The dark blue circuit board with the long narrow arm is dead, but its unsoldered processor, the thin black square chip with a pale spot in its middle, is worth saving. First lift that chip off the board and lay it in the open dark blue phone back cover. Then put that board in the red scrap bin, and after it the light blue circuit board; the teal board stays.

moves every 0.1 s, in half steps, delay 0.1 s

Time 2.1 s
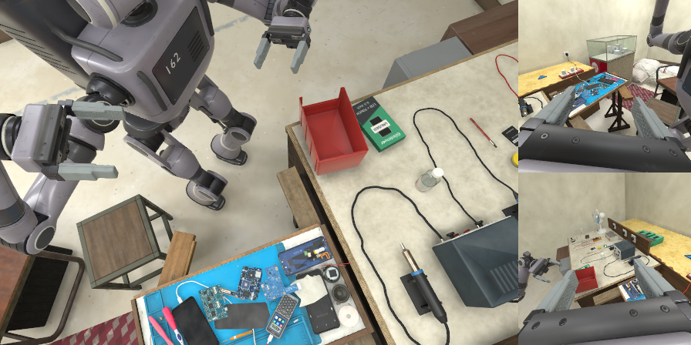C567 R438603311596528504504498400094e362652288 L497656386462516409412525541094e497699482

hold
R500504500 L500504500
R500514500e500516500 L500516500e500516500
R500530500e498530501 L500530500e502530499
R500544500e500544500 L500544500e500542500
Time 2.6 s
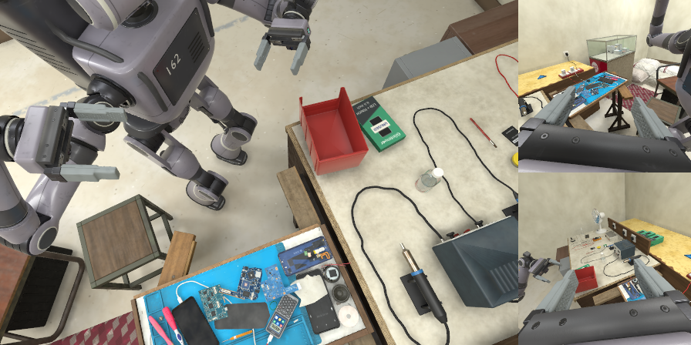C567 R438605311596528504504498400094e363654288 L497659386462516409412525541094e497700483

R500554500e506554498 L500552500e495548504
R500552500e506554498 L500552500e495548504
R500546500e502546499 L500544500e498544501
R500540500e500540500 L500540500e500542500
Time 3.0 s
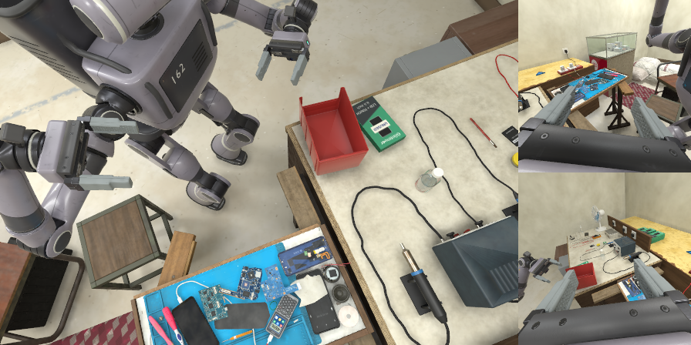C567 R438616311596528504505498400094e364664287 L497669386462516409412525541094e496710483

R500540500e498538501 L500540500e502542499
R500544500e500544500 L500544500e500544500
R500544500e500544500 L500544500e500544500
R500542500e500542500 L500542500e500542500
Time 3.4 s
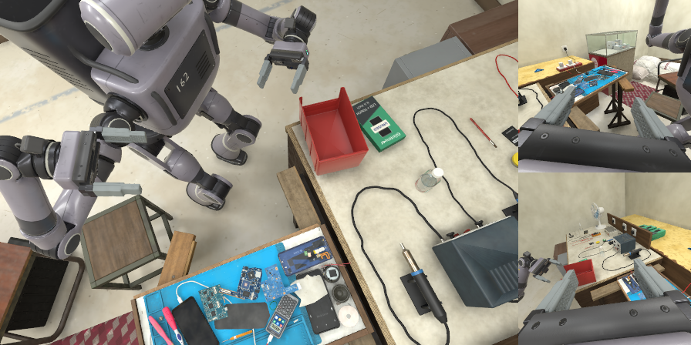C567 R438625311596528504505498400094e364673287 L497678386462516409412525541094e496719483

R500540500e498540501 L500540500e502540499
R500532500e494532502 L500534500e505538496
R500520500e490518503 L500522500e507528496
hold
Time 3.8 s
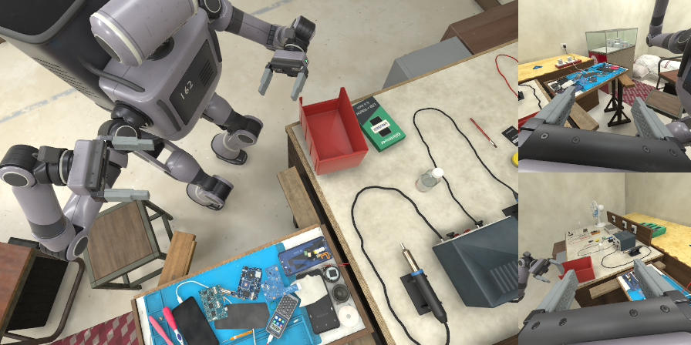C567 R439632311596528504504498400094e363682287 L497686386462516409412525541094e497727483

hold
hold
hold
hold
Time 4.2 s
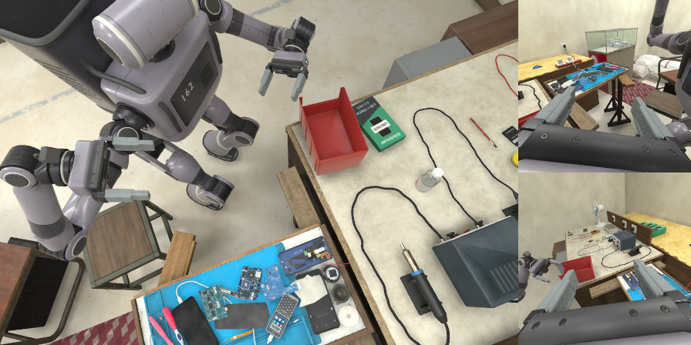C567 R438633311596528504504498400094e362682288 L497686386462516409412525541094e497729482

R506520492500498503495 L505498519500496500500
R513542481501498504487 L513496538501492502500
R523564471501496507500 L519494554503490503500
R528578464500494510478 L521494563504490502500
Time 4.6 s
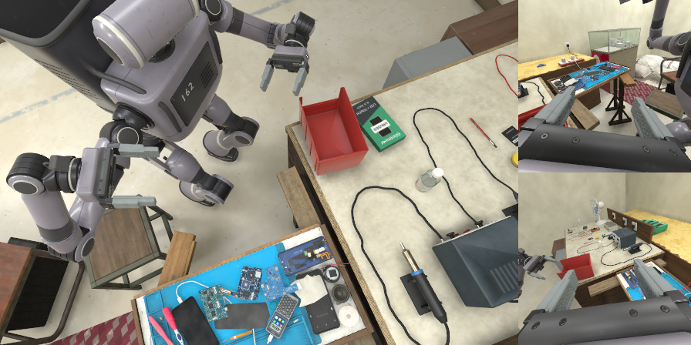C567 R440638309595530505506498400094e365686287 L499686392465517408411524538094e496729486

R531590459500494513500 L522492567503488500500
R532594458500494513490 L522492567501488502500
R534598456500494513500 L522492567503488503500
R534596456499494511491e513568525 L522492567503488503500
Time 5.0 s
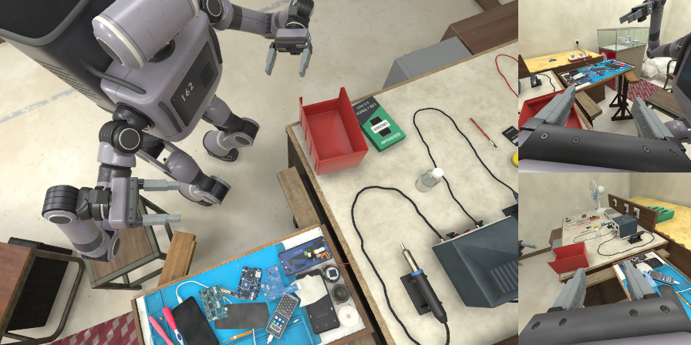C567 R447657300592538510511499401062e374703288 L504684406473518405407522530094e493727498

R532594458499494511500 L524492566503488503500
R532596458499494514492 L525492568501488502500
R532596458499494514500 L525492568501488502500e476498533
R532596458499492511494 L523492569503488503500
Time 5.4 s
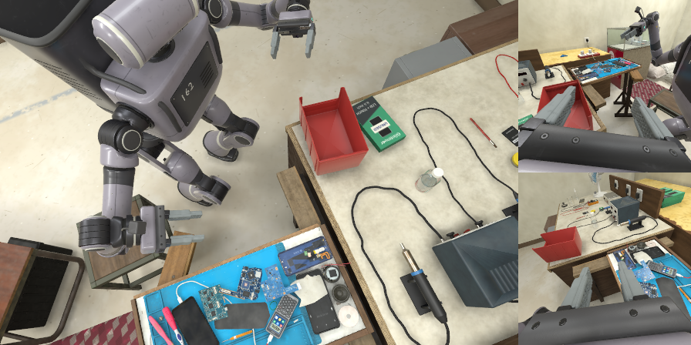C567 R454678292587546514516500401045e376716293 L509682420482519403405520522094e488725509

R532596458499492511500 L524492566503488503500
R534594459499494511495 L523494562503490503500
R534594459497494513500 L517496548501492502500
R532594458497494513497 L512496534501494502500
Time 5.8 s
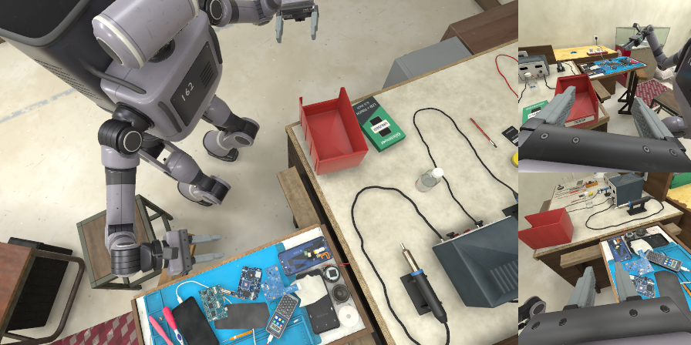C567 R461698283583553519522501402034e376723298 L514681434490520403403518514094e483725515

R532596458499494511500 L507498518
R534592459499494511500e518510503 L502500506500498500500
R531584462498494510500e524506501
R526572468498494510500 L500500500
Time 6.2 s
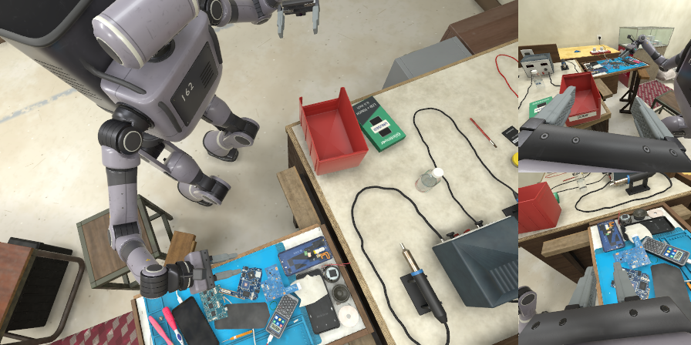C567 R468718274576560522527502404031e378725299 L515681437492520402402518512094e481725516

R519554476498496507500
R513538484498498504500
R506518492
hold
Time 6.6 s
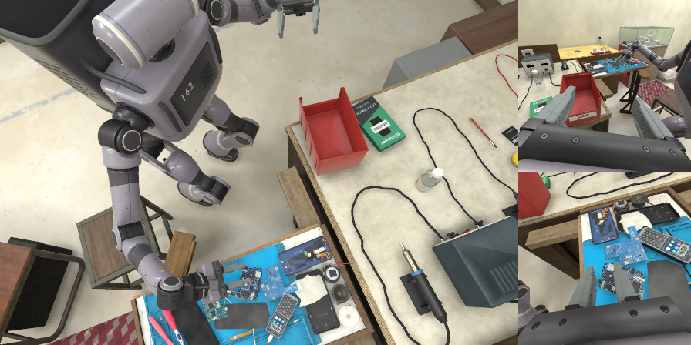C567 R471729270573564524530502405031e381725298 L515681438492520402402518512094e481725516

hold
R513514503500496500497
R525530502497490500496
R530538501497488500500
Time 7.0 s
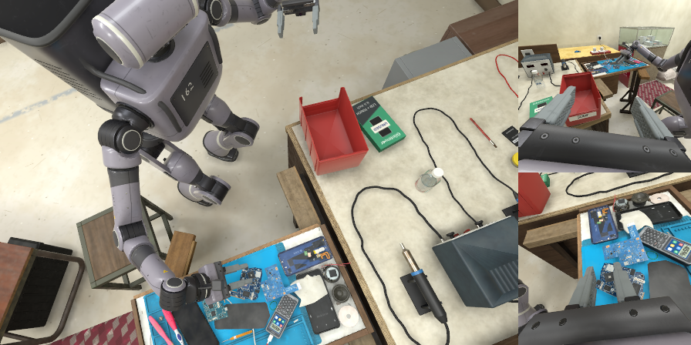C567 R473731270572564525532502405031e382725298 L515680438492520402402518512094e481725516

R523536502499490498500
R514532501
R506524501
R500512500
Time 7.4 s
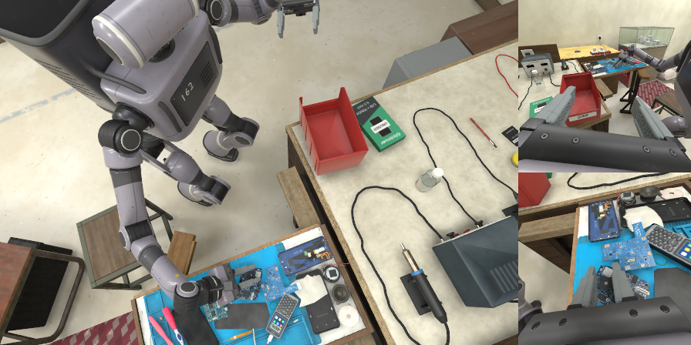C567 R477738270571564529537500407027e386726299 L515680437492520402402518512094e481725516

hold
hold
R500504500500500500497
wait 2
R500504500500500503496
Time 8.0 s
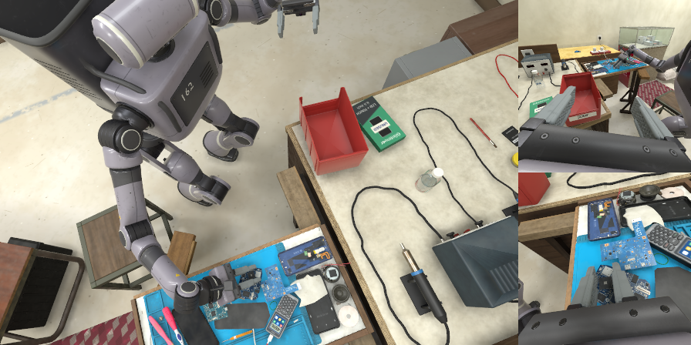C567 R477739270572564529537500407027e386727299 L515681438492520402402518512094e481725516

R500504500500500503497
hold
R499504498500500500497
hold
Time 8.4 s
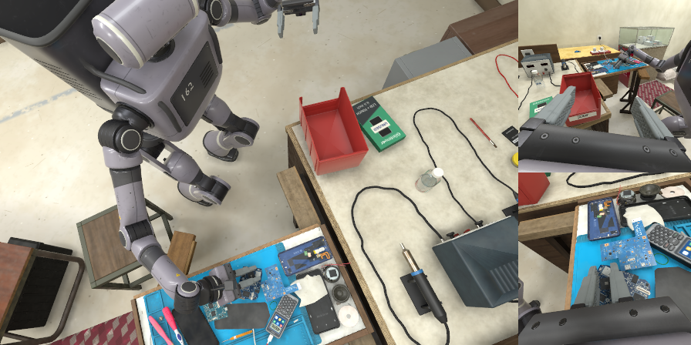C567 R477739270571564528537500407021e386727299 L515681438492520402402518512094e481725516

hold
hold
R503484503501506502500
R507466505501512502500e503500500
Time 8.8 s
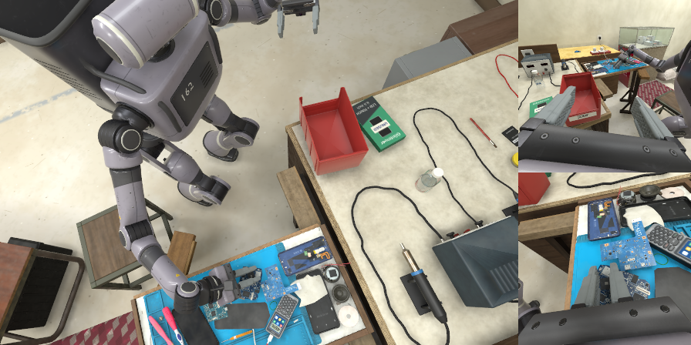C567 R477739270571564528537500407020e386727299 L515681438492520402402518512094e481725516

R515460506500520500500
R519470507498526501500
R525482511498532501500
R526488512498536501500
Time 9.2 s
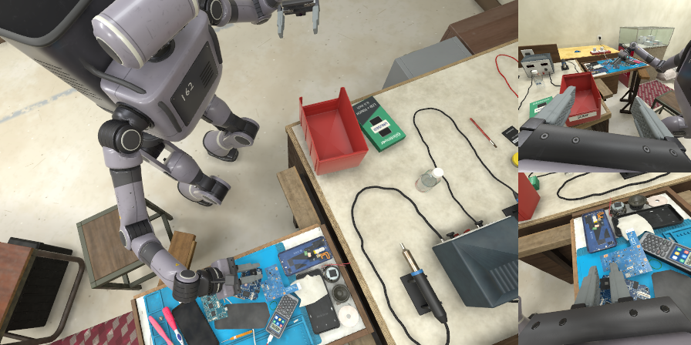C567 R480731272575565516522500402020e386727300 L515680437492520402402518512094e481725516

R529492513499536498500
R527494511499538498500
R527496511500538500500e520518515
R529496513498538501500e528518515
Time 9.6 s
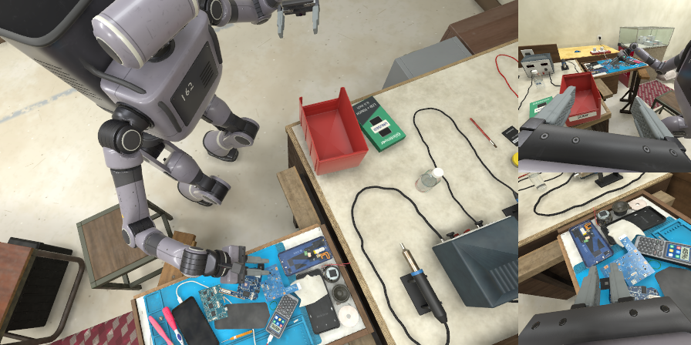C567 R486730274577564495495498400020e386730302 L515681437492520402402518512094e481725516

R530498511498538501500e535516518
R529500510498538501500e541516518
R530504509500538500500
R533504509500540500500
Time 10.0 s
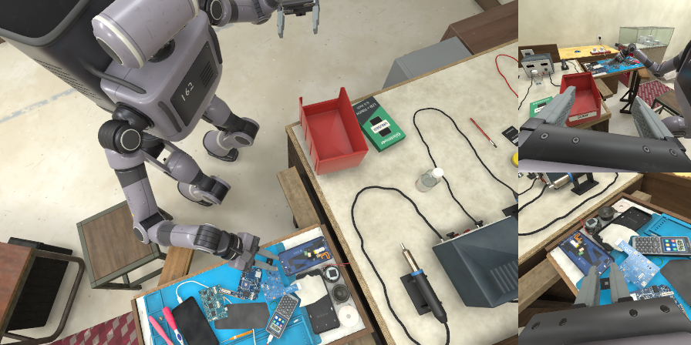C567 R492729277572564474469497405020e393734306 L515681437492520402402518512094e481725516

R532506507500538503500e550502513
R529506507500534503500e541490500
R528506505498530501500e525470477
R526506507499526498500e513450456
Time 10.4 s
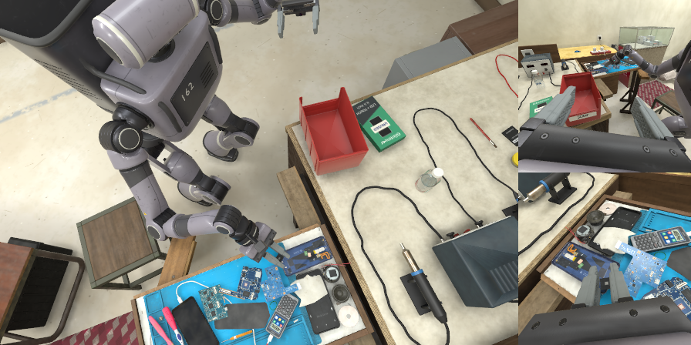C567 R499730279563564456445496416020e403734308 L515681437492520402402518512094e481725516

R522506505500522500500e510440450
R517506502500520500500e515444459
R518508500500520500500e521450469
R518508500501518502500e526456478
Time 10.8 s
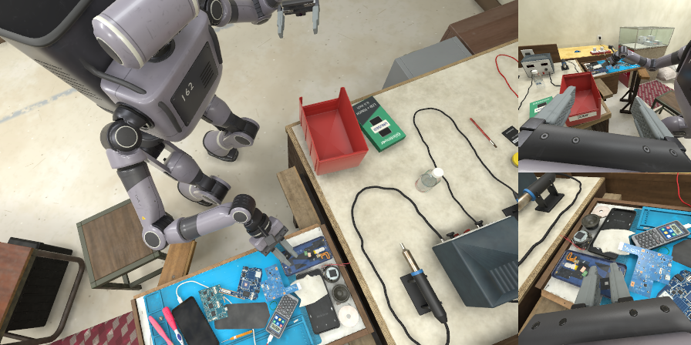C567 R503732279554564445432495427020e407724299 L515681438492520402402518512094e481725516

R514506501501514502500e524468488
R508504501500510500500e516480494
Re509490498
hold
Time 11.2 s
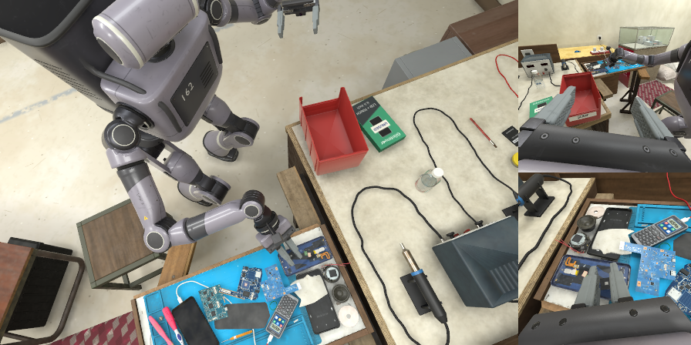C567 R506733279549564440425495434020e411717296 L515680437492520402402518512094e481725516

hold
R505516496
R509530492e500502500
R508534494503500500500e499498498
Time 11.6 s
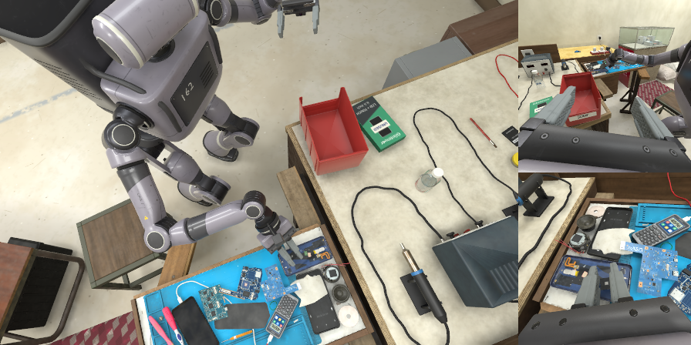C567 R507735278549564441425495434020e411716296 L515681438492520402402518512094e481725516

R503524495502500499510e497496497
R500514500
hold
hold
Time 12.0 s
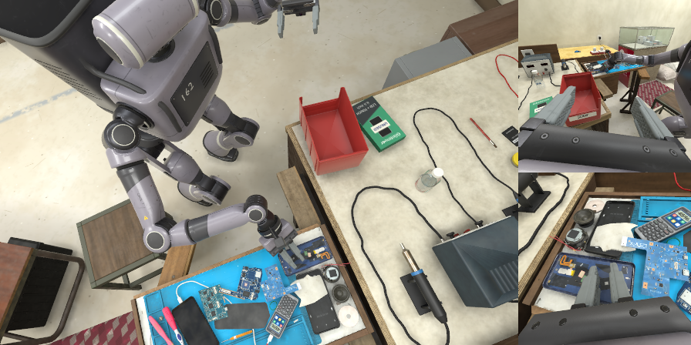C567 R507739278549564441425496434020e411716296 L515680438492520402402518512094e481725516

hold
hold
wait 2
R496482498501504502500e505484493
R488462495501512502508e510468487
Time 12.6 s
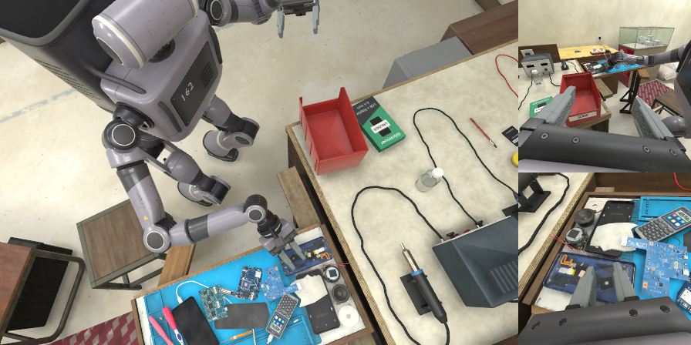C567 R507739278549564441425496434030e411716296 L515681438492520402402518512094e481725516

R478454489501522502500e511462485
R469466484501530502516e513464487
R463478481503536500500e511466488
R461488481504538502508e512466490
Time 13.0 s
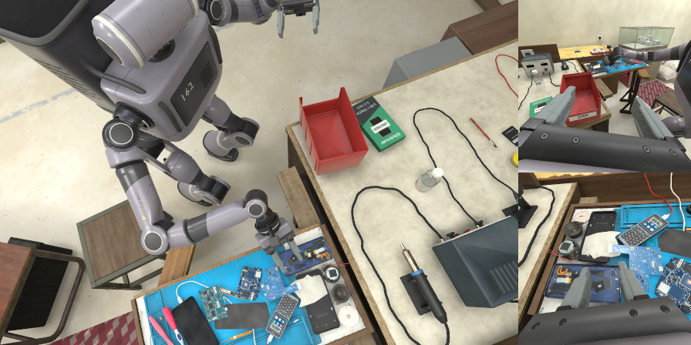C567 R502731275538565434415496448046e413709293 L515681438492520402402518512094e481725516

R458490480504540502500e511464491
R458492480501540502506e512464493
R459494482501540502500e509464492
R461496481503540500506e511466494
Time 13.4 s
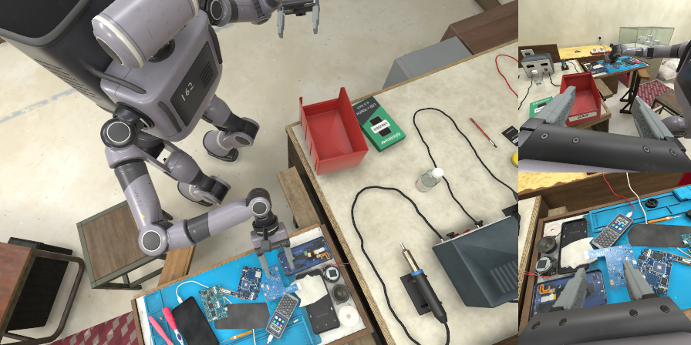C567 R493729271517566427403496474060e415702291 L515680438492520402402518512094e481725516

R459496482503540500500e509466495
R459498482503538500503e506466495
R459500482503538500500e505472496
R462502482503536500500e510480500
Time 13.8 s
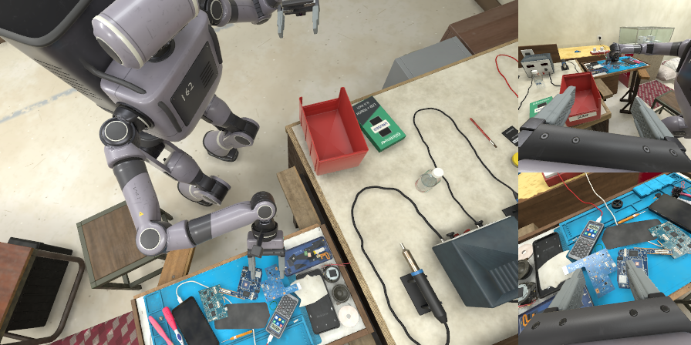C567 R484729266496568426400497503069e417695290 L515681438492520402402518512094e481725516

R467504486503532500500e507480499
R470504489503530500503e504482499
R470504489503528500500e504484499
R469506487503528500500e502486499
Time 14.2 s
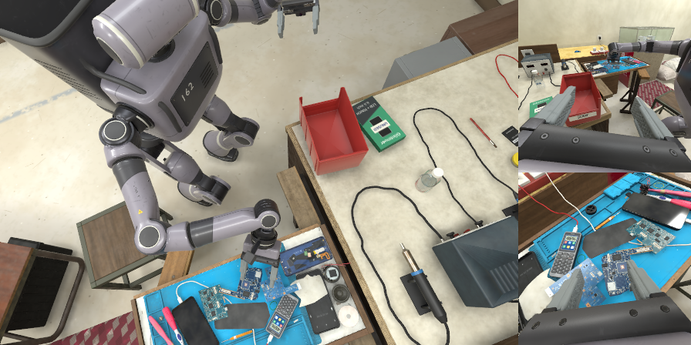C567 R477730263479569431403497526072e418690290 L515681438492520402402518512094e481725516

R475506489502524499500e502486499
R484504493500516500500e503492500
R492502496500508500500e503496500
hold
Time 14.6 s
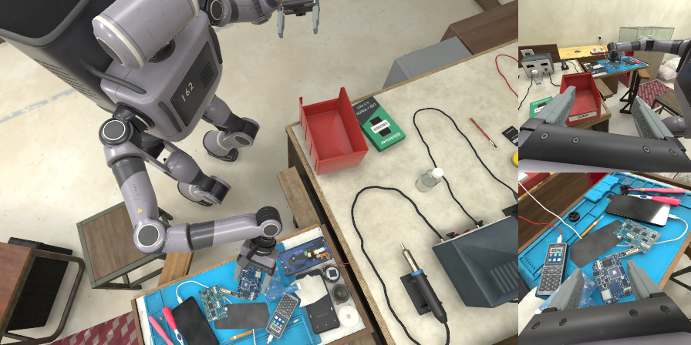C567 R473730261469569435408497540072e418688289 L515680438492520402402518512094e481725516

hold
hold
R495506488e495492497
R490514475e491490495
R483520467501500502500e484492493
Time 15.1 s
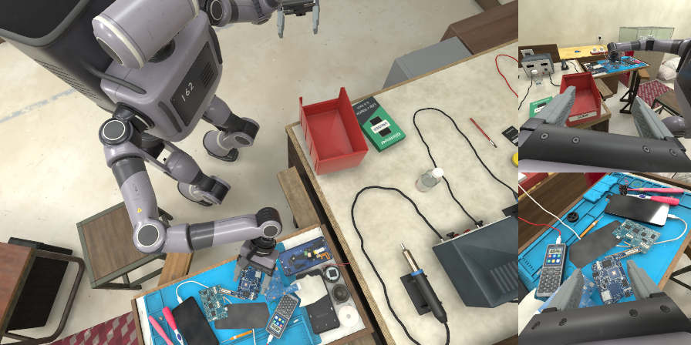C567 R472731260469569435409497540072e418687289 L515681438492520402402518512094e481725516

R483524467
R489522478
R493522488
R496520495
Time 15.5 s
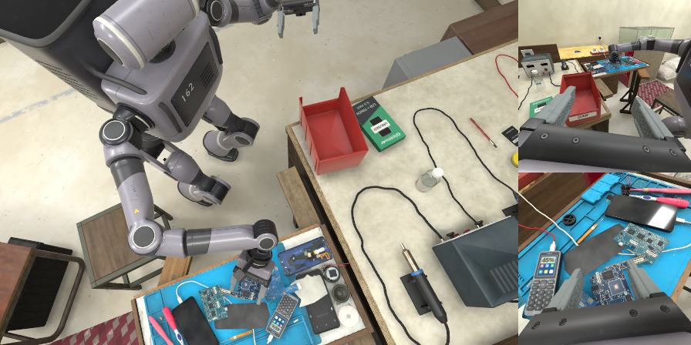C567 R469735254469570435409496541072e415687288 L515680438492520402402518512094e482725517

R499518498
hold
R501504502
hold
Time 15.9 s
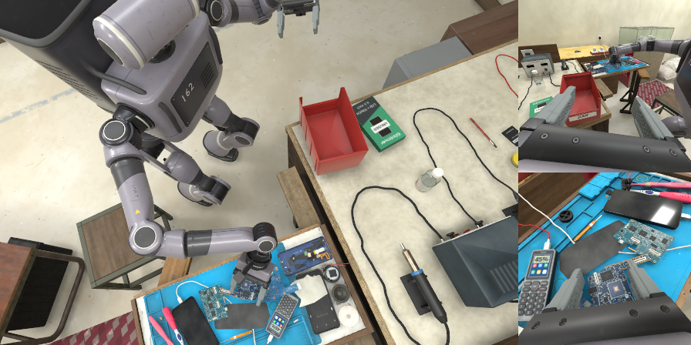C567 R468739254469570435409496540072e415688288 L515680437492520402402518512094e482725517

R500500500500500500460
R502500499500500500460
R500500500500500500460
R500500500
R500500500500500500460
R500500500500500500490
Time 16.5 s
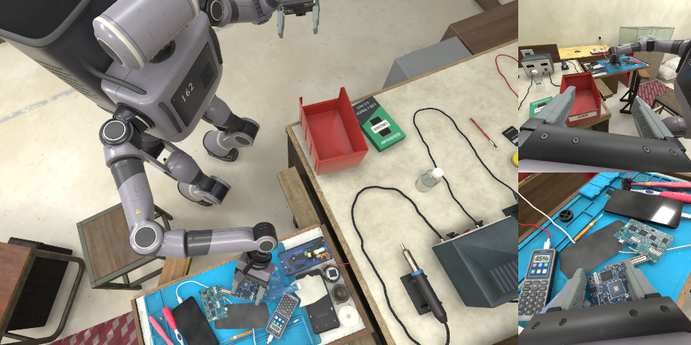C567 R469739254469569435409496540064e415688288 L515681438492520402402518512094e482725517

R500500500500500500490
R500500500500500500490
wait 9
R493486501500498500500
R488468502500496500500
R494442508499490498500
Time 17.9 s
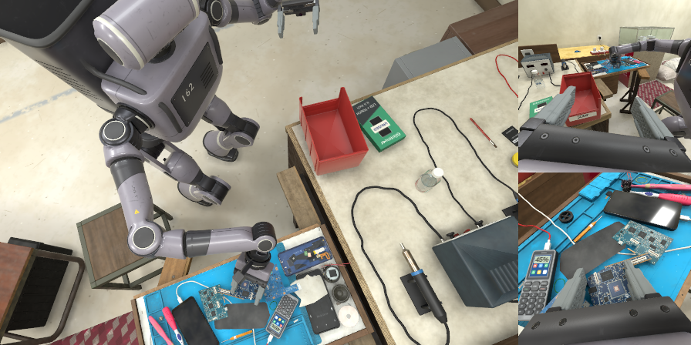C567 R468737254469569435408496540064e414688288 L515681437492520402402518512094e482725517

R506422516499482498500
R519408529499474496500
R525408539499468496500
R535422554499464498500e497462500
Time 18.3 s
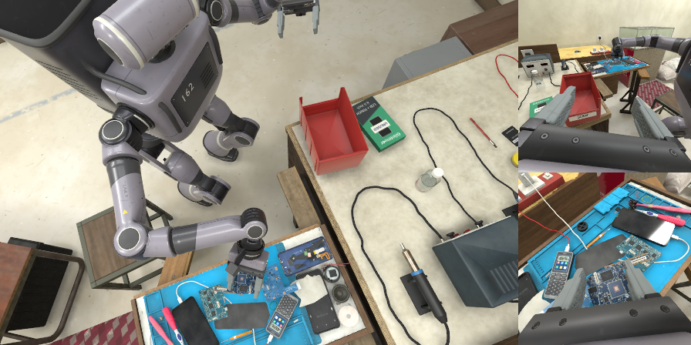C567 R470721258481570431403499525064e410682286 L515681437492520402402518512094e482725517

R540440568499464498500e508460504
R549460579500462500500e519468507
R552472584502462499500e525470511
R554478588502462499500e530466514
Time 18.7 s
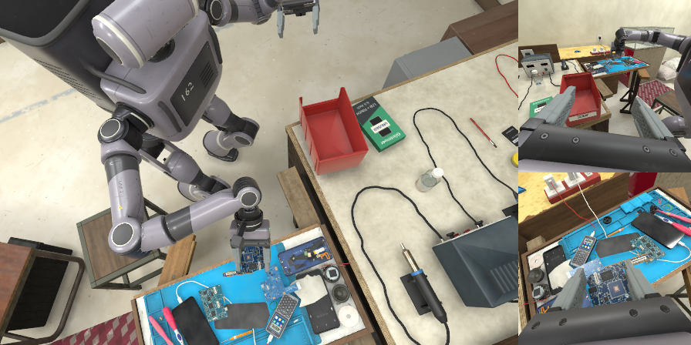C567 R479709273501570428400499498064e411675286 L515681437492520402402518512094e481725516

R554478588500462500500
R554482588501462502500
R554482590501460502500
R553480589502462499500
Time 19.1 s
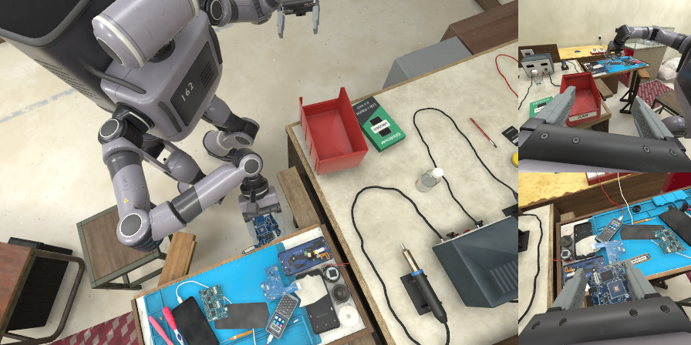C567 R491705291520570432404499471064e418669290 L515681437492520402402518512094e481725516

R553480589502462499500
R556482589502462499500
R556482589500462500500
R554482590500462500500e540484529
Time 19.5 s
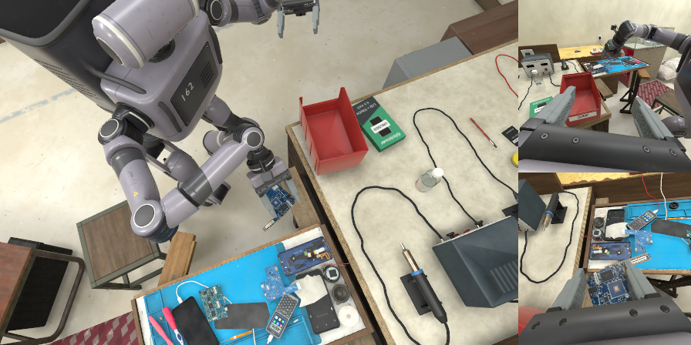C567 R502701310538571440416500446064e427667295 L515681438492520402402518512094e481725516

R552482592501460502500e534480529
R551484590503460500500e535488530
R553486589502462499500
R553488589500462500500
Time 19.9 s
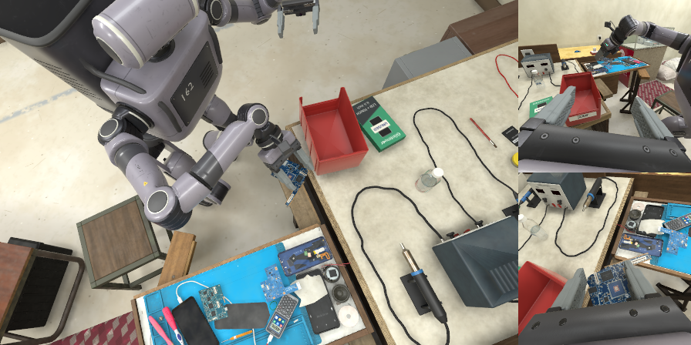C567 R513697329553571454434500424064e435664301 L515680438492520402402518512094e481725516

R551490590500460500500
R549492587502460499500
R549494587502462499500
R549496587501462502500
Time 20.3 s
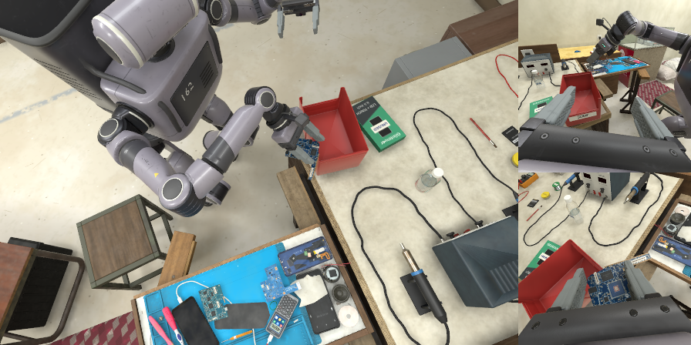C567 R524695348564571471458500409064e443664308 L515681437492520402402518512094e481725516

R549498587501460502500
R547498585502460499500
R547500585502462499500
R545504585500462500500
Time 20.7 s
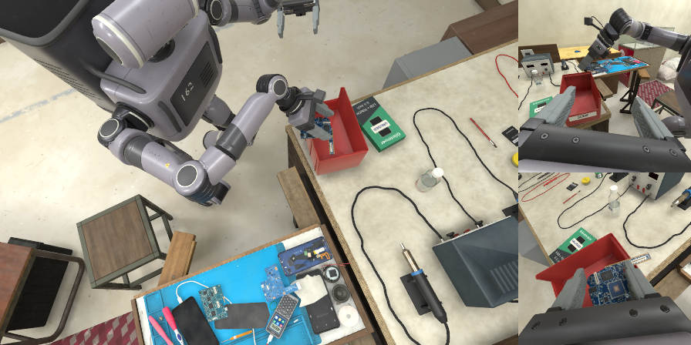C567 R535695366569572490485500401064e450665317 L515681437492520402402518512094e481725516

R545506582500462500500
R541506575502466499500
R534504563502470499500
R523504546502478499500
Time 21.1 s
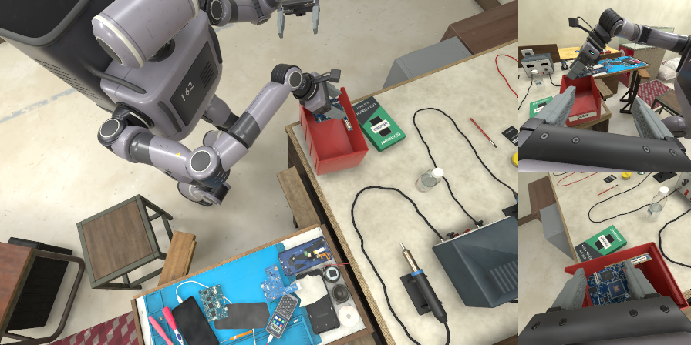C567 R544696383569572507511500401064e456668327 L515681438492520402402518512094e481725516

R516502531500486500500
R510502515500492500500
hold
hold
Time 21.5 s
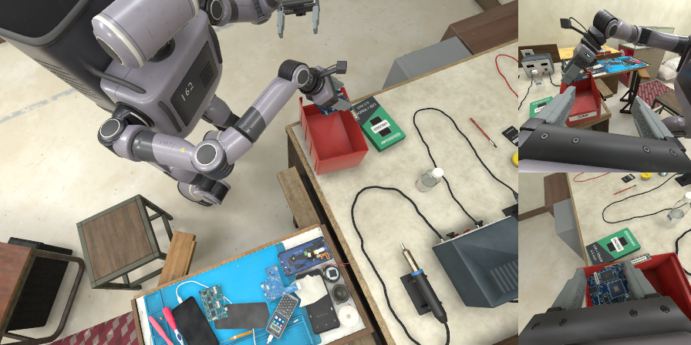C567 R547697389568572514521500402064e458669332 L515681438492520402402518512094e481725516

R499500498
R499504498
R498520494
R498538488
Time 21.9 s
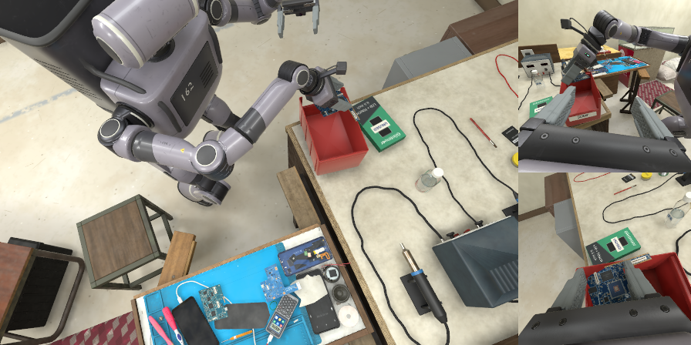C567 R547697388568572514521500402064e458670332 L515681438492520402402518512094e481725516

R499560483e495522481
R499576483500500503500e499532486
R500586487498502510500e502534499
R500586497497500518500 Le499498498
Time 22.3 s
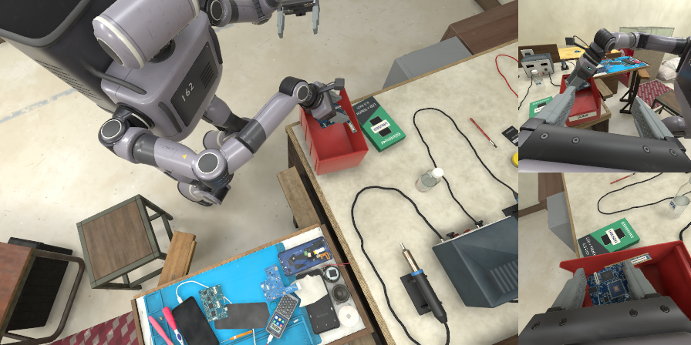C567 R546711385567573514520500402064e457675329 L515680438492520402402518512094e481725517

R504574502495500525500
R504558502495500528500
R500562503495498528500
R501562502496498527500
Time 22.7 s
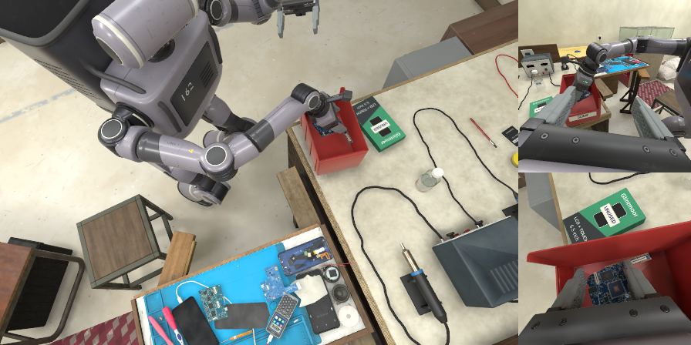C567 R547726385553584511520500402064e460679335 L515681438492520402402518512094e481725516

R501558502495500522500
R500550503496500517500
R498540501497500513500
R497530497498500510514
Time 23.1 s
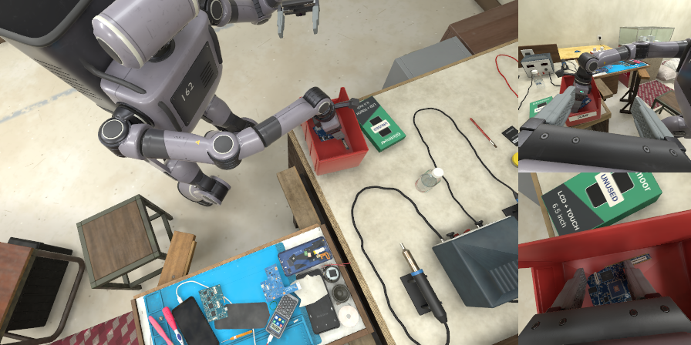C567 R547737385539591509521500402064e462684345 L515681438492520402402518512094e481725516

R497518500499500506512
hold
hold
hold
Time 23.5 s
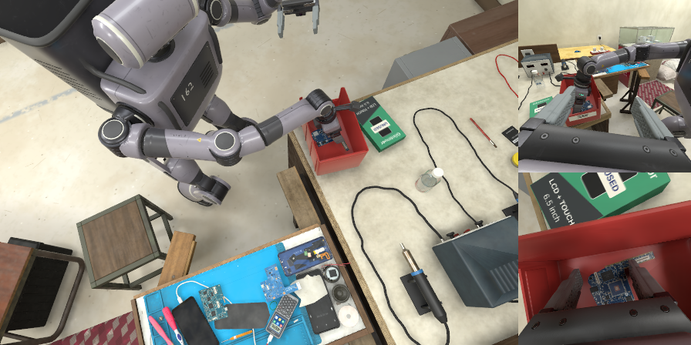C567 R547740385536593508521501402078e462686348 L515680438492520402402518512094e481725516

hold
hold
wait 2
R503476500501500492500
R504448499502502483500
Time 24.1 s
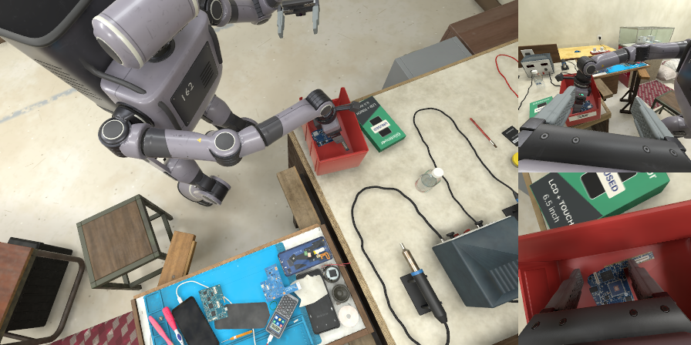C567 R547740385537593508520501402076e462686348 L515681438492520402402518512094e481725516

R500424497504502473500
R497414497507500468500
R497412497508500465500
R496412498508500465500e478476443
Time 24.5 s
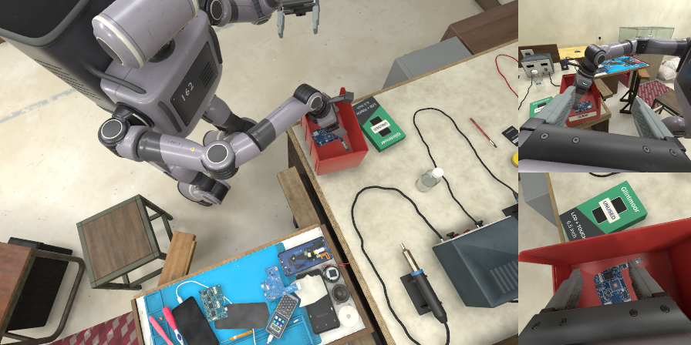C567 R547724385555583511520500402076e460680336 L515680438492520402402518512094e481725516

R495402497505502475500e484472462
R491396486503504485500e487462475
R479418455501516492500e477456462
R464456418502528496500e464470441
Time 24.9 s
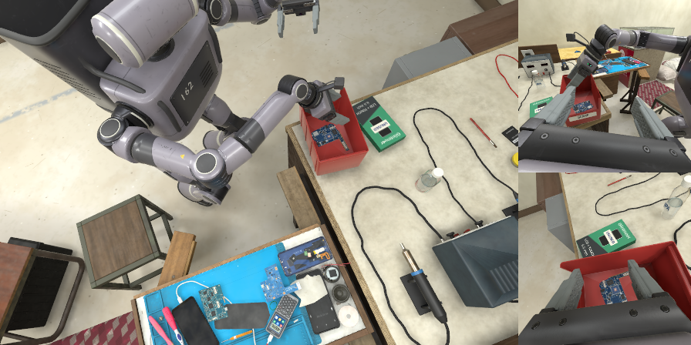C567 R545704383568572512518500402076e457673328 L515681438492520402402518512094e481724516

R455476395502536499500e460484432
R449488389500538500500e455490433
R449502389500538500500e455496439
R451508387500538500500e452500441
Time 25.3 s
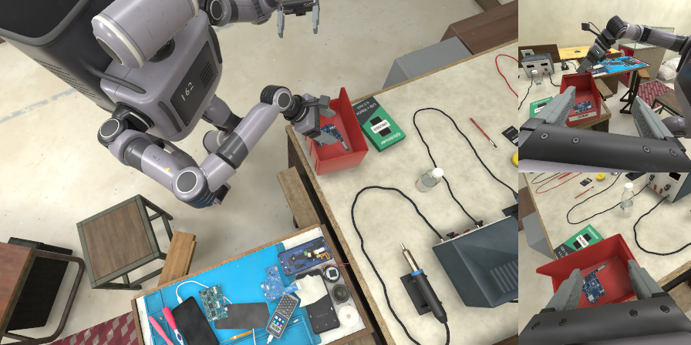C567 R535699362570571495492501400076e448668314 L515681438492520402402518512094e481725516

R450508386500538500500e448500444
R448512387501538502497e447502448
R448514387501538502500e444504451
R448516390500536500500
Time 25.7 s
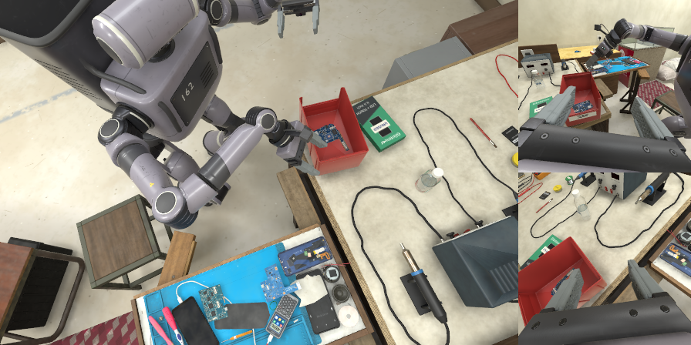C567 R524701338567571478466502406076e437668302 L515681438492520402402518512094e481725516

R448518390500536500500
R448520390500536500500
R448520390500534500500
R449520392500534500500
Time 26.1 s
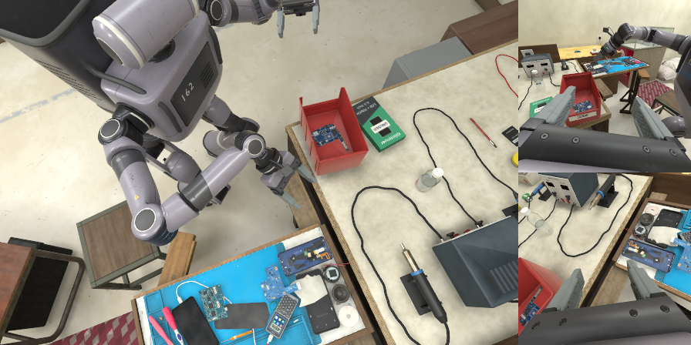C567 R513704315559571461443503418073e425671293 L515680438492520402402518512094e481725516

R449520392500536500500e444508473
R448520393499536498497e445504478
R448524393499534498500
R449532394500534500500
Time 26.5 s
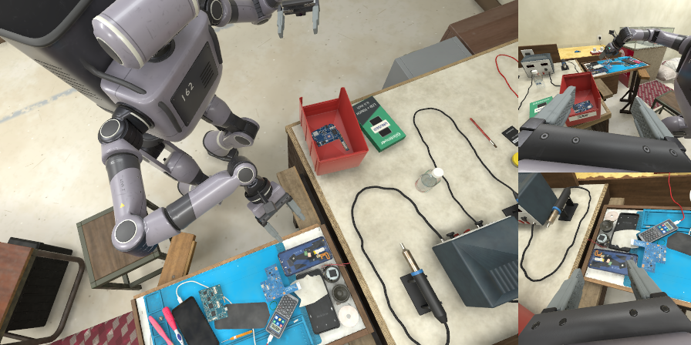C567 R502709292549570448424504435073e414673288 L515681438492520402402518512094e481725516

R452544402500534500500
R456558409499534498500
R462566423499530498500
R469566437500524500500
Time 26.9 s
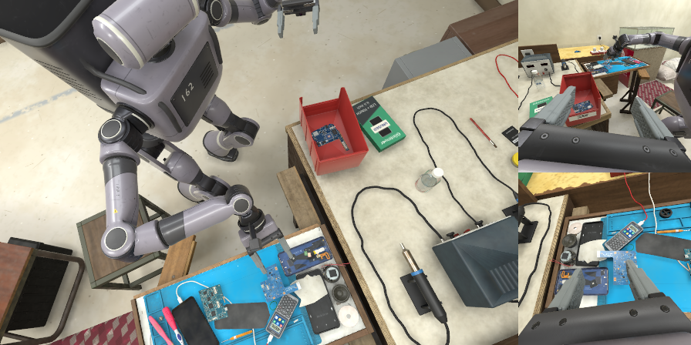C567 R492719272535570437411504455070e405678285 L515680438492520402402518512094e481725516

R480552457500516500500
R488538476500510500500
R494520489500506500500
hold
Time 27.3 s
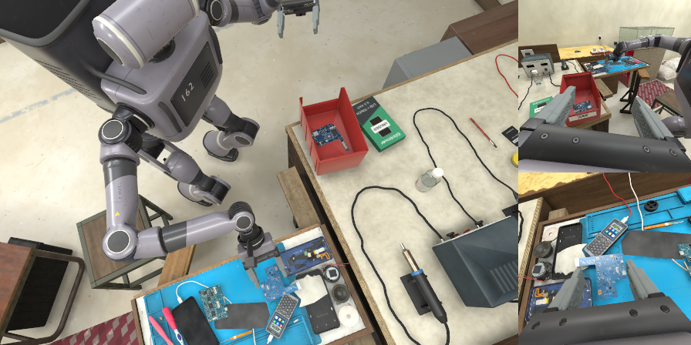C567 R488729264528570434407504465070e403682284 L515680438492520402402518512094e481725516

hold
hold
R503508487502500496500e493494498
R505516475502500493500
R504522468502500490500
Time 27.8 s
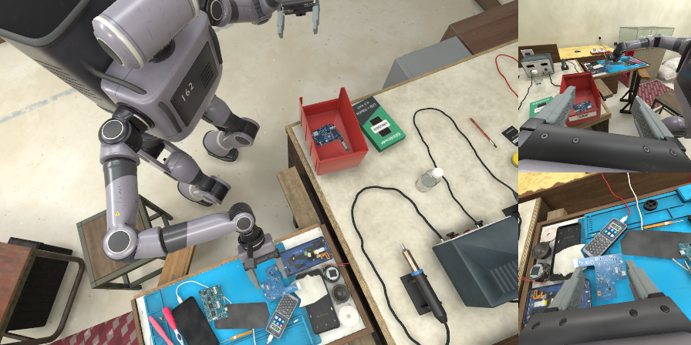C567 R488730263529570434406505465070e403682284 L515681438492520402402518512094e481725516

R504526471502498490500
R502526477502498493500
R503522487
R502518496502500499500
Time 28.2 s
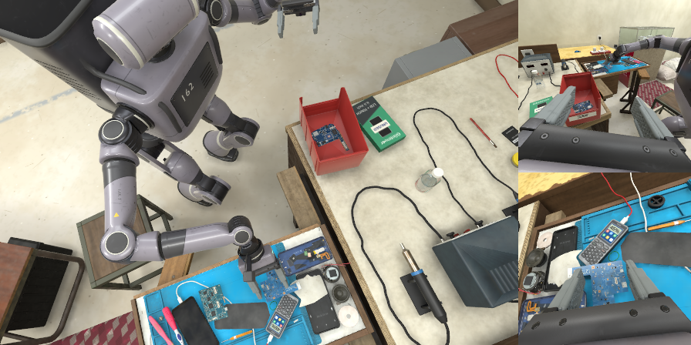C567 R489735257533569436407511465070e400684284 L515680438492520402402518512094e481725516

R500516500
R500510500
hold
hold
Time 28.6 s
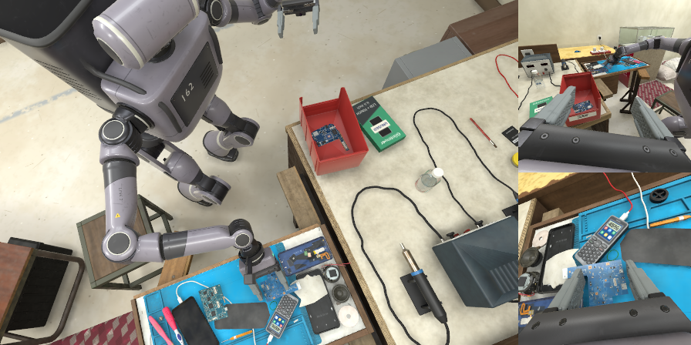C567 R489738257533569436407512465070e401685284 L515680437492520402402518512094e481725516

R500500500500500500460
R500500500500500500460
R500500500500500500460
hold
R500500500500500500460
R500500500500500500490
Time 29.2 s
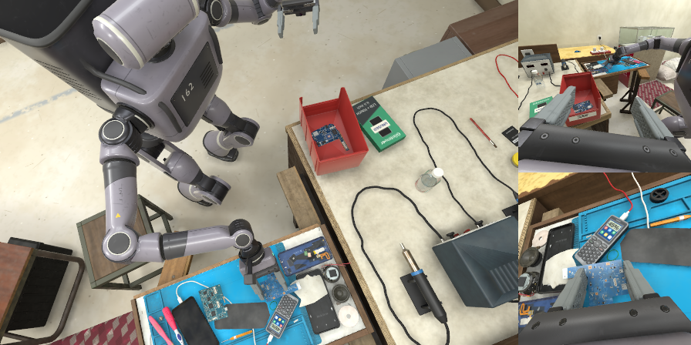C567 R489738257534569436407512465061e401685284 L515681438492520402402518512094e481725516

R500500500500500500490
R500500500500500500490
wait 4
R501480504498498501500
R504456507498496504500
R507426515496490508500
R512410524496484511500
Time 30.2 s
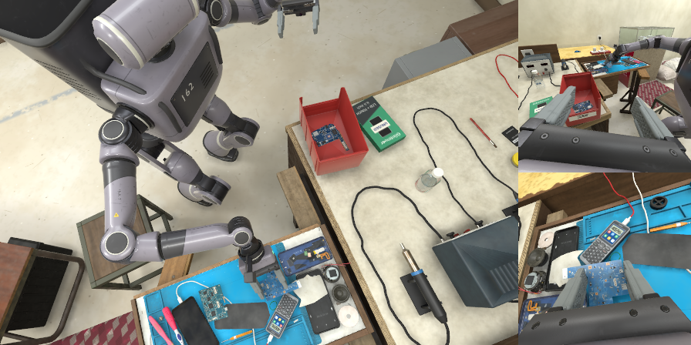C567 R489732258533569436408510463061e400684284 L515681438492520402402518512094e481725516

R520406540495478512500
R530412558495474509500e519462505
R538430577495470507500
R544446591497468505500
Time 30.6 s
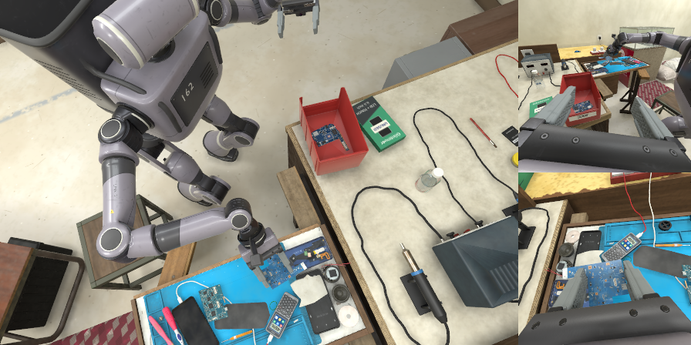C567 R494713267539570439415502448061e403677284 L515680437492520402402518512094e481725516

R549466600500466503500
R550476604501466502500
R551478606500466500500
R552478607500464500500e547482519
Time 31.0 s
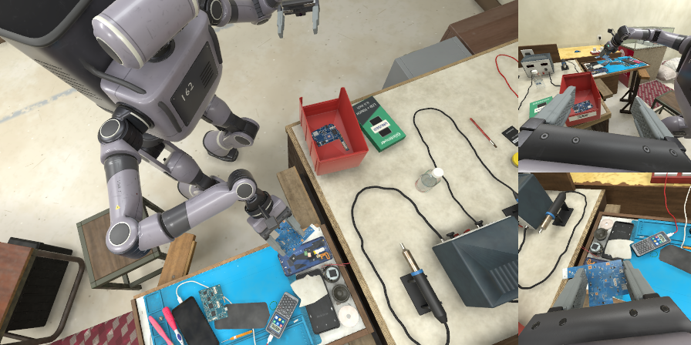C567 R505706288551570450430500429061e410673286 L515681437492520402402518512094e481725516

R551478608501464502500
R550480607501466502500
R551482606502466499500
R550484607502464499500
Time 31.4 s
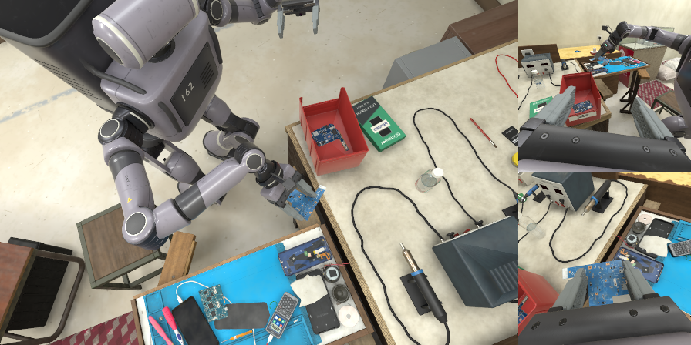C567 R516702311561571465450499413061e421670291 L515681437492520402402518512094e481725516

R550486607501466502500e551486533
R550488607501466502500
R549490610500466500500
R548494608500466500500
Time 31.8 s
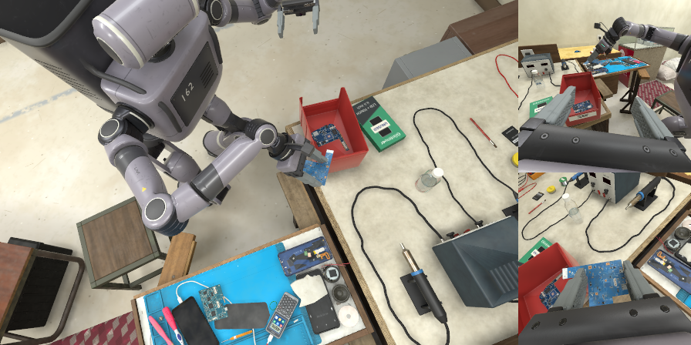C567 R526699334567572481473500404061e432668298 L515681438492520402402518512094e481725516

R548496608500466500500
R549498610503468500500
R551502608502468499500
R548504605500468500500
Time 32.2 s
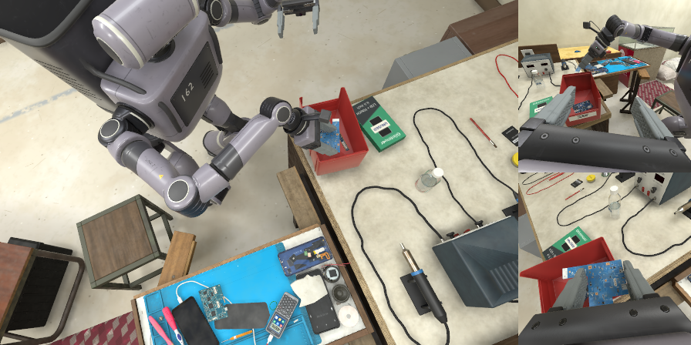C567 R537698357569572498497500400061e444668309 L515680437492520402402518512094e481725516

R543506596500472500500
R535506583500476500500
R527506561502482499500
R518504540502488499500
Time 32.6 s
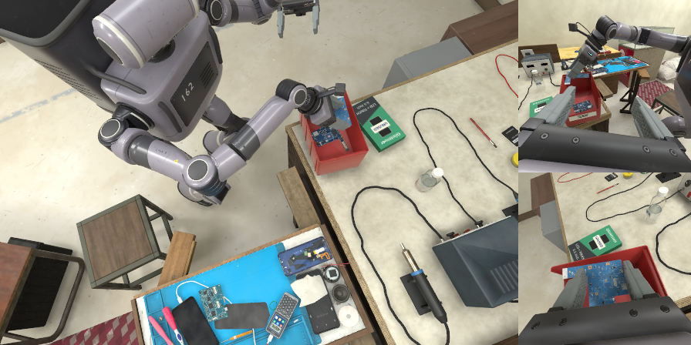C567 R546700376568572511516500401061e453670322 L515681438492520402402518512094e481725516

R509502521e507496515
R504500507500498500500
R502500499
hold
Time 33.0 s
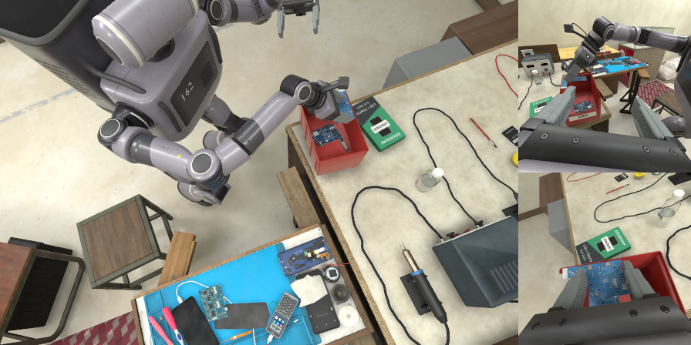C567 R548700380568572514520500402061e456670326 L515680438492520402402518512094e481725516

hold
hold
R499518498
R499540496
R499564496
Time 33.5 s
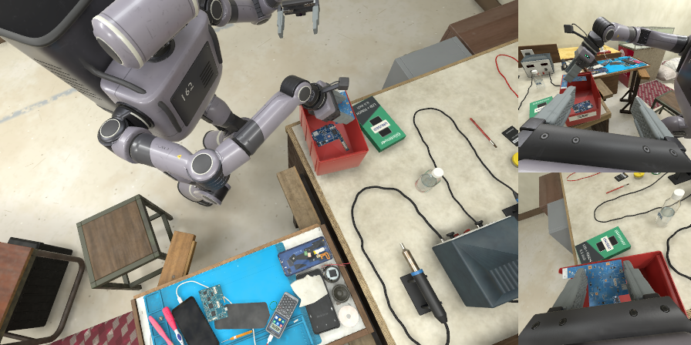C567 R547701379568572514520500402061e455670326 L515681438492520402402518512094e481725516

R500576497500500503500
R500580500499500511500
R503572500497498521500
R503562500495498528500
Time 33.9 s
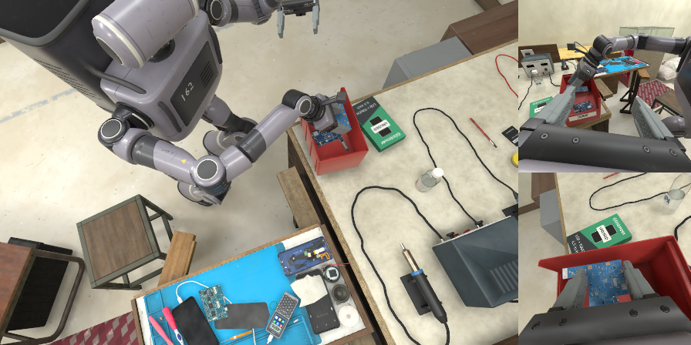C567 R547716379566574514520500402061e456678326 L515681437492520402402518512094e481725516

R503554503493500529500
R501550504493500526500
R500550503495500525500
R500550500497500521500
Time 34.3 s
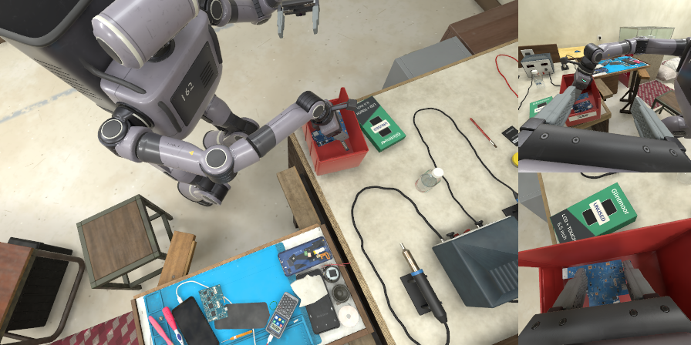C567 R548728379550586510520500402061e460681335 L515681438492520402402518512094e481725516

R500546500497500515500
R498538501499500511500
R498528501499500508514
R500516500498500504511
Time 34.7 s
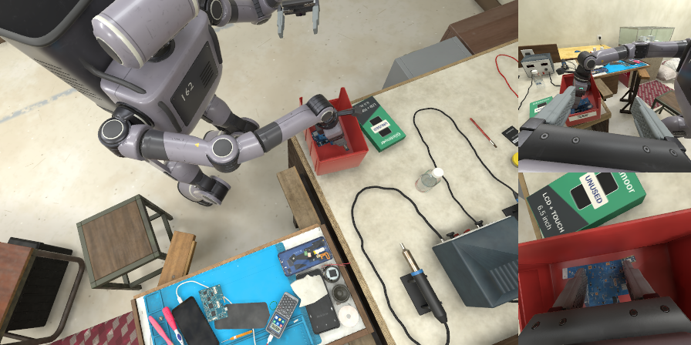C567 R548738379538592509520501402061e462684344 L515681438492520402402518512094e481725516

R500506500
hold
hold
hold
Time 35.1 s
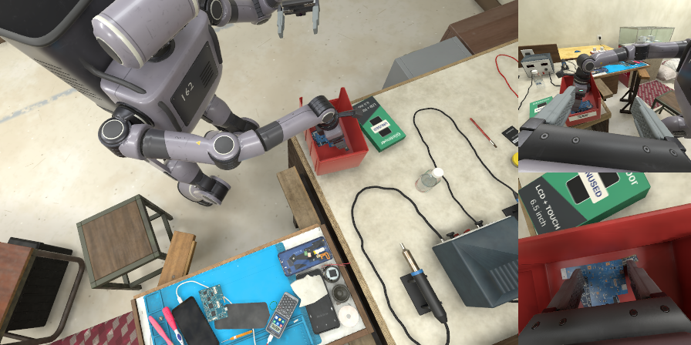C567 R548740379537593508520500402072e462685345 L515681438492520402402518512094e481725516

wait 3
R502478499501500494500
R502454499501500486500
R500434497504500476500
R499430498507500471500
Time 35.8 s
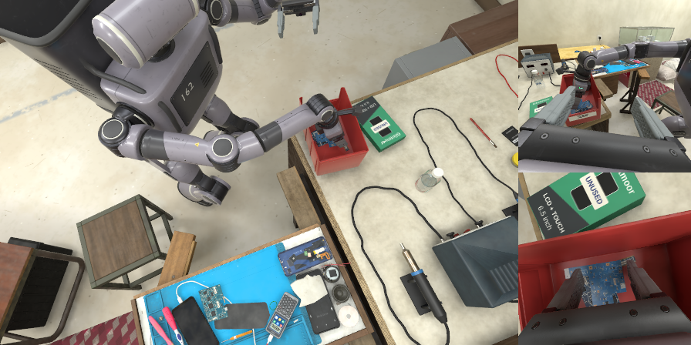C567 R548735379541591508520500402072e461683342 L515681438492520402402518512094e481725516

R497430497508502465500
R497430497508502465500
R497418500507500471500
R494402499505498481500
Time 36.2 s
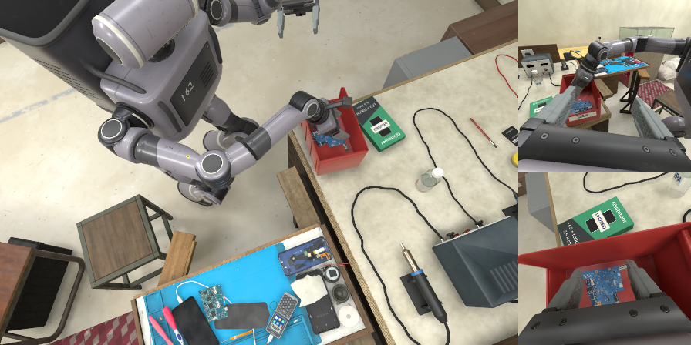C567 R547721379561578512520500402072e457678328 L515680438492520402402518512094e481725516

R478400495501500486500
R458406490503500487500
R446424488504500489500
R443442488502500490500
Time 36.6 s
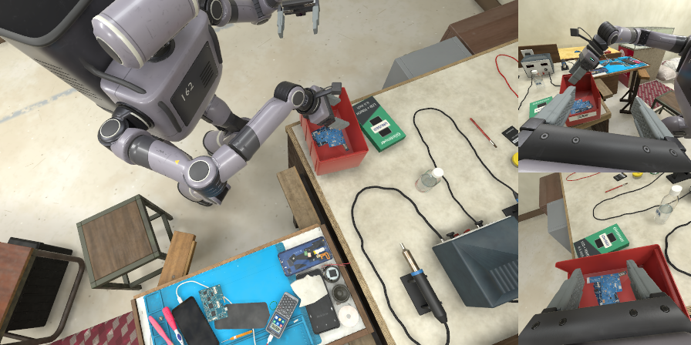C567 R543700378570570514520500402072e453670321 L515681438492520402402518512094e481725516

R451462488501500492500
R467476491501500494500
R485490494500500497500
Re495492497
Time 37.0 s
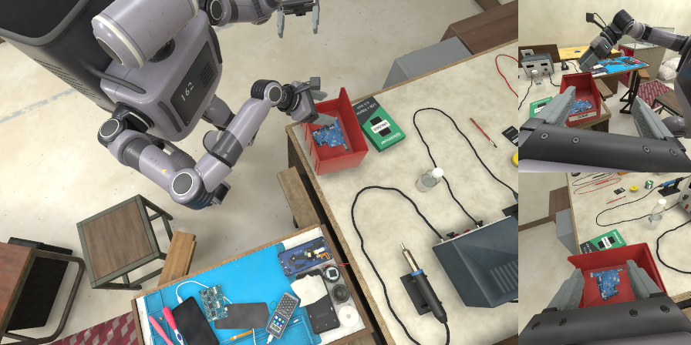C567 R533691376575565516520500402072e447667313 L515680438492520402402518512094e481725516

R500500500
R500500500
hold
hold
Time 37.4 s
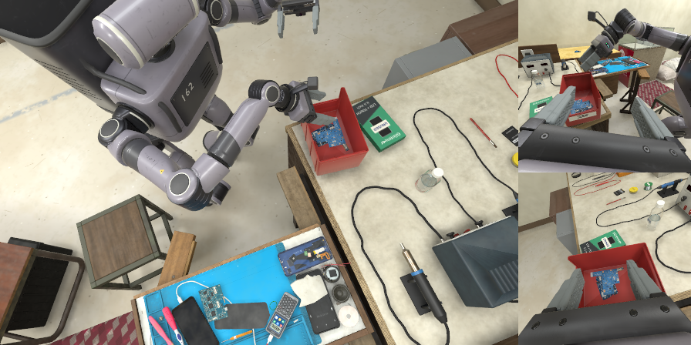C567 R532690375575564516520500402072e446665312 L515680437492520402402518512094e481725516

hold
hold
hold
hold
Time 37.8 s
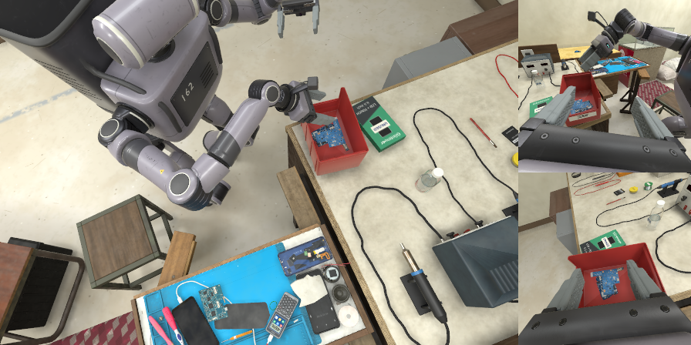C567 R532691375575564516520500402072e446665312 L515680438492520402402518512094e481725516

hold
hold
hold
hold
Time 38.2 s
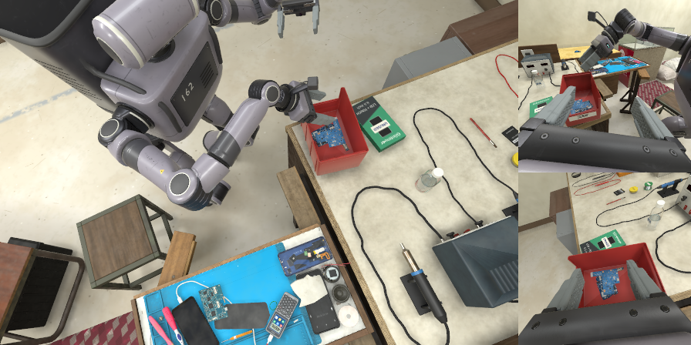C567 R532691376575564516520500402072e446665312 L515680438492520402402518512094e481725516

done
